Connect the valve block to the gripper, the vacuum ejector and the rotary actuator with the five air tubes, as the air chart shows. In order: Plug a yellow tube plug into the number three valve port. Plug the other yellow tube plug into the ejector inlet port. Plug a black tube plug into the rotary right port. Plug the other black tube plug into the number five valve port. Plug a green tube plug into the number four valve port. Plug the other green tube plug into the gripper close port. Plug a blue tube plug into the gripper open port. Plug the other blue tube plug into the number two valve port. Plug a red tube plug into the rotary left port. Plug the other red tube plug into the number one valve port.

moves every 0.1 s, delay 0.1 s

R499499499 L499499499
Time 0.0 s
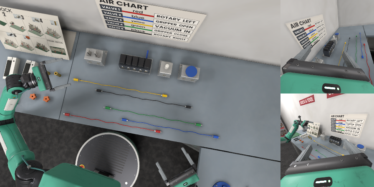C582 R533702216451512586585488551110e569724081 L416716306593519531522538410110e310769249

R499497499 L499497499
R499491499e501491501 L500490499e501491500
R500482499e500482500 L500482499e501482500
R500475498e500475500 L499474499e500476500
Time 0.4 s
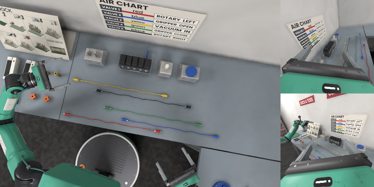C582 R533698216451512586585488551110e570721081 L416713306593519531522538410110e310765249

R499472498e501475502 L499472498e501475502
R499471499e502475502 L499471499e501474503
R500474500e502476502 L500474499e501476502
R500477499e501477501 L500477499e500478500
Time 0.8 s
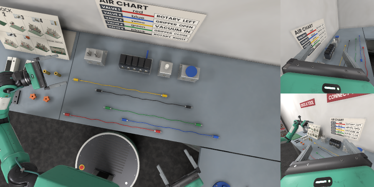C582 R533687216451512586585488551110e570711082 L416701306593519530522538410110e310755250

R499481499e499478499 L500481499e500480498
R499488498e499484499 L499489499e499487497
hold
hold
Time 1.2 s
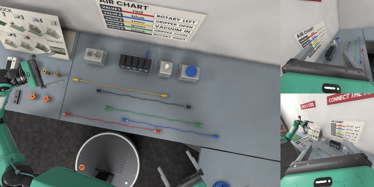C582 R533682216451512586585488551110e570704081 L416697306593519530522538410110e310749249

hold
hold
hold
B497504500
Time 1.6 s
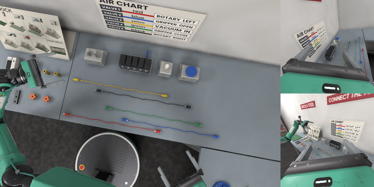C582 R533682216451512586585488551110e569705081 L416697306593519530522538410110e310749249

B490513500
B481526500
R493497497 B473537500
B468545501
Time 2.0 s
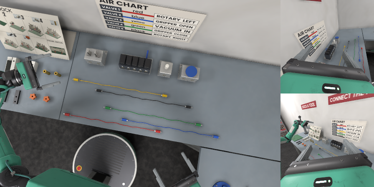C582 R522682213450512586585488551110e558705077 L406697303593519530522538410110e298749245

B466547501
B468545500
B472538500
B479529500
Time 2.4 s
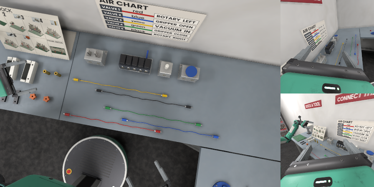C582 R499681206451512586585488551110e537704071 L383697296593519531522538410110e277749239

B489516500
hold
hold
hold
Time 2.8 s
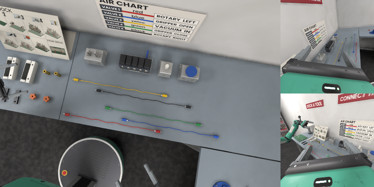C582 R495681204451512586585488551110e532705070 L378697295593519531522538410110e272749237

hold
L496498497
hold
hold
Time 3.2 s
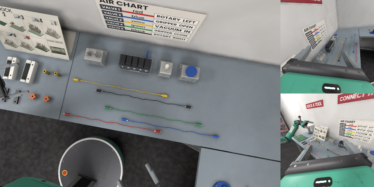C582 R495681204450512586585488551110e532705069 L379696294593519531522538410110e272749237

hold
hold
hold
R495508510499498499494
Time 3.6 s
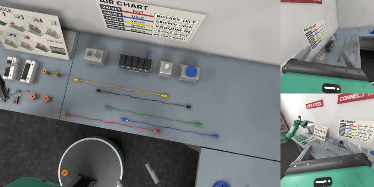C582 R495682205450512586585488551110e532705070 L379697295593519531522538410110e272749237

R491518523497497499486
R490526536495495499500
R491530542495495498492
R490530546495495498500
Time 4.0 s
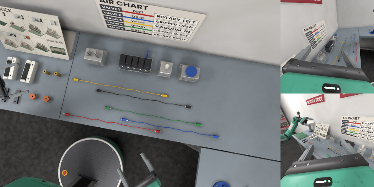C582 R492690216446517583582489556088e540702079 L379697295593519531522538410110e272749237

R489529546496495498493
R488528547496495498500
R487527547495496498494
R485526547495496498500
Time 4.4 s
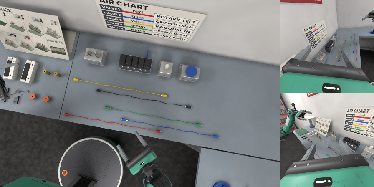C582 R487703238440524576577491563075e555707112 L379697295593519531522538410110e272749237

R483526546496496497494
R480527546496496497500e506521566
R478526545496496497494e501518565
R476526543496496497500e497514562
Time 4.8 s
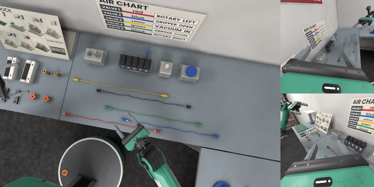C582 R480713255436530571573493568063e558715132 L379696295593519531522538410110e272749237

R475527542496496497495
R473526541496496497500
R470527539496496497495
R468528536496495497500
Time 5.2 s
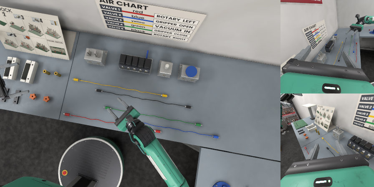C582 R467726275433537564567494574053e553722163 L379697295593519531522538410110e272749237

R466529534496495497495
R465530532496495497500
R464531529496495496495
R462533525496495496500e475508543
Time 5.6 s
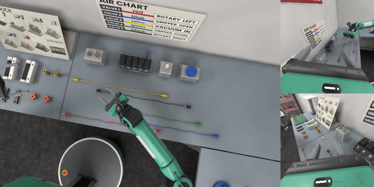C582 R452739289430544556561496579043e544728183 L379697295593519531522538410110e272749237

R461533523496495496497
R461534520496495496500
R460536517496495495497
R461538514496494495500
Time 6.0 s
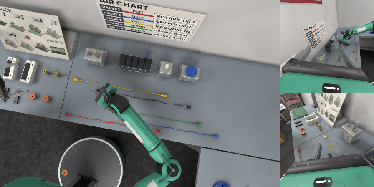C582 R435754298429552547554498584037e532732199 L379697295593519531522538410110e272749237

R462538513496494495500
R463540513496494495500
R465538514496495495500
R471533514497495496500
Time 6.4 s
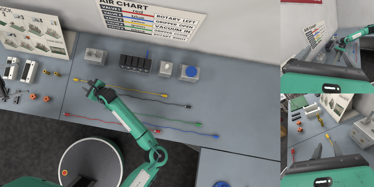C582 R419771304429559538546499589037e517738211 L379697295593519531522538410110e272749237

R479525513498496497500
R489513507499498498500
R497503502
R501498499
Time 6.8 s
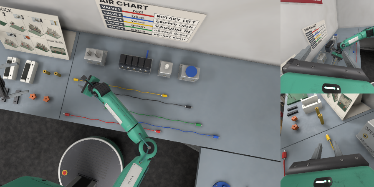C582 R413778308429562534543500590037e509740215 L379697295593519531522538410110e272749237

hold
hold
hold
R501498498
hold
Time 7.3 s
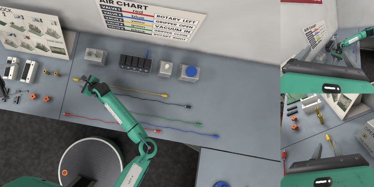C582 R413778308429562534543500590037e509740215 L379697295593519531522538410110e272749237

hold
hold
R491505505500501500500
R481511511
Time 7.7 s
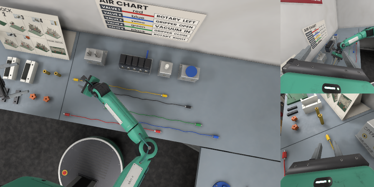C582 R413779309430562534544500590037e508740216 L379697295593519531522538410110e272749237

R476516512
R479516511500501500500
R483515508
R488512505
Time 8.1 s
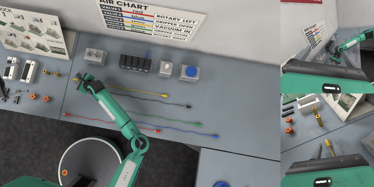C582 R403786314430562534544500590037e498744220 L378697295593519531522538410110e272749237

R494506502
R498501500
hold
R501499499500500500463
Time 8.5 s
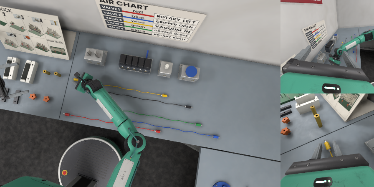C582 R401788315430562535544500590037e496745221 L379697295593519531522538410110e272749237

hold
hold
hold
hold
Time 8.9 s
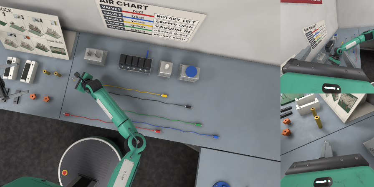C582 R402786315430562535545500590000e496744221 L379696294593519531522538410110e272749237

hold
R499505496
hold
hold
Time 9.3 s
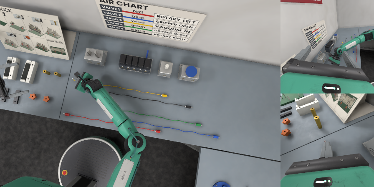C582 R402786315430561535545500589000e496744221 L379697295593519531522538410110e272749237

R500505497499500499536
hold
hold
hold
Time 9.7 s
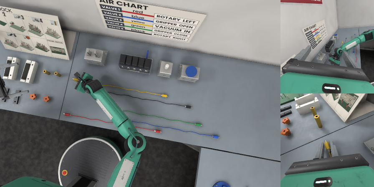C582 R401788315430562535545500589036e496745221 L379697295593519531522538410110e272749237

hold
hold
hold
hold
R505490496
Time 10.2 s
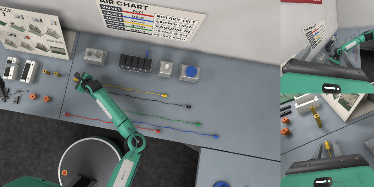C582 R401787315430562535545500589036e496744221 L379697295593519531522538410110e272749237

R510480493
R517474489500503500500
R521476485500505500500
R522481484500507500500
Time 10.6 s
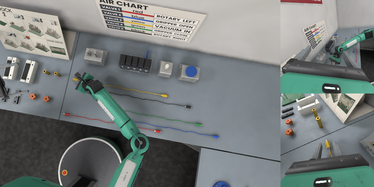C582 R406780312431563537547500588036e505739219 L379697295593519531522538410110e272749237

R518489485500507500500
R511495490500505500500e513493494
Re504496499
hold
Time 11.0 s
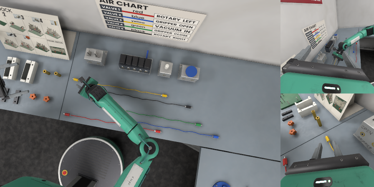C582 R413776307435562543554500584036e512736216 L379697295593519531522538410110e272749237

hold
R491507505
R483515510
R478521513500499501500
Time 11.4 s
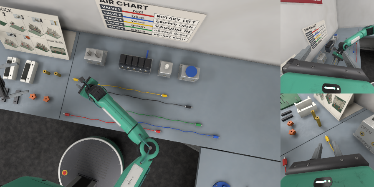C582 R411777308434562542554500584036e510736216 L379697295593519531522538410110e272749237

R480520513
R484516510
R488512506
R494507503
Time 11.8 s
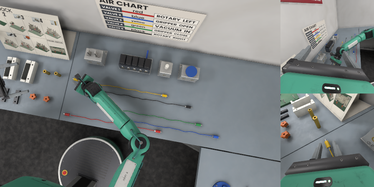C582 R403786314433562541553501585036e500742220 L378697295593519531522537410110e272749237

R498502500
hold
R501498498500500500464
hold
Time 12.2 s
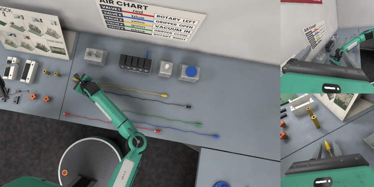C582 R401788315434562542554501584036e498743221 L379697295593519531522538410110e272749237

hold
hold
hold
hold
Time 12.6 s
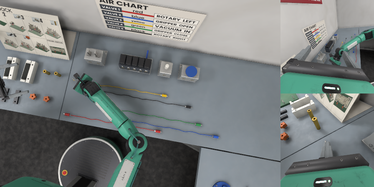C582 R401786315433561542554500584000e498742221 L379696294593519531522538410110e272749237

R499506497499500499500
hold
hold
hold
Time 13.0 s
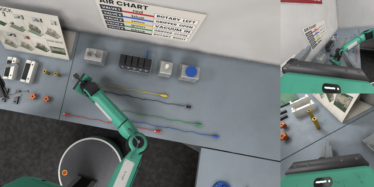C582 R401786315433561542554500584000e498742221 L379696294593519531522538410110e272749237

hold
R501505498499500499536
R501505498
hold
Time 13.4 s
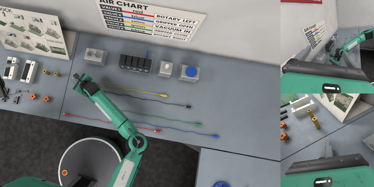C582 R401786315433561542554500584002e498742221 L379697295593519531522538410110e272749237

hold
hold
hold
hold
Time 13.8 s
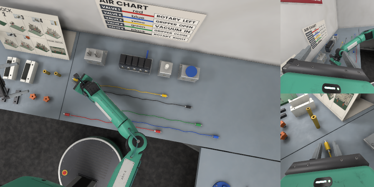C582 R401788315434562542554500584036e498742221 L379697295593519531522538410110e272749237

hold
R505489496
R510480493
R516474488501502500500
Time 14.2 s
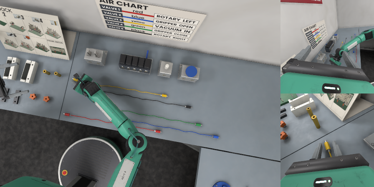C582 R402785314434562542554500584036e501740221 L378697295593519531522538410110e272749237

R519476483500504500500
R521481482500505500500
R519489484500504500500
R511496489500503500500
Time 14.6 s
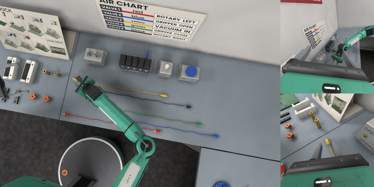C582 R410777308436562546558500581036e511735216 L379697295593519531522538410110e272749237

hold
hold
hold
R493507505
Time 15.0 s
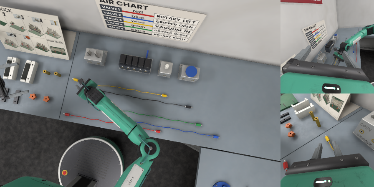C582 R411776307437562547560500580036e512735216 L378697295593519531522538410110e272749237

R484515512
R479520514
R481519513
R485516510
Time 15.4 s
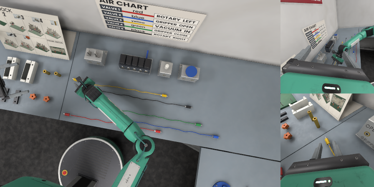C582 R405783312437562547560500580036e503739220 L378697295593519531522538410110e272749237

R489512508
R494507504
hold
hold
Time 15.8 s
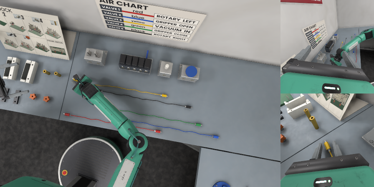C582 R401788315437562547560500580036e499741221 L379697295593519531522538410110e272749237

R501498498500500500464
hold
hold
hold
hold
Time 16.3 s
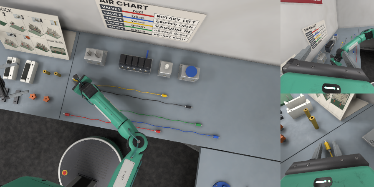C582 R401788315437562547560500580036e499741221 L379697295593519531522538410110e272749237

hold
hold
hold
hold
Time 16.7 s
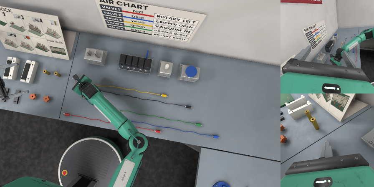C582 R401786315437562547560500580000e499741221 L379696294593519531522538410110e272749237

hold
hold
R501504498500500500536
hold
hold
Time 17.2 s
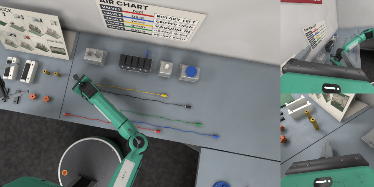C582 R401786315437561547560500580002e499741221 L379697295593519531522538410110e272749237

hold
hold
R500498498
hold
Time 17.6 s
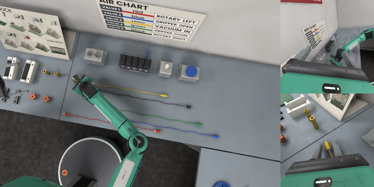C582 R401787315437562547560500580036e499741221 L379697295593519531522538410110e272749237

hold
R500503499499502499500
R500505500499503499500e495499503
Re497498502
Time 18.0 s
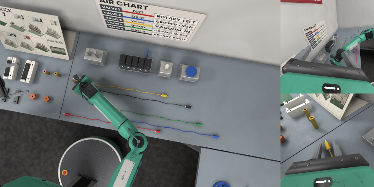C582 R401789315438563548561500579036e498741221 L379697295593519531522538410110e272749237

R501501499
hold
hold
R501498498500501500464
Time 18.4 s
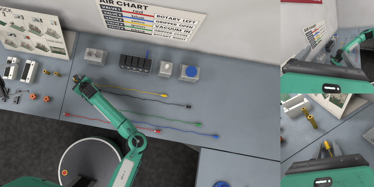C582 R401789315439563548562500579036e498741222 L379697295593519531522538410110e272749237

hold
R500499499501500500500
hold
hold
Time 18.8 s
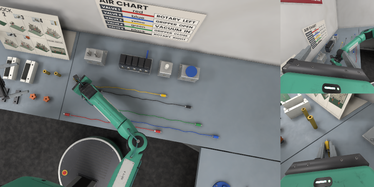C582 R401789315439562549562500578015e498741222 L379697295593519531522538410110e272749237

hold
R503485499500503500500
R508471499500506500500
R523465499500512500500
R539470497500516500500
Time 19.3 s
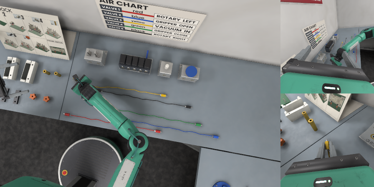C582 R403782315442563552567500574015e503736221 L379697295593519531522538410110e272749237

R552477496500519500500
R557485495500520500500
R559489495500521500500
R559491494500520500500e527501478
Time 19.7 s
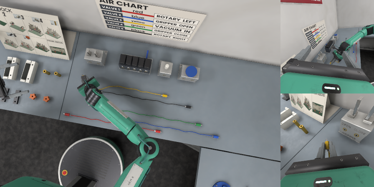C582 R424774314458563566584500553015e517735212 L379697295593519531522538410110e272749237

R560492494500520499500e525500478
R562493494500520499500e524501477
R562496493500519500500e522503477
R561498493500519500500e520502478
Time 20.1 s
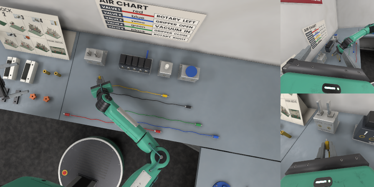C582 R449771312479563575596500527015e527735203 L379697295593519531522538410110e272749237

R561500493500519500500e517503479
R561502493500518499500e516502479
R560505495501518499500e513502482
R556508499501518499500
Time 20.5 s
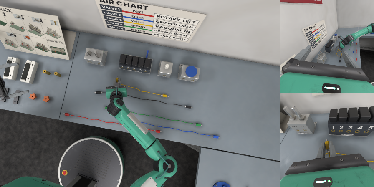C582 R475771310499563578600500502015e535736194 L379697295593519531522538410110e272749237

R542515507500515500500
R527520514500511500500
R512514514500506500500
R504505509
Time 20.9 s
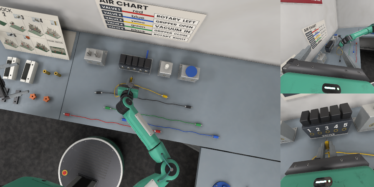C582 R491778314514563576598500482015e533740194 L379697295593519531522538410110e272749237

hold
R500498499
hold
hold
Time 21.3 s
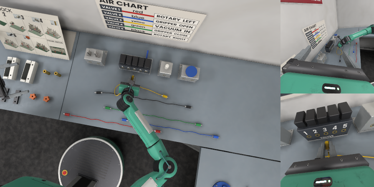C582 R491779316515563576598500481015e532740195 L379697295593519531522538410110e272749237

R501501506
R502502513501501500500
R503501514
R503500511
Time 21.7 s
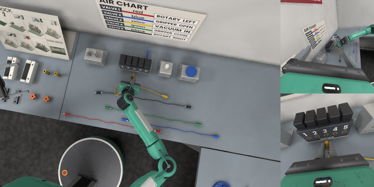C582 R491779319515562577598500481015e530740197 L379697295593519531522538410110e272749237

R502499510
R502499510
R502499509
R502499510
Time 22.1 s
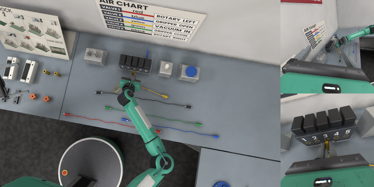C582 R492780324515563576598500480015e528740200 L379696294593519531522538410110e272749237

R502499511
R503499511
R502499508
hold
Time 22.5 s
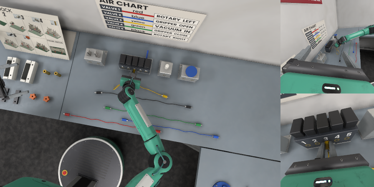C582 R493780325515564576598500481015e527740201 L379696294593519531522538410110e272749237

R501499502
R500499497e503499497
R500498496
R499498496
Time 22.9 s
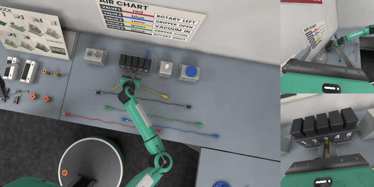C582 R493780325515562577598500481015e528739201 L379697295593519531522537410110e272749237

hold
hold
R499498497500500500512
hold
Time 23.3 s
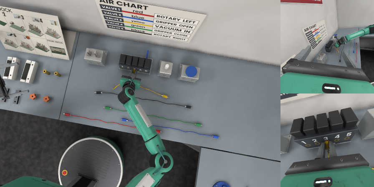C582 R493780325515562577598500480015e528739200 L379697295593519531522538410110e272749237

hold
hold
R501498498
R500490489500503500500
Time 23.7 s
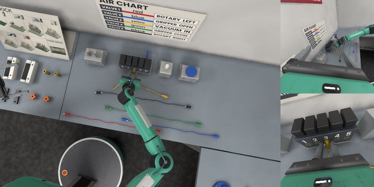C582 R492779325515562577598500480027e528739200 L379697295593519531522538410110e272749237

R501481479500508500500
R506479474499513500503
R513484476499517501500
R517490481499519501500
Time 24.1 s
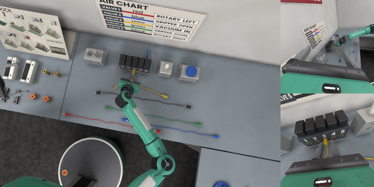C582 R493774318523563574596500471030e530738198 L379696295593519531522538410110e272749237

R520495484499520501500
R520497485498520500500
R520498485498520500503
R520497486499520501500e496494508
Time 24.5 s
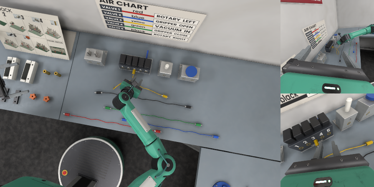C582 R502771311544565562582500443033e530739199 L379697295593519531522538410110e272749237

R520498485499520501500e498486509
R520499485499520501500e499484508
R519500485499520501500e498483509
R519502485499520501500e498480510
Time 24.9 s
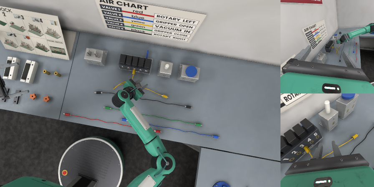C582 R510771305558567547563500422033e529733201 L379697295593519531522538410110e272749237

R519502484499520501503e498478510
R519503484499519501500e497479510
R519504484499519501500e496486508
R518505484500520501500e495488508
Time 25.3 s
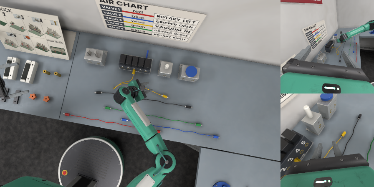C582 R518772299568568529539500408036e529724205 L379697295593519531522538410110e272749237

R517506484500520502500e495491507
R517506484500519502500e495493507
R517507484500518501500e496495505
R515506487500516501500e495497506
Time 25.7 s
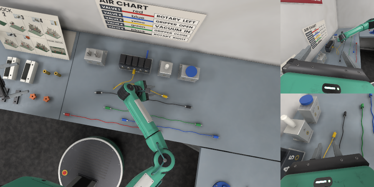C582 R525775293571569509512501401036e528721206 L379697295593519531522538410110e272749237

R511505489499513501500e495503504
R506502494500508501500e496504503
R502501497
R500499499500500500500
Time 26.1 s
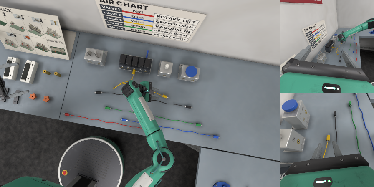C582 R529778290571570497496501400036e527721207 L379697295593519531522538410110e272749237

hold
R502501498
R510508498
R518516497
R523521496
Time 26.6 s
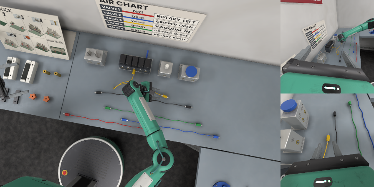C582 R530779290571570497496500400036e527722207 L379697295593519531522538410110e272749237

R523522496
R519519497
R513514498
R507507499
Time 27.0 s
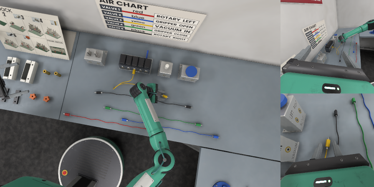C582 R540788289571570497496500400036e529726204 L379697295593519531522538410110e272749237

hold
hold
R500499498500500500464
hold
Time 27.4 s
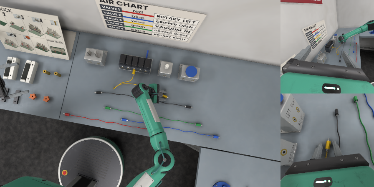C582 R541790289571570497496500400036e529727204 L379697295593519531522538410110e272749237

hold
hold
hold
hold
R500485500500496500500
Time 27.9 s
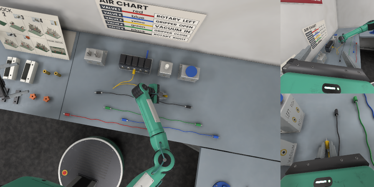C582 R541790289571570497496500400015e529727204 L379697295593519531522538410110e272749237

R500471501500492500500
R500466503500487500500
R500473503500484500500
R500481505500481500500
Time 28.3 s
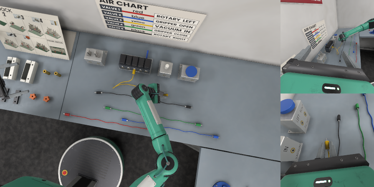C582 R541780290571570507510500400015e534720200 L379697295593519531522538410110e272749237

R499488506500480500500
R498491507500480500500
R498492506500481500500
R498493506500480500500
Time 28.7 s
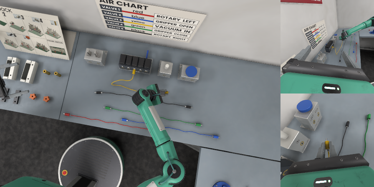C582 R540775293566570526537500407015e540717193 L379697295593519531522538410110e272749237

R498494505500480500500e510492486
R498495505500480500500
R497495506500480501500
R497497506500480501500
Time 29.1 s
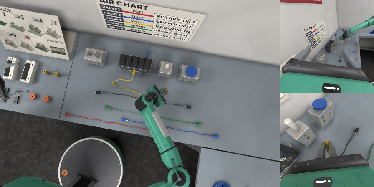C582 R539773296557570544562499421015e544714187 L379697295593519531522538410110e272749237

R497497505501480501500
R496499505501480500500
R496500505500481500500
R496502505500480500500
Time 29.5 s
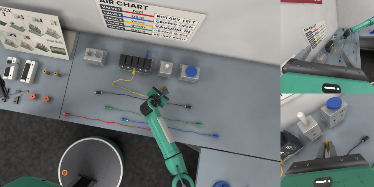C582 R538772298542570558581499442015e547714180 L379697295593519531522538410110e272749237

R496503506500480501500
R497507507500481501500e502498496
R498510510500482500500
R499515515500484500500
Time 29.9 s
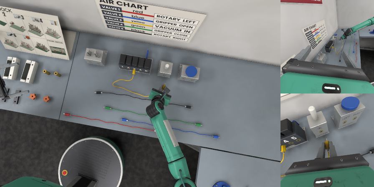C582 R536774302524570567594500466015e549714178 L379696295593519531522538410110e272749237

R500517517500487500500
R501512514501493500500
R501504508
R501499503
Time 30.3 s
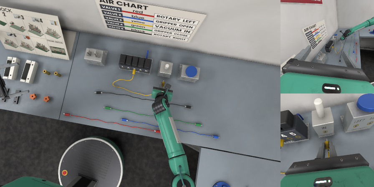C582 R536780308514570570598500481015e547716181 L379697295593519531522538410110e272749237

R501498500500500500500
hold
hold
hold
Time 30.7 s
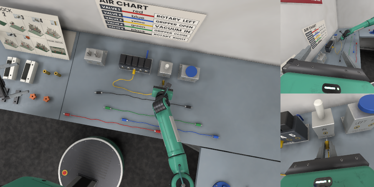C582 R537780309514570570598500481015e547716182 L379697295593519531522538410110e272749237

hold
R499499499
hold
R499499499
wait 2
R501498508
R503497516
R502497517
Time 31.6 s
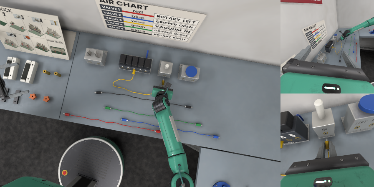C582 R537780311514570570598500481015e545716185 L379696294593519531522538410110e272749237

R502498513
R502498510
R502498510e493500511
R502498510e493498511
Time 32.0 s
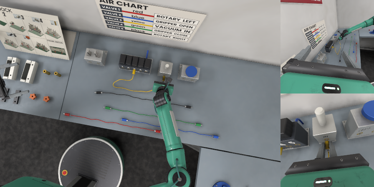C582 R538780316514570570598500481015e543716189 L379696294593519531522538410110e272749237

R502499511
hold
R501498505502500500500
R500498501
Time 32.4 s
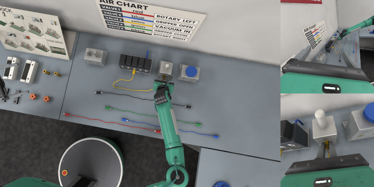C582 R538780317514571569598500481015e542715190 L379696294593519531522538410110e272749237

R499498496
R499498495
R498498496
hold
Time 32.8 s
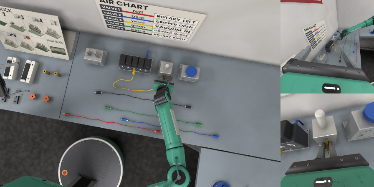C582 R538780317514570570598500481015e543715189 L379697295593519531522537410110e272749237

hold
R498498496500500500512
hold
hold
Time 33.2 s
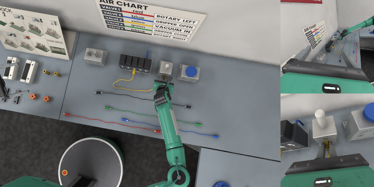C582 R538780317514570570598500481026e543715189 L379697295593519531522538410110e272749237

hold
R500498498
R499490489500503500500
R500481478501507500500
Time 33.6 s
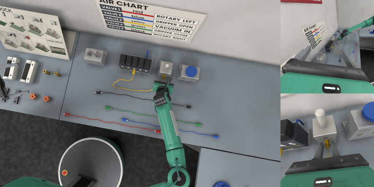C582 R538779316514570570598500481027e544715187 L379697295593519531522538410110e272749237

R504479471502512500503
R509483471502517499504
R513490475501519499500
R515495479501520499500
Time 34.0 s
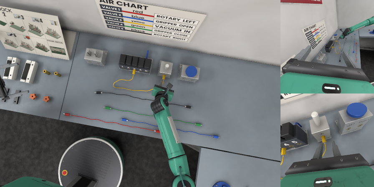C582 R540772305528568568593500462031e548713179 L379696294593519531522538410110e272749237

R516498480502520499500e501500498
R515498479502520499503
R515498478501520499500
R514500478501520499500
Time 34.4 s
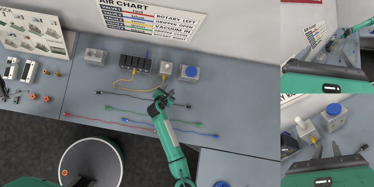C582 R547771297546567559578500438034e549714177 L379697295593519531522538410110e272749237

R515501478501520498500
R515502478501519498500
R514503478501519498500
R514504477501520498503
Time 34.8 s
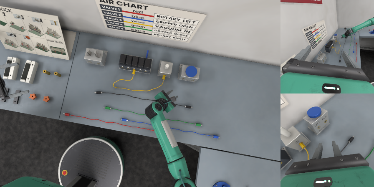C582 R553772288562565544558500419034e549715178 L379697295593519531522538410110e272749237

R514505478501520498500e496503508
R514506477500520498500e496502508
R514506477500519498500
R513508477500519499500
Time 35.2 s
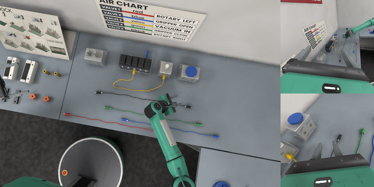C582 R558774280573563528536500407037e548716179 L379696295593519531522538410110e272749237

R511507480500516499500
R508505485500513499500
R504502491500507499500
hold
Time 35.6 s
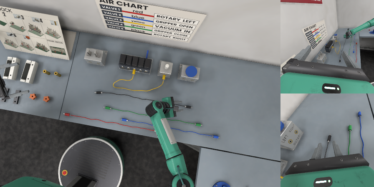C582 R563778272578562509512500401037e547719181 L379697295593519531522538410110e272749237

hold
hold
R511508500500501500500
R521517501
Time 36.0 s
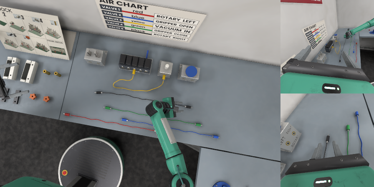C582 R564778272578561509511500401037e547719181 L379696295593519531522538410110e272749237

R526522501
R524520501501500500500
R520517500
R515513500
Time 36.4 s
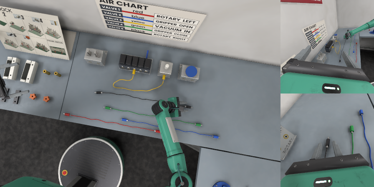C582 R574787273578562508510500400037e546723181 L379697295593519531522538410110e272749237

R508507500
hold
hold
R500498499500500500463
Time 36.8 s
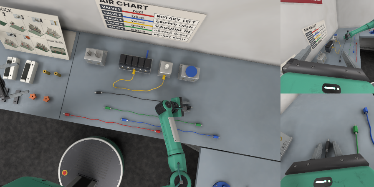C582 R577790273578561508510500401037e546724181 L379697295593519531522538410110e272749237

hold
hold
hold
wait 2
R500484500500497499500
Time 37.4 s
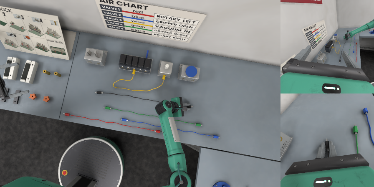C582 R577789273578562508510500401014e546724181 L379697295593519531522538410110e272749237

R500470502500492499500
R500466505500487500500e510480484
R501472508500483500500
R502480511500480500500
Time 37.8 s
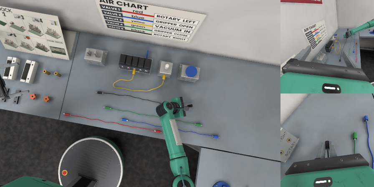C582 R577779275577561519523500403014e550717175 L379697294593519531522538410110e272749237

R502486512500479500500
R501491511500479500500
R501491511501479500500
R501492511501480500500
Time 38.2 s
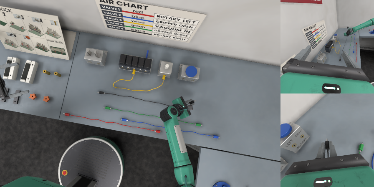C582 R578774280569561540551499414014e553715167 L379697295593519531522538410110e272749238

R500493511500480500500
R500494511500479500500
R500495512501479500500e503494490
R500497511501479500500 Le501499500
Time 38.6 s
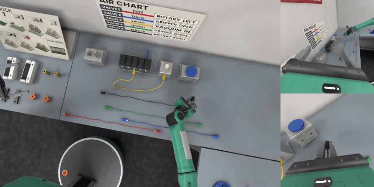C582 R578772284556560556571499430014e554714163 L379697295593519531522538410110e272749238

R500499511500480500500
R500501511500480501500
R499505511500479501500
R499506513500480500500
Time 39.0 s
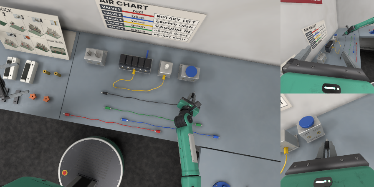C582 R578772290535560572590500456014e555711162 L379697294593519531522538410110e272749237

R499508514500481500500e496501514
R500512518500484500500e494513521
R501516520501487500500e492525523
R500513517501492500500e492525519
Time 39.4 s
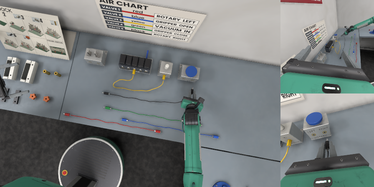C582 R579776297516560578598500480014e552715168 L379697294593519531522538410110e272749237

R500505510e494515511
R499499503500499499500e497508507
hold
R499499499
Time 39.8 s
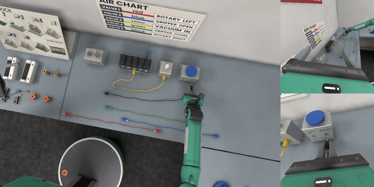C582 R579779301512560579599500485014e551718171 L379697295593519531522538410110e272749237

hold
R499499500
R500499508
R502499516
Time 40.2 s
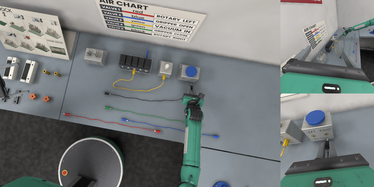C582 R579779302512560579599500485014e551719172 L379697295593519531522538410110e272749237

R502500518500500501500
R502500513
R501498510
R501498510
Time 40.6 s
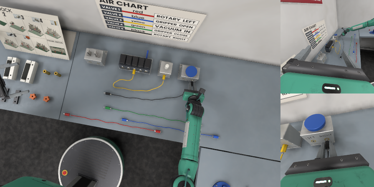C582 R580780308512560579599500485015e548722177 L379697295593519531522538410110e272749237

R501498511
R501498511
R501498509
R501498507502500499500
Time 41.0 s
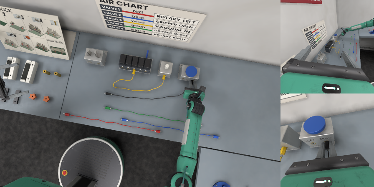C582 R581780310511561578599501485015e546723181 L379696294593519531522538410110e272749237

R500498502
R499498497
R498498496
hold
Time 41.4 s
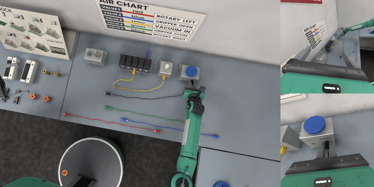C582 R581780310512560579599500485015e547722180 L379697295593519531522538410110e272749237

hold
hold
R498498498500499500512
hold
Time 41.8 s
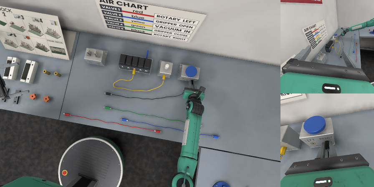C582 R581780310512560579599500485015e547722180 L379697295593519531522538410110e272749237

hold
hold
R498498498
R495490490500498500500
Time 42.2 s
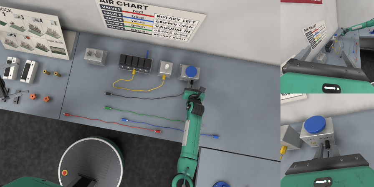C582 R580779309511560579599500486027e547723179 L379696295593519531522538410110e272749237

R489481481500495500503
R475478477500490500500
R458482480500485500500
R446490487499483500500
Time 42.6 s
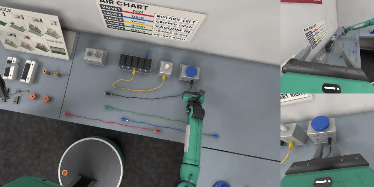C582 R576774303506560580600500493030e551719171 L379696294593519531522538410110e272749237

R441495492499482501500
R439498494499481501500
R439498493500481500503e500503499
R439498493500481500500
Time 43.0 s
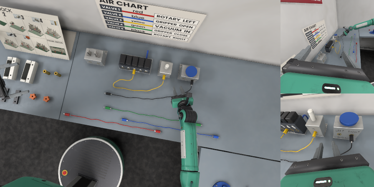C582 R550771299484561577598500521030e553719164 L379697295593519531522538410110e272749237

R439498493499482500500
R439500492499482501500
R439500492499482501500
R441502492499482500500
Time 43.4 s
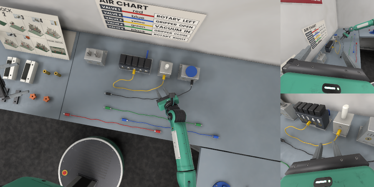C582 R525771296465562570589500545033e552721166 L379697295593519531522538410110e272749237

R441502492500481500503
R441503491500482500500e494506516
R442504491500482500500e493505519
R443504492500482500500
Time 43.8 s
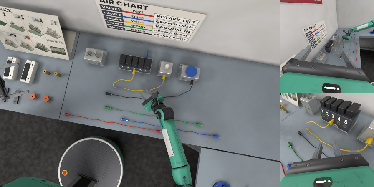C582 R501773292448562559575500566036e550723171 L379697295593519531522538410110e272749237

R442506491499482500500
R443506491499483500500
R445506491500483499500
R453506492500485500500
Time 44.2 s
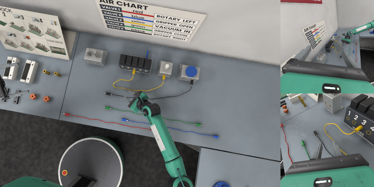C582 R477776289436563544556500583036e546727180 L379697295593519531522538410110e272749237

R463505493500488500500
R479503496
R492500498500498500500
hold
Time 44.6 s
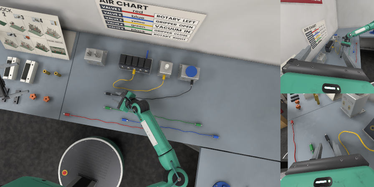C582 R464778287431563534544500590036e543729185 L379697295593519531522538410110e272749237

hold
R500499499
hold
R496503501
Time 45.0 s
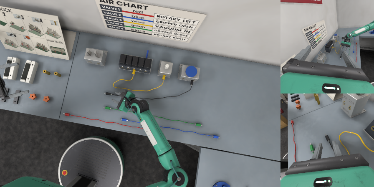C582 R464778287431563534544500590036e543729185 L379697295593519531522538410110e272749237

R487511506
R480517510
R477520511
R480519509
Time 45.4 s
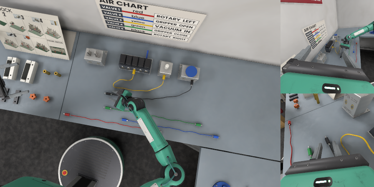C582 R457784291431563534544500590036e538733190 L379697295593519531522538410110e272749237

R484516507
R490510504e491503511
R495505501e495499507
Re498499503
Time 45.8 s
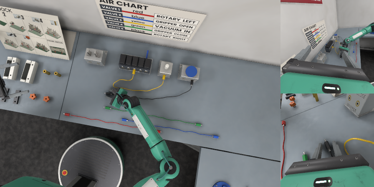C582 R452789293431563534544500590036e535734194 L379697295593519531522538410110e272749237

hold
R500498499500501500464
hold
hold
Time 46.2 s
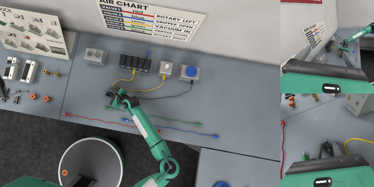C582 R452789293431563535545500589015e535734194 L379697295593519531522538410110e272749237

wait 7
R501500499
hold
hold
R503485499500503499500
R506471501500507499500
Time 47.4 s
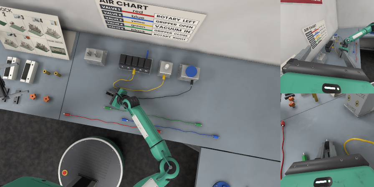C582 R452789293431564535545500589015e535733194 L379697295593519531522538410110e272749237

R513465504500512500500
R520472505500516500500
R526479507500519500500
R529485508501520500500
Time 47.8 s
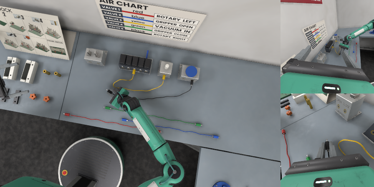C582 R459777295439564547561500579015e541722191 L379697295593519531522538410110e272749237

R531489508500520500500
R531490507500520500500
R531491507500520499500
R531493507500520499500
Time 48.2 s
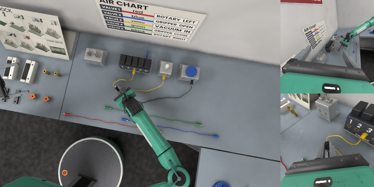C582 R471773299455564562581500559015e544713187 L379697295593519531522538410110e272749237

R533494508500520500500
R534496507500520500500
R535498507500520500500
R535499507501520500500
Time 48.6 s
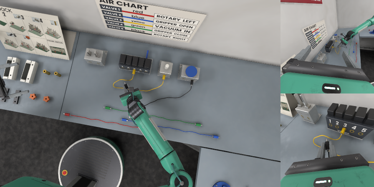C582 R485771302474564572594500534015e545714184 L379697295593519531522538410110e272749237

R536500507501520500500
R536503507500520499500e499509500
R535506509500520499500e496507506
R531509512500519500500
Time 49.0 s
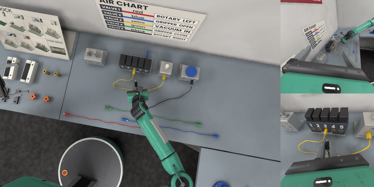C582 R500772306495564576600500506015e545718184 L379696295593519531522538410110e272749237

R524515515500516500500
R516518517500512500500
R508512514
R503504508500502499500
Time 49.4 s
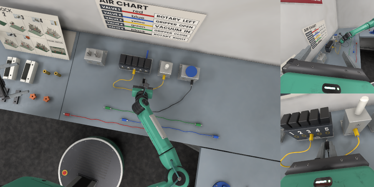C582 R508777312510564576599500487015e542722188 L379697295593519531522538410110e272749237

R501499503
hold
hold
hold
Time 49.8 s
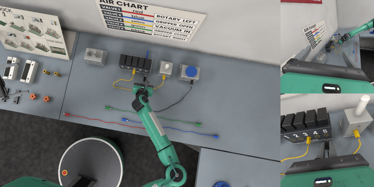C582 R509779315512564576599499485015e541723190 L379697295593519531522538410110e272749237

hold
R501500507501501501500
R502501514501502501500
R503502515
R502500512500501500500
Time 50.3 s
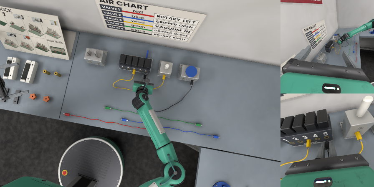C582 R510780319512564576599500483015e538724193 L379697295593519531522538410110e272749237

R502499510
R502498510
R502498510e493496511
R503498511e494498508
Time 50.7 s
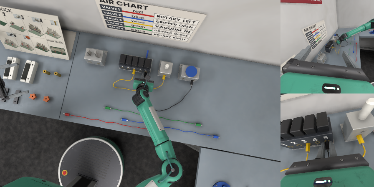C582 R510780322513565575599501483015e536724196 L379696294593519531522538410110e272749237

Re495500507
hold
R501498501
R500498496
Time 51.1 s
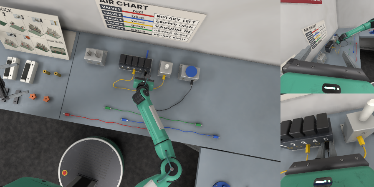C582 R510780323513565575599500483015e536723197 L379696294593519531522538410110e272749237

R499498495
hold
hold
hold
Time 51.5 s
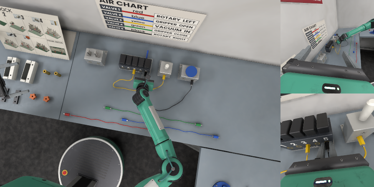C582 R510780323513564576598500483015e537724196 L379697295593519531522538410110e272749237

R499498496500500500512
hold
R500498497
hold
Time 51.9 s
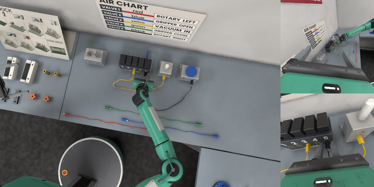C582 R510779321513564576598500483027e537724195 L379696294593519531522538410110e272749237

R500498498
R500489488500503500500
R503480476500506500503
R514479465500512500500
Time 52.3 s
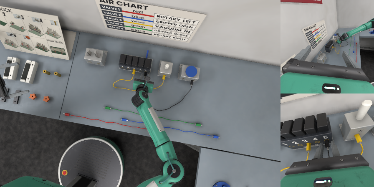C582 R510776317516564575598500479030e539723192 L379697295593519531522538410110e272749237

R526484459501516500500e516496475
R534492458501519500500e515498474
R539497459500520500503e513498476
R540499460500521500500e511501477
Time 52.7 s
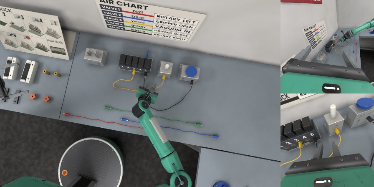C582 R523771301534564569589501455033e546721181 L379697295593519531522538410110e272749237

R540499460500521500500e509500480
R539499460500521500500e509499479
R539500460500521500500e508499480
R539501459500521499500
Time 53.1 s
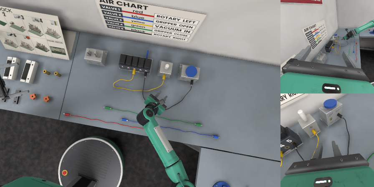C582 R539771285553564557572501431033e551721171 L379697295593519531522538410110e272749237

R540503459499521499503
R538504459499520500500
R538505458500520500500
R538506458500520499500e504499484
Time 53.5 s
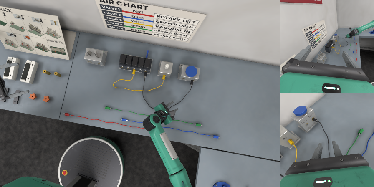C582 R556773269567564539550501413036e554721162 L379697295593519531522538410110e272749237

R538507458500521499500e504498484
R537507459500521500500
R535508460500519500500
R530507466500517499500
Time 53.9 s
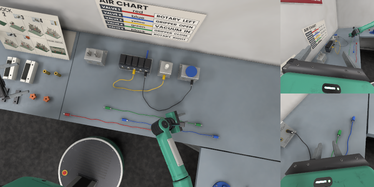C582 R572777252575563518523501403036e555721154 L379697295593519531522538410110e272749237

R523506472500513499500
R513503484500508500500
R505499494
hold
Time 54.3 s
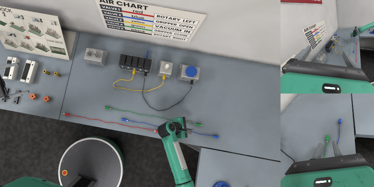C582 R578778245577563509510501401036e556721151 L379696295593519531522538410110e272749237

hold
hold
R499499499
R498499499
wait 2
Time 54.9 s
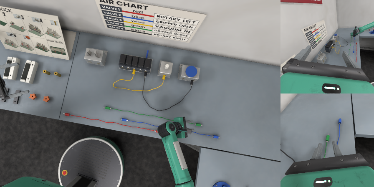C582 R578778245577563509510501401036e556721152 L379697295593519531522538410110e272749237

hold
R510507500
R521516502499500499500
R525520502
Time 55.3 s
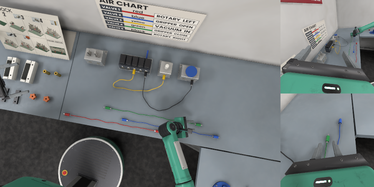C582 R582782245577563508510500401036e555722152 L379696294593519531522538410110e272749237

R523519502
R520516500
R515513500
R508507500
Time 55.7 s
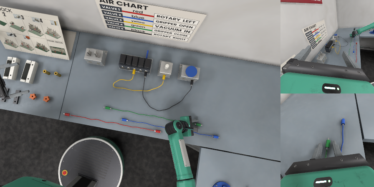C582 R590788246578563508510500401036e555724153 L379697295593519531522538410110e272749237

Re500497503
hold
R499499499500500500464
R499499499
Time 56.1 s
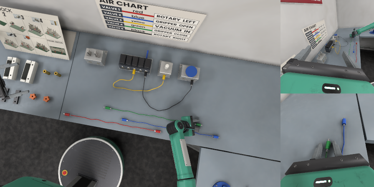C582 R591790246578563508510500401025e555724154 L379697295593519531522538410110e272749237

hold
hold
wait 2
R498484501500497500500
R494471504500493500500
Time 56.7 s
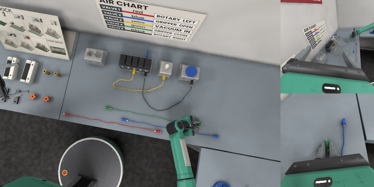C582 R591790246577563508511499401015e555723153 L379697295593519531522538410110e272749237

R482466512500488500500
R469472522500484500500
R458479530500481500500
R453487533500481501500
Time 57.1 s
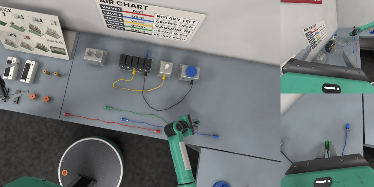C582 R582777253575563522529500404015e556720152 L379696294593519531522538410110e272749237

R451491534500481501500e497499517
R451492534500480501500e497497518
R451492533500480500500
R450494532500481500500
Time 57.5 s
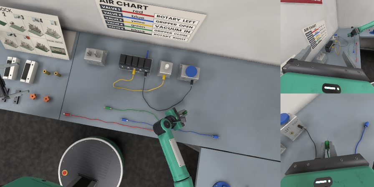C582 R562774267565563542554499416015e555720158 L379697295593519531522538410110e272749237

R450494533500481501500
R451496533500482501500e493501525
R450497533500482501500e492502526
R449498532500482500500e490502529
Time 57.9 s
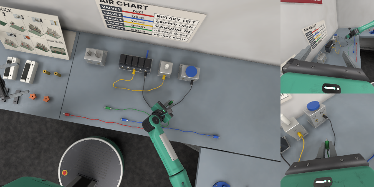C582 R541772281552564557575499433015e552720168 L379697295593519531522538410110e272749237

R449500532500482500500e489503529
R450501532500483501500e488503529
R450502531500483501500e486505530
R451502531500484500500e485504530
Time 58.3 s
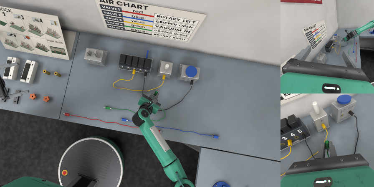C582 R523772293538564567587499451015e548721177 L379697295593519531522538410110e272749237

R453505532500483500500e483504531
R458509533500484501500e482504530
R472515530500486501500
R486518526500489500500
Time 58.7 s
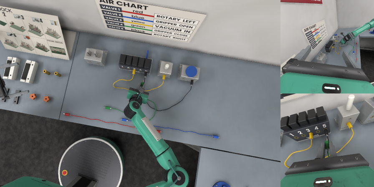C582 R501776308519565574597500476015e540723191 L379697295593519531522538410110e272749237

R497513517500494500500
R501504509
hold
hold
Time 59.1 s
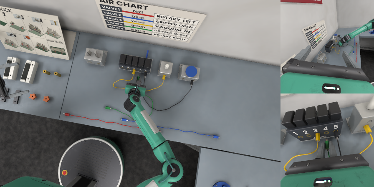C582 R499780315513565575599499483015e537725194 L379697295593519531522538410110e272749237

hold
R501500499
R501500500
R502500505
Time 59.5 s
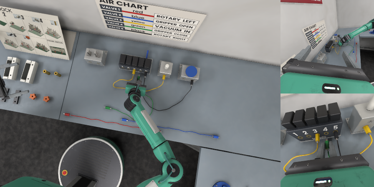C582 R500780315513565575599499483015e537725194 L379697295593519531522538410110e272749237

R503499510
R503499511500500501500
R503499510
R503499509
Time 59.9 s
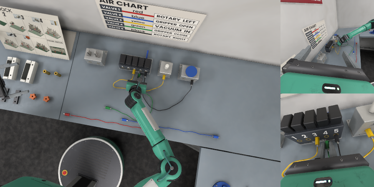C582 R501780320513565575599500483015e535725197 L379697295593519531522538410110e272749237

R502499509
R502499509
R503499510
R503499510
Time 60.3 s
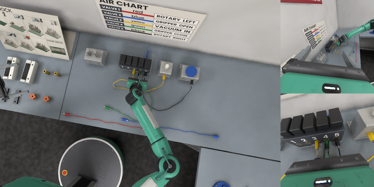C582 R501780322513565575599500483015e534725199 L379696294593519531522538410110e272749237

R503499511e493499509
R503499509e495498507
R502499506
R502499501
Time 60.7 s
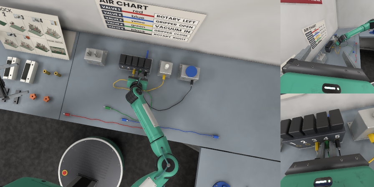C582 R501780324513566574599500483015e533724201 L379696294593519531522538410110e272749237

R501499497
R500499496
hold
hold
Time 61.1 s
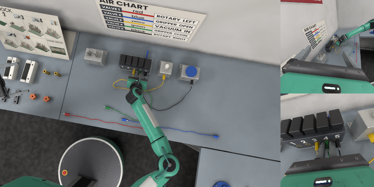C582 R501780324513565575599500483015e534725200 L379697295593519531522538410110e272749237

hold
R499499497500500500512
hold
hold
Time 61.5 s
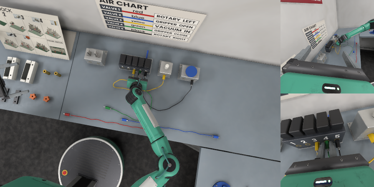C582 R501780323513565575599500483027e534725199 L379697295593519531522538410110e272749237

hold
R500498497
R498491489500497500500
R494482479500494500500
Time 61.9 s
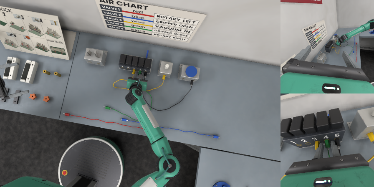C582 R501779322512565575599500484027e535724198 L379697295593519531522538410110e272749237

R489479470500489500503
R482483466500484500504e519486475
R480490467500482500500e517487476
R479494469500481501500e514488479
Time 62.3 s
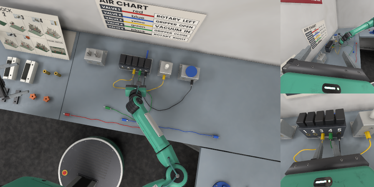C582 R495772309497565576600500504031e543719188 L379696294593519531522538410110e272749237

R478498471500481501500e511491482
R478498471500481501503e509489485
R478499470500480500500
R478499470500480500500
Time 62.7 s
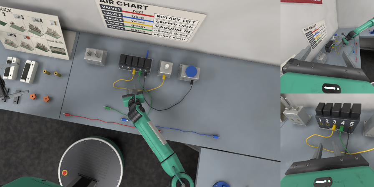C582 R487772299479565573596500527034e546716182 L379697295593519531522538410110e272749237

R478501470500481501500
R478503470500481501500
R479503470500481500500e504489492
R479504470500481500503
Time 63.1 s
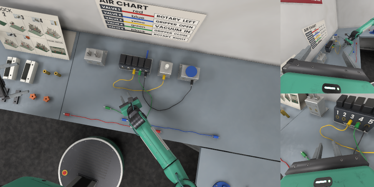C582 R477773285458564564584500555034e550711175 L379697295593519531522538410110e272749237

R479505469500481500500
R478507469500480501500
R479507469500480501500
R480507470500482500500
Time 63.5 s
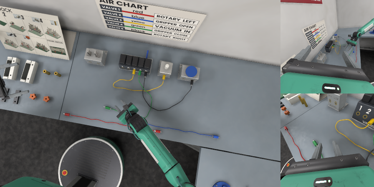C582 R469775273442564551566500575037e551713171 L379697295593519531522538410110e272749237

R483507474500484500500
R486506479500488500500
R492503487500493500500
hold
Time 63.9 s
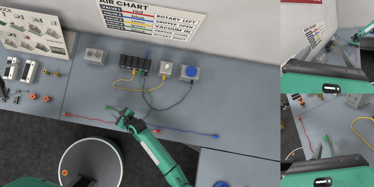C582 R463778264435564540552499585037e552717169 L379697295593519531522538410110e272749237

hold
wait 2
R500500499
R501500499
hold
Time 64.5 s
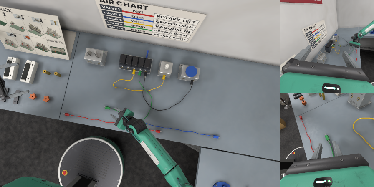C582 R463778264435564540552500586037e552718169 L379697295593519531522538410110e272749237

hold
hold
R491507505
R481515510499500500500
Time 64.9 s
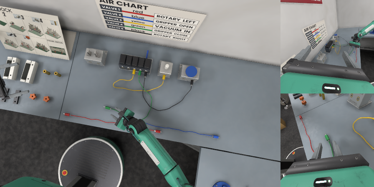C582 R464778264435564540552499586037e552718169 L379697295593519531522538410110e272749237

R476519513
R479518513e488507526
R483516509e489506522
R488513506e492506515
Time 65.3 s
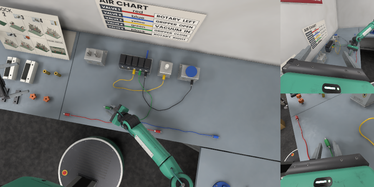C582 R454787270434565539551501586037e546721181 L379697295593519531522538410110e272749237

R493507503e495504509
hold
hold
R501499499500501500463
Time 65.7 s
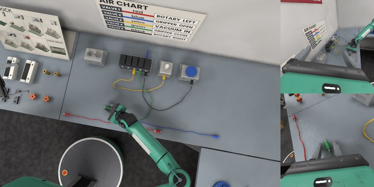C582 R452789271435565539552500586037e545722183 L379697295593519531522538410110e272749237

hold
R500499499
hold
hold
hold
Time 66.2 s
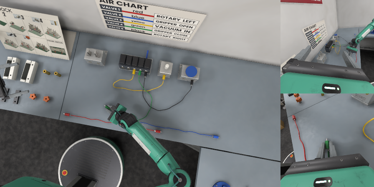C582 R452789271435565540552501585015e545722183 L379697295593519531522538410110e272749237

R500485500500502500500
R499472503500506500500
R497467511501511500500
R493472518500515500500
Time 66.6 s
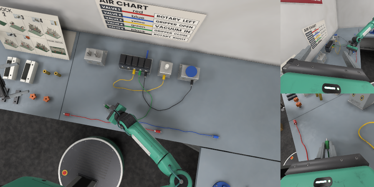C582 R452781273438564545559500581015e545714184 L379696295593519531522538410110e272749237

R491479524500518499500
R490486526500519499500
R490490527500519500500e487516519
R491491527500520500500e485521520
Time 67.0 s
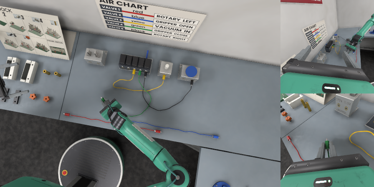C582 R448775283450565557575500566015e542710191 L379697295593519531522538410110e272749237

R491491528500520500500e482519523
R490493528500520500500
R490494529501519500500
R490495529501519499500
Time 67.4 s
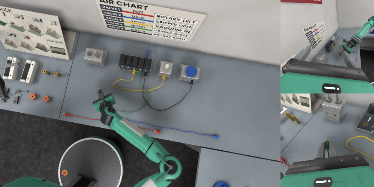C582 R443771296469565569592501540015e532719202 L379697295593519531522538410110e272749237

R490497528500519500500
R489499528500519500500e467509530
R489502529500519500500
R489503530500519499500
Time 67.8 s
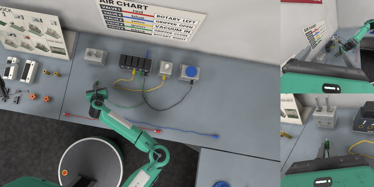C582 R438771309489566575599501514015e519724214 L379697295593519531522538410110e272749237

R491506530500519499500
R493510530500517499500
R497515527500514500500
R501518524500511500500
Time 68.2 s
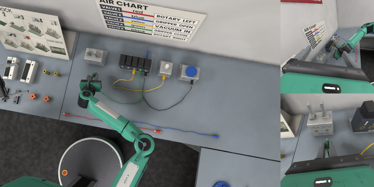C582 R435776321508566575599500490015e504728223 L378697295593519531522538410110e272749237

R503512516500506500500
R502505509e490499505
Re497496502
hold
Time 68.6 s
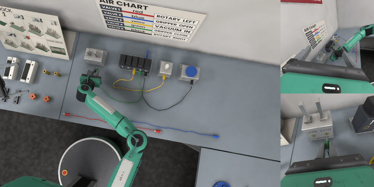C582 R435779327512566574599500484015e499729225 L379697295593519531522538410110e272749237

hold
R501499499
hold
hold
hold
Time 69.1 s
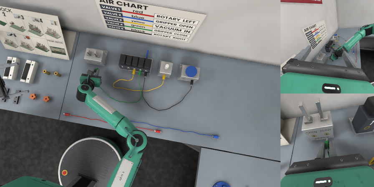C582 R435779327511566574599500485015e499729225 L379697295593519531522538410110e272749237

R501498498
hold
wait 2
R503501507501501500500
R504502515501502500500
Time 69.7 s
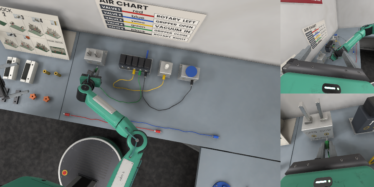C582 R436779328512566574599500484015e498729225 L379697295593519531522538410110e272749237

R504502517
R503500512
R503498509
R503498510
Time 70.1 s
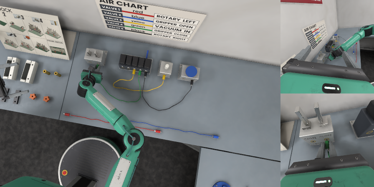C582 R437780333513566574599500483015e495729227 L379696294593519531522538410110e272749237

R503499510
R503499511
R503499509
R503499506
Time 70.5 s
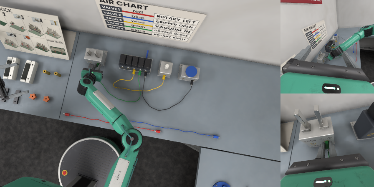C582 R437780335513567573598500483015e493729227 L379696294593519531522538410110e272749237

R502499501
R501499496
R500498496
R500498496
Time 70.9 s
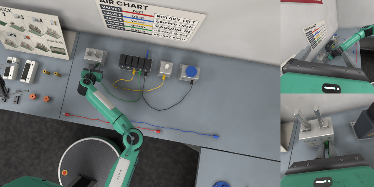C582 R437780335513566574599500483015e494730227 L379697295593519531522537410110e272749237

hold
hold
R500498496500500500512
hold
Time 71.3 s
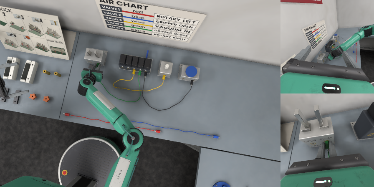C582 R437780335513566574599500483015e494730227 L379697295593519531522538410110e272749237

hold
hold
R500498498
R499490488500498500500
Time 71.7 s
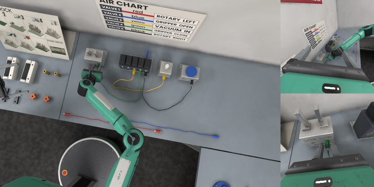C582 R437780334513566574599500483027e495730227 L379697295593519531522538410110e272749237

R500481476499494500500
R508479463499489501503
R517484456499484501504e552487473
R525490453499481500500
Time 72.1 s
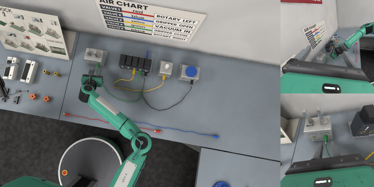C582 R440773321502566575600500497031e510725220 L379697295593519531522538410110e272749237

R527495453498480500500
R528498454498479500500
R528499454498479500503
R529499453498479500500e542481455
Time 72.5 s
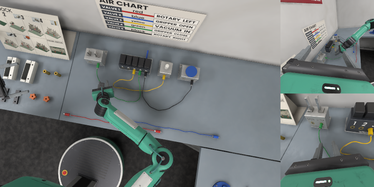C582 R451771303481568571597500526034e531721203 L379697295593519531522538410110e272749237

R529500453498479500500
R530501452498479500500
R529503452498479500500
R529504452498480500500
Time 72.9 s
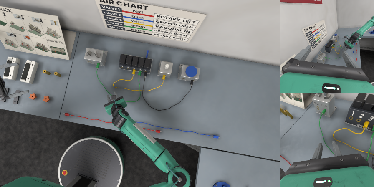C582 R462772286465569563587500549034e543715188 L379697295593519531522538410110e272749237

R530504452498479500500
R530506451499479499500
R529507451499479499503
R530508451499479499500
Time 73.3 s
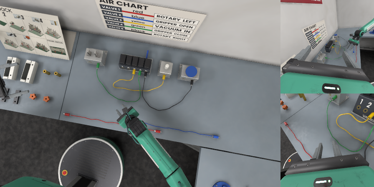C582 R476775264448571547567499574037e554711163 L379697295593519531522538410110e272749237

R529508453499480500500
R525508459499483500500
R519506468499486500500e503502477
R511503481
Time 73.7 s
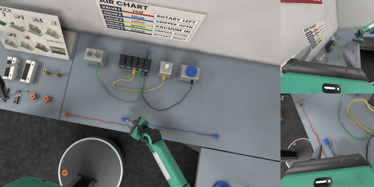C582 R487778248439572533547499588037e557714148 L379696294593519531522538410110e272749237

R504501492499497500500
hold
hold
hold
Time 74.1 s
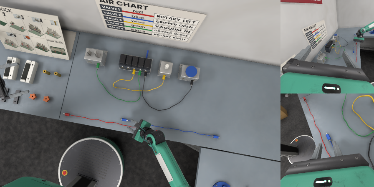C582 R488778246438572531545500589037e557713147 L379697295593519531522538410110e272749237

R500499499
hold
R499500500
hold
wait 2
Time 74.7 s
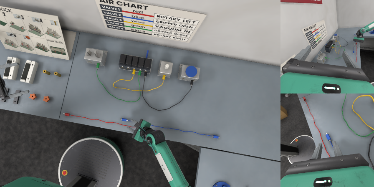C582 R488779247438572531545500589037e557714147 L379697295593519531522538410110e272749237

R492506505
R485513511500499499500
R481519513
R482519512
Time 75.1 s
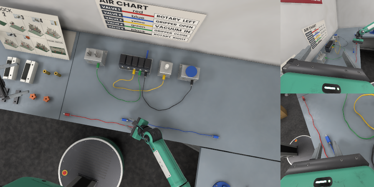C582 R484782250438573530544500590037e556715151 L379696294593519531522538410110e272749237

R485517508
R489513505
R494507502
hold
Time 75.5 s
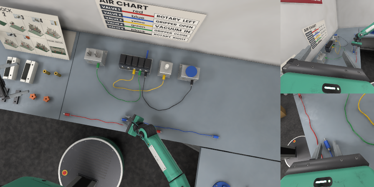C582 R478789253438573530544500590037e555718159 L379697295593519531522538410110e272749237

hold
R500499499501500500463
R500499499
hold
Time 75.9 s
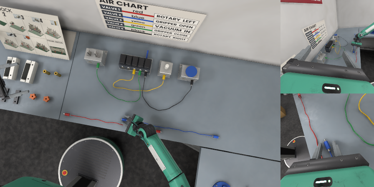C582 R478789253438573531544499590016e555719160 L379697295593519531522538410110e272749237

hold
hold
hold
R499484501500503500500
R496470505500507500500e501482502
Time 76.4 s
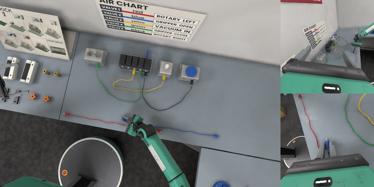C582 R478788254439572531545500589015e555718159 L379697295593519531522538410110e272749237

R488466516500513499500e499478512
R478472527500517499500
R471481534500520500500
R469487538500521500500
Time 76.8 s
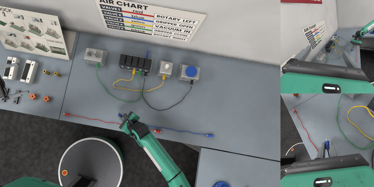C582 R472777261446573542561499579015e554711164 L379696294593519531522538410110e272749237

R468490539501521500500
R468490539501521500500
R468491539501521500500
R468493539501521500500
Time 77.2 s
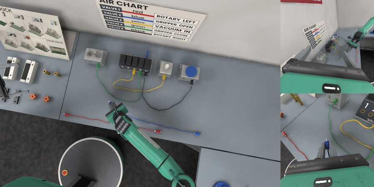C582 R456773280462573557583500556015e544709187 L379697295593519531522538410110e272749237

R466495541501521500500e464517551
R466496541501521500500e459515551
R465498542501522500500e452512552
R465500542500522500500
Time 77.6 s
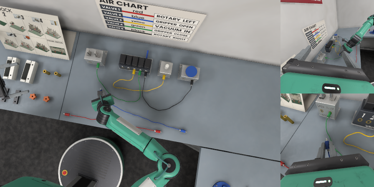C582 R442771297480572566596500529015e528715208 L379697295593519531522538410110e272749237

R464500543500521500500
R465503542500520500500
R468506541501520499500e437510537
R473509540501519499500
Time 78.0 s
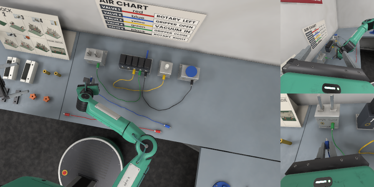C582 R429772313497573569600500504015e510718221 L379697295593519531522538410110e272749237

R483515536501516500500
R494520529500512500500
R502514518500507500500
R503505509
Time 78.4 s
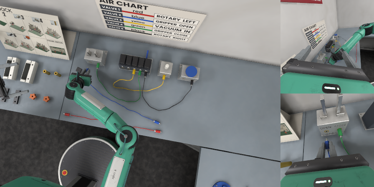C582 R422779327512572568599499484015e488723230 L378697295593519531522538410110e272749237

hold
hold
R502500499
hold
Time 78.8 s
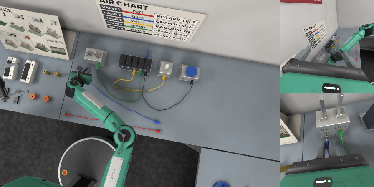C582 R422779329512572568599499483015e486724231 L379697295593519531522538410110e272749237

hold
hold
hold
R501498498
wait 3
R503500508500501501500
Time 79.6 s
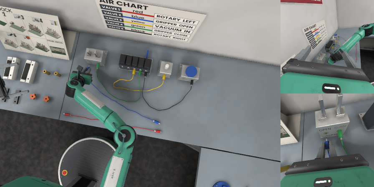C582 R423779329512572568598499483015e486724231 L379697295593519531522538410110e272749237

R505501517500502501500
R505501518
R503499512
R503498509
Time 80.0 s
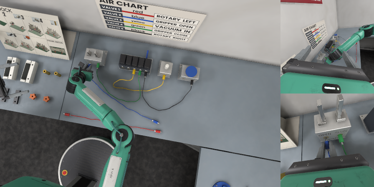C582 R424780335513573567598500481015e482725232 L379697295593519531522538410110e272749237

R503498510
R503499510
R504499511
hold
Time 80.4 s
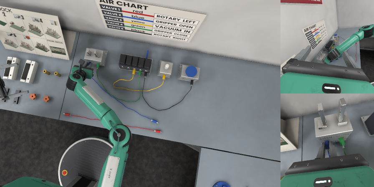C582 R424780337513573567598500481015e479725232 L379696294593519531522538410110e272749237

hold
R502499501
R501499497
R501499496
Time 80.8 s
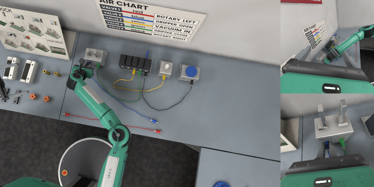C582 R424780337513573567598500481015e480725232 L379697295593519531522538410110e272749237

R501498496
hold
hold
R500498496500501500512
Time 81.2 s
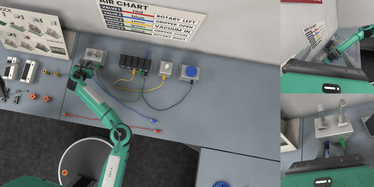C582 R424780337513572568598500481015e481725232 L379697295593519531522537410110e272749237

hold
hold
hold
R501498498
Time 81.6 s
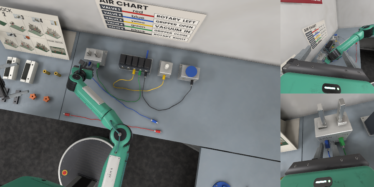C582 R424780336513572568598500480027e481725232 L379696294593519531522538410110e272749237

R501490489500503500500
R503481477501507500500
R514479467501512500500
R526484462501516499503e523490494
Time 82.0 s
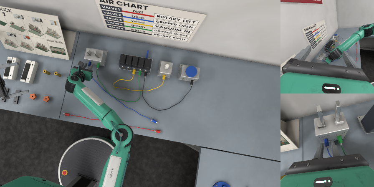C582 R425775331517572567597501474027e486722231 L379697295593519531522538410110e272749237

R536490462501519499500e525493492
R541495463501520499500e523497492
R543498464501520499500
R543498464501520499503
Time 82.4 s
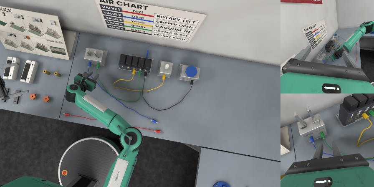C582 R440772316535571562587500450030e497720227 L379697295593519531522538410110e272749237

R542498464501520499500
R542499463500521499500e521500489
R542500463500521499500e520491490
R542500463500520499500e519482491
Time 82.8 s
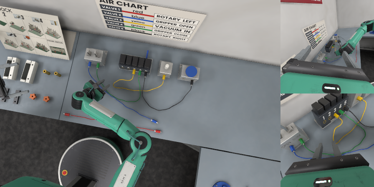C582 R455771303549570552572501431033e505720224 L379697295593519531522538410110e272749237

R543500463500520499500e517474492
R543501463500521498503e517473491
R542502462501521498500e515475491
R541503462500521499500e516479489 Le500500500
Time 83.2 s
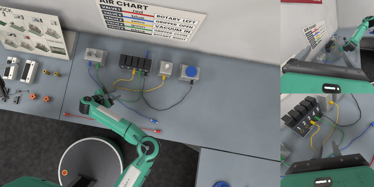C582 R472772289563568537550500413034e513711220 L379697295593519531522538410110e272749237

R542503462500520499500e517479487
R541505461500520499500e517485486
R541505461500520499500e519495484
R540506461499520499500e518496484 Le503503503
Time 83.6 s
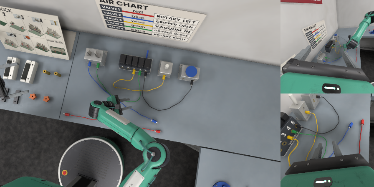C582 R491774272573567516520501402036e523702212 L379697295593519531522538410110e272748237

R540507462499520498500e515492485
R538507464500520498500e517497483
R532505468500517499500e517503483
R525504474500513499500
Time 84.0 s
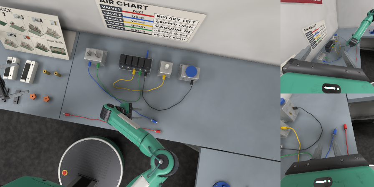C582 R507777258576565495493501400036e530701205 L379696295593519531522537410110e272749237

R514503484499507499500
R506501494499503500500
hold
hold
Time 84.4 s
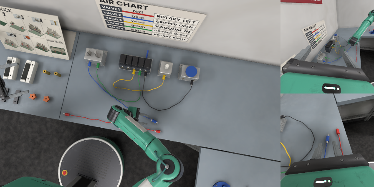C582 R512778253575565488484500401036e532702203 L379697295593519531522538410110e272749237

hold
R500499499
R499499499
hold
hold
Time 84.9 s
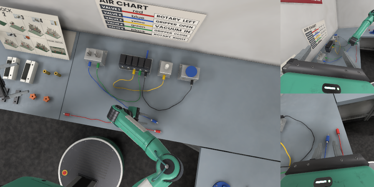C582 R512778253575565487484500401036e532702203 L379697295593519531522538410110e272749237

hold
R510508498501500500500
R519517496
R525522494
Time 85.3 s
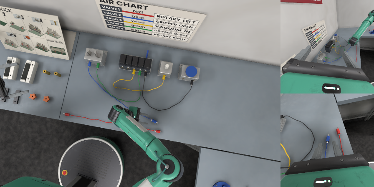C582 R515781252575565488484500401036e534703201 L379697295593519531522538410110e272749237

R524521495
R520518495
R514514496
R508507497
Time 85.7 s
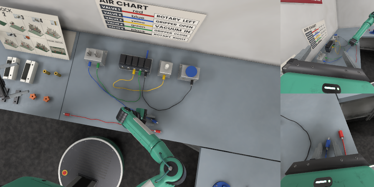C582 R524789251575565488484500401036e537707198 L379697295593519531522538410110e272749237

hold
hold
R500499499500500500464
hold
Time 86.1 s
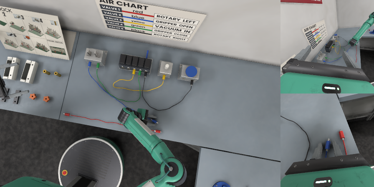C582 R524790251575565488484500401034e537707198 L379697295593519531522538410110e272749237

hold
hold
hold
hold
R499485501500496500500
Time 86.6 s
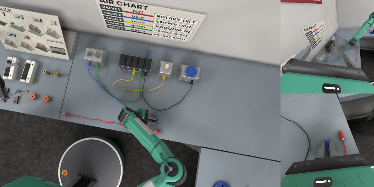C582 R524790251575565488484500401014e537707198 L379697295593519531522538410110e272749237

R497471504500492500500e503480495
R493467511501487500500e501477497
R489474518500483500500e497481502
R486482524500481499500
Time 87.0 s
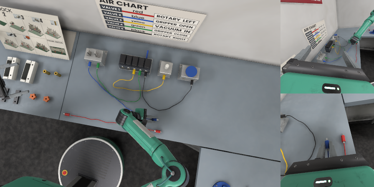C582 R522779255576565501501501400014e538699196 L379696295593519531522538410110e272749237

R484489526500480500500
R483492526500480500500
R482493526500480500500
R481493527500480500500
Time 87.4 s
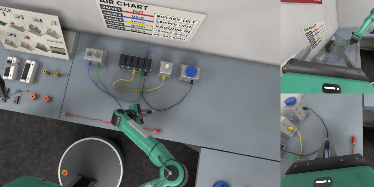C582 R514775267573565522529500404014e535696199 L379697295593519531522538410110e272749237

R481493527500480500500
R481494528501480501500e494493506
R481495527501480501500e494492505
R480496527500480500500
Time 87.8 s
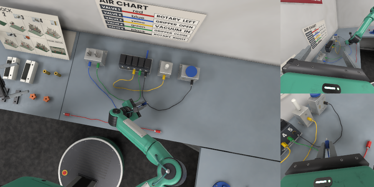C582 R506773278564565542555500416014e533692201 L379696295593519531522538410110e272749237

R479497528500480500500
R479497529500480500500
R478499528500479501500
R478500528500479501500e495501506
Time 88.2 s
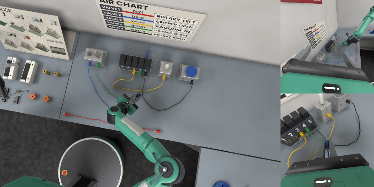C582 R497772290549565558577500436014e531692203 L379697295593519531522538410110e272749237

R477501529500480501500e493500508
R476501529500480500500e492501509
R477503529501480500500e492503509
R480506530501480500500
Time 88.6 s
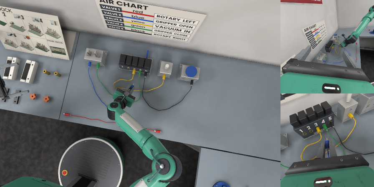C582 R487773303531565570592499460014e527692207 L379697295593519531522538410110e272749237

R482510530500481501500
R488515528500484501500
R494517525500487501500
R499512517e492510509
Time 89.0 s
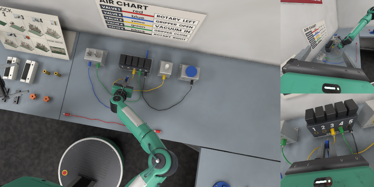C582 R481778315513565575598500483014e524696210 L379697295593519531522538410110e272749237

R502505509500497500500e493504507
Re496499503
R501499500
R500498499
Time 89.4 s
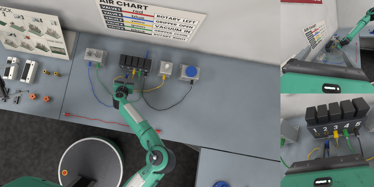C582 R482780318511565575599500485014e523697212 L379697295593519531522538410110e272749237

hold
R501499500
R503499507
R504499515500501501500
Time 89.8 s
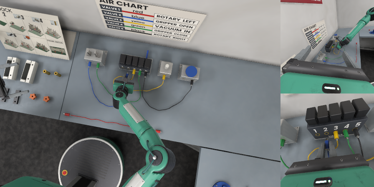C582 R482780319511565575599500485014e522697212 L379697295593519531522538410110e272749237

R504499516
R503499512e494507506
R503498510e497511504
R503499510e497510503
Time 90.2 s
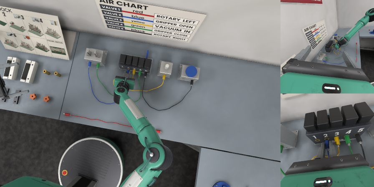C582 R483780325512566574599500484014e520699214 L379696295593519531522538410110e272749237

R503499510e496509504
R503499511
R503499509
R502499505
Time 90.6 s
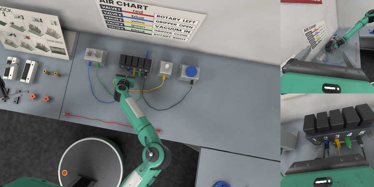C582 R483780327511566574599500484014e519700215 L379696294593519531522538410110e272749237

R501499501
R500498496
R500498495
hold
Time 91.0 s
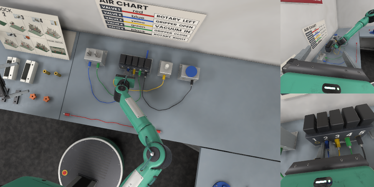C582 R483780326512565575599500484014e520701214 L379697295593519531522537410110e272749237

hold
R499498496
R499498496500500500513
hold
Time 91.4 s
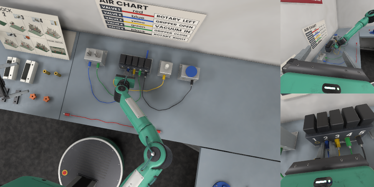C582 R483780326512565575599500484016e521701214 L379697295593519531522538410110e272749237

hold
hold
R501499497
R500490487500503500500
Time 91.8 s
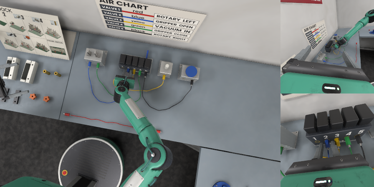C582 R483780325512565575599500484027e521701214 L379697295593519531522538410110e272749237

R501481475499506500500e509484490
R507478461499512500500e513482486
R514483453499517500503e515487484
R518490451499520501500e515492484
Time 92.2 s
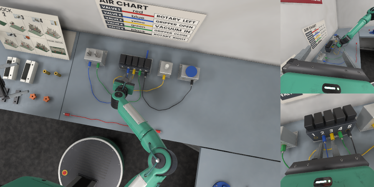C582 R486772311523566571595500469030e527695208 L379696295593519531522538410110e272749237

R521495452499521501500e513496486
R522497453498521500500e511496487
R521498452498521500503e510498488
R521499452499521501500e510500488
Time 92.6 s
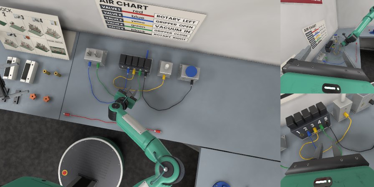C582 R493771295539568562585500447033e531693203 L379697295593519531522538410110e272749237

R521499451499521501500e511500487
R521501451498521501500e511502487
R521503451498521501500e509503488
R520504451499522501500e510504487
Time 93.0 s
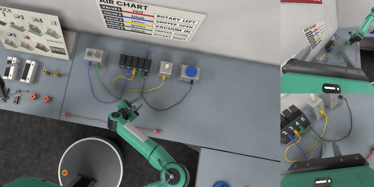C582 R502772273555570546563501422033e537693195 L379697295593519531522538410110e272749237

R520505450499522501503e509506487
R520505450499521501500e510507485
R520507450499521501500e512508483
R519508450499521501500e511510483
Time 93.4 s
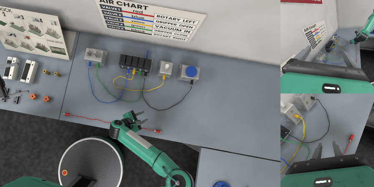C582 R511774253565571527537501407036e542695188 L379697295593519531522538410110e272749237

R518508452499520501500e511509482
R515508458499518501500
R512507466499514501500
R507505480499508500500
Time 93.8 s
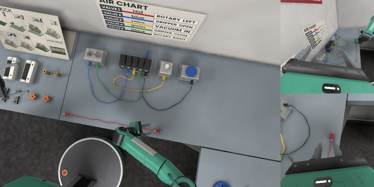C582 R517777236568572510513501401036e547699181 L379697295593519531522538410110e272749237

R503501492
R500499498500501500500
R500499499
R502501499
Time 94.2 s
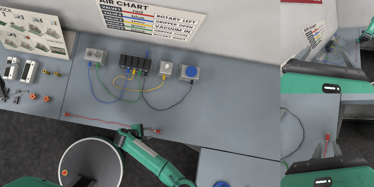C582 R518778235568573507510500401036e548699180 L379697295593519531522538410110e272749237

R510508500
R518516501500501499500
R522521501
R522522502
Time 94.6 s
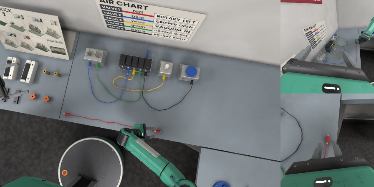C582 R524784235569572507509500400036e549702178 L379697295593519531522538410110e272749237

R518519501e502504497
R513514500e500503500
R506507500
hold
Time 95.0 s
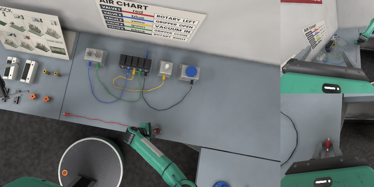C582 R530790236569572507509500400036e549704177 L379697295593519531522538410110e272748237

R500499499
R500499499500500500464
hold
R500499499
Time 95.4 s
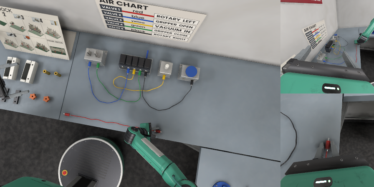C582 R530790236569572507509500400015e549704176 L379697295593519531522538410110e272748237

hold
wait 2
R501485501500497500500
R503471505500492500500
R508466513500487501500
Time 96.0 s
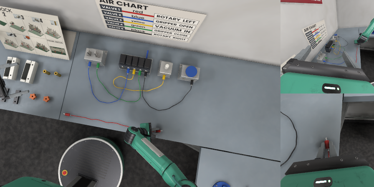C582 R530788236569572508511500401015e550703176 L379697295593519531522538410110e272749237

R514472522500483501500
R518481529500481500500e504488485
R520488532500480500500
R521490534500480500500e505502485
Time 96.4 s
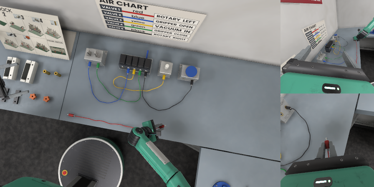C582 R535777245565573522533500405015e552697168 L379696294593519531522538410110e272749237

R520491533500480501500e505507485
R521493533501480501500e504504487
R521494533501480501500e502500492
R521495534500479500500e501499496
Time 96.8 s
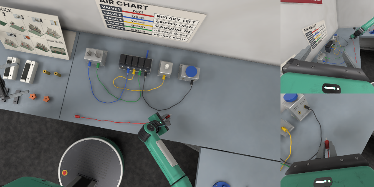C582 R544773261554573542561500421015e554697161 L379697294593519531522538410110e272749237

R521496535500479500500e499499503
R521499536500480501500e498499507
R521500537500480501500
R522501537500480501500e497508514
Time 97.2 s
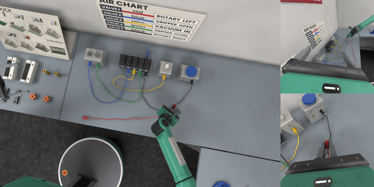C582 R552772274542573553579500439015e554697162 L379697295593519531522538410110e272749237

R522502537500480501500e496510517
R521507537500480501500e493508525
R519510537500481500500
R515515534500484500500
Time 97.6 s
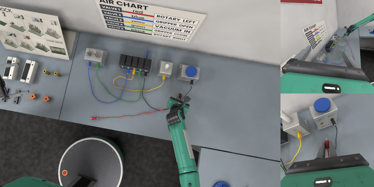C582 R562775292522574563594500467015e551700172 L379696295593519531522538410110e272749237

R509518529501488500500
R504514519501494500500
R501506510500498500500
hold
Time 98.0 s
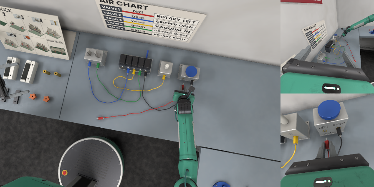C582 R566780303513574566598500480015e548706180 L379697295593519531522538410110e272749237

hold
R499499499
hold
R500499500
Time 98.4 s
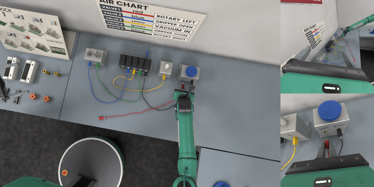C582 R566780303513574566598500481015e548706180 L379696295593519531522538410110e272749237

R500499505
R501498510500499501500
R501498511
R501499509
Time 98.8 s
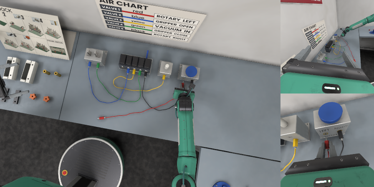C582 R567780306512574566598500481015e546708184 L379697295593519531522538410110e272749237

R501498509
R501498509
R501499510
R501499510
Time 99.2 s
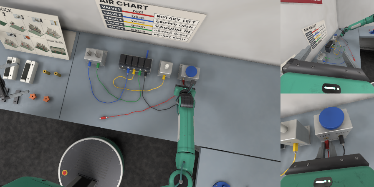C582 R567780310512575565598501481015e544710187 L379696294593519531522538410110e272749237

R502499511
R502499511
R502499509
hold
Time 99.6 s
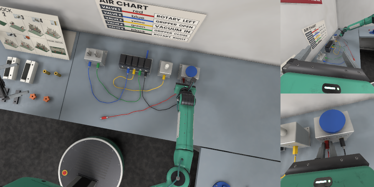C582 R567780312512576565598501482015e542711190 L379696294593519531522538410110e272749237

R501499502
R500499497
R499499496
hold
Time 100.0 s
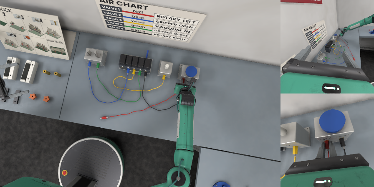C582 R567780312512575566598501481015e543710188 L379697295593519531522538410110e272749237

hold
hold
R499498498500500500512
hold
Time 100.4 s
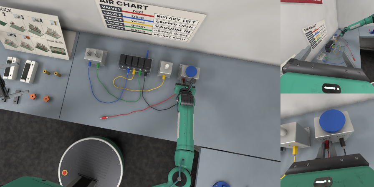C582 R567780312512574566598500481015e543710188 L379697295593519531522538410110e272749237

R499498498
hold
R498498497500499500500
R495490489500497500500
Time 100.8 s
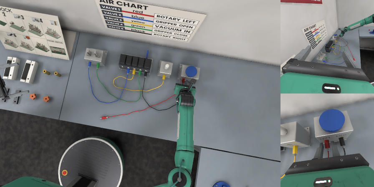C582 R567780311512574566598500481027e544710188 L379696295593519531522538410110e272749237

R490481480501493500500
R479478473501488500500
R467483472501484500503
R458490475501482500500e511497474 Le502501502
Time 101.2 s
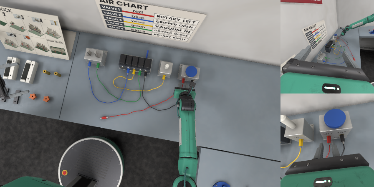C582 R561774303504574568600500494029e550706175 L379696294593519531522538410110e272749237

R455495479501481501500e508502478
R453497481501480501500e506506482
R453499480502480501500e506508485
R453498479502480501500e504507487
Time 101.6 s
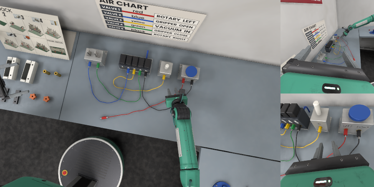C582 R543772295486572567598500520030e553707166 L379697295593519531522538410110e272749237

R454498479501481501504
R453499479501480501500
R454499479501480501500
R454500479501480502500
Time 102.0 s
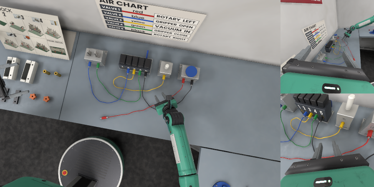C582 R525771286468571563589500546034e555709162 L379697295593519531522538410110e272749237

R454500479501481502500
R454502478501481502500
R454501479501481501500
R455502478501481501503
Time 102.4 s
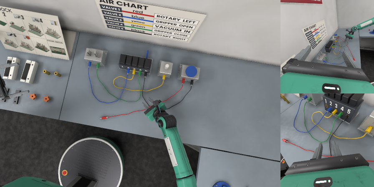C582 R506772277451569552573500568034e555713160 L379697295593519531522538410110e272749237

R455502478501480502500e498506507
R455503477501480502500
R455503477501481502500
R455504477501481502500
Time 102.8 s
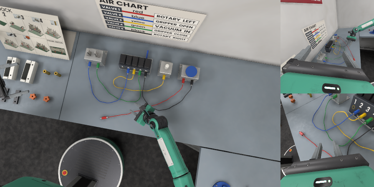C582 R487773268437568538551500586037e554715163 L379697295593519531522538410110e272749237

R455505477500481502500
R457506478500481501500
R459505478501482501500
R465504480501484501500
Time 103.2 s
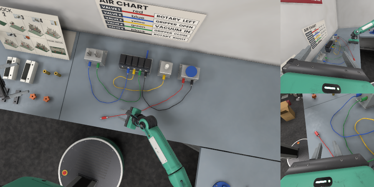C582 R469776259428566520526500596037e552719169 L379697295593519531522538410110e272749237

R472504484500488502500e494505515
R484502491500493501500
hold
hold
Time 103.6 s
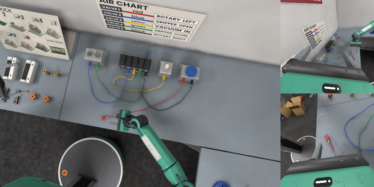C582 R460778254425565509512500599037e550720172 L379697295593519531522538410110e272749237

hold
R490508501499501500500
R480517503
R475522503
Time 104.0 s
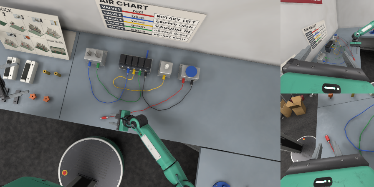C582 R457780254425565509512500599037e549722176 L379696294593519531522538410110e272749237

R477521503
R481518501
R486513501
R493507500
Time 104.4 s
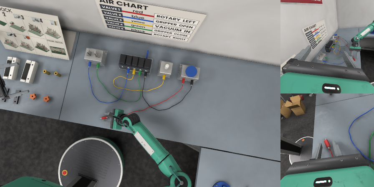C582 R448788256425565509513501599037e545726181 L379697295593519531522538410110e272749237

R497502499
hold
R500499498500501500464
hold
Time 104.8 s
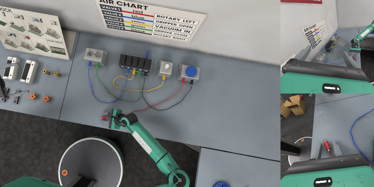C582 R447789256425565509513501599037e545727182 L379697295593519531522538410110e272749237

R501499499500500500500
hold
hold
hold
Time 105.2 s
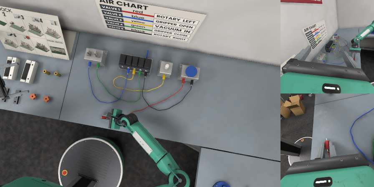C582 R447789256425565509513501599015e545727182 L379697295593519531522538410110e272749237

R500484501500504500500
R501470505500509500500e505479498
R504467511500514499500
R507474517500517499500
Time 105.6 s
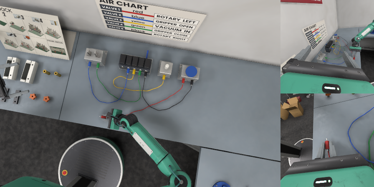C582 R447782258426565516521501598015e547719181 L379697295593519531522538410110e272749237

R509482523500520499500
R510488526500520499500
R510492526500520499500
R511492526501521499500
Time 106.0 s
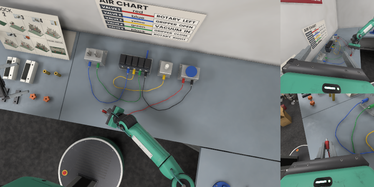C582 R451775267434567535547501588015e547711182 L379697295593519531522538410110e272749237

R512493525500521499500e493470513
R512493525500521499500e491473515
R512494526500521499500e492486513
R512495526500521500500
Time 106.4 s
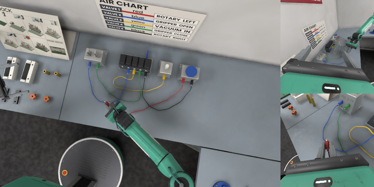C582 R455773279448567552571500571015e543701188 L379696295593519531522538410110e272749237

R513496526500521500500
R514496527500521500500
R514497527500521499500e492516514
R513498527500521499500e490513516 Le502501500
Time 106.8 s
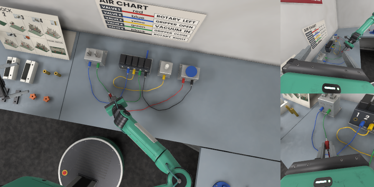C582 R461772290465568565588501547015e541707191 L379697295593519531522538410110e272749237

R513500527500521499500e488513518 Le502501500
R514501527500521500500e486513519
R515502527500521500500
R514503527500520500500
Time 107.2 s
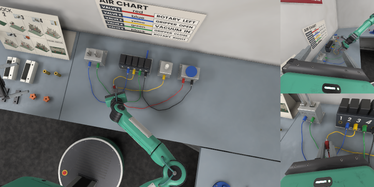C582 R465772300483568571597500523015e538711197 L379697295593519531522538410110e272749237

R514506527499520499500
R513509527499519499500e476510526
R511514526500517500500e477511523
R509517523500514500500e478513520
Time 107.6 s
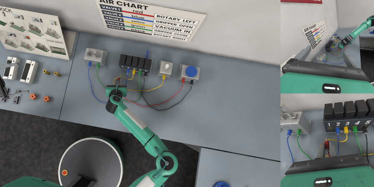C582 R471775314506569572600500492015e528716208 L379697295593519531522538410110e272749237

R507513516e484510514
R504505509
R502499503
hold
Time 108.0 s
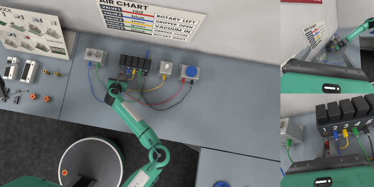C582 R473780320513569571598500482015e524719211 L379697295593519531522538410110e272749237

hold
hold
R502500507501502500500
R503501514
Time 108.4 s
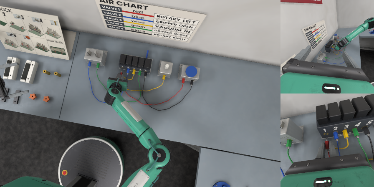C582 R474780322513569571598500482015e523719212 L379697295593519531522538410110e272749237

R503501515501502500500
R503499511
R502498509
R503498510
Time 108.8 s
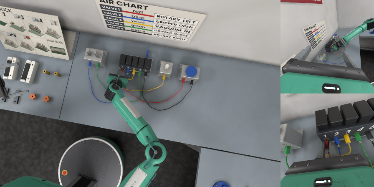C582 R474780326514569571598500480015e520720214 L379697295593519531522538410110e272749237

R503499510
R503499511
hold
hold
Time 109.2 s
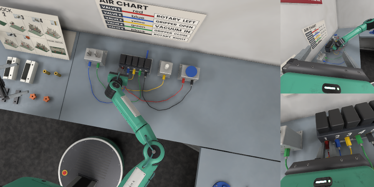C582 R475780328514570570598500480015e518720215 L379696294593519531522538410110e272749237

R502499501
R501499496
R500498495
hold
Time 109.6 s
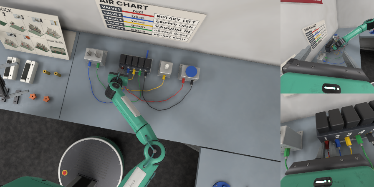C582 R475780328514568571598500480015e519720215 L379697295593519531522537410110e272749237

hold
hold
R500498496500500500512
hold
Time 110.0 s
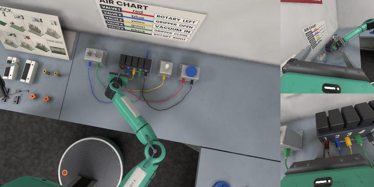C582 R474780328514569571598500480026e519720214 L379697295593519531522538410110e272749237

hold
hold
R500498498e499496501
R498490490
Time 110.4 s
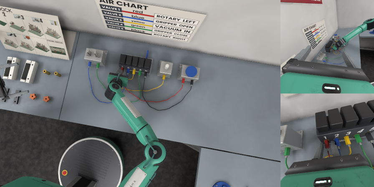C582 R475780327514569571598500480027e519720214 L379697295593519531522538410110e272749237

R496479479500500500509
R494470469
R494465463500500500521
R492464460e518481484
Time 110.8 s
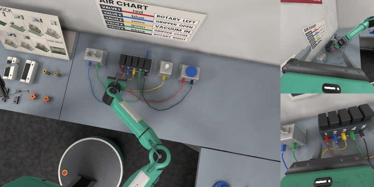C582 R473771318514568571598500480046e524716211 L379697295593519531522538410110e272749237

R492464459500500500513e516479485
R492464459e516480485
R492465458500500500512e514481484
R492464460
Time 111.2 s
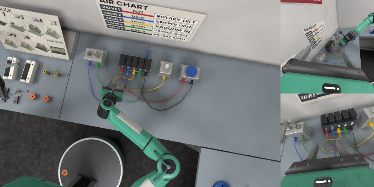C582 R469755300514568572598500480074e533705202 L379697295593519531522538410110e272749237

R493467462499500500506
R494472469
R496480477
R498489487
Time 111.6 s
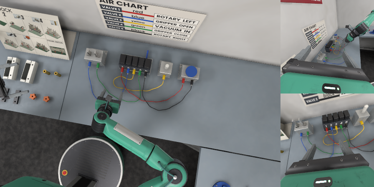C582 R466743287514568572598500481080e537700197 L379696295593519531522538410110e272749238

hold
hold
hold
hold
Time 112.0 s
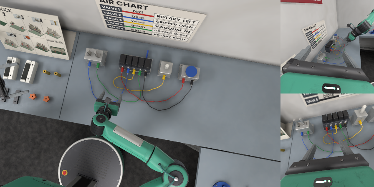C582 R466743286514569571598500480080e537699197 L379697295593519531522538410110e272749238

hold
hold
hold
hold
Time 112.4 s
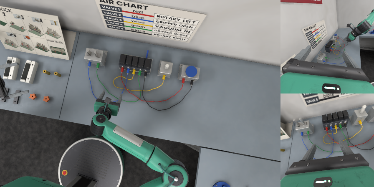C582 R466743286514569571598500480080e537699197 L379697295593519531522538410110e272749238

hold
hold
hold
hold
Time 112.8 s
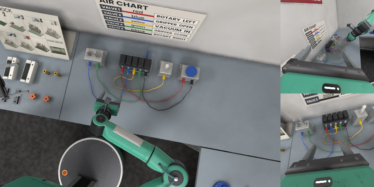C582 R466743286514569571598500480080e537699197 L379697295593519531522538410110e272749238

done
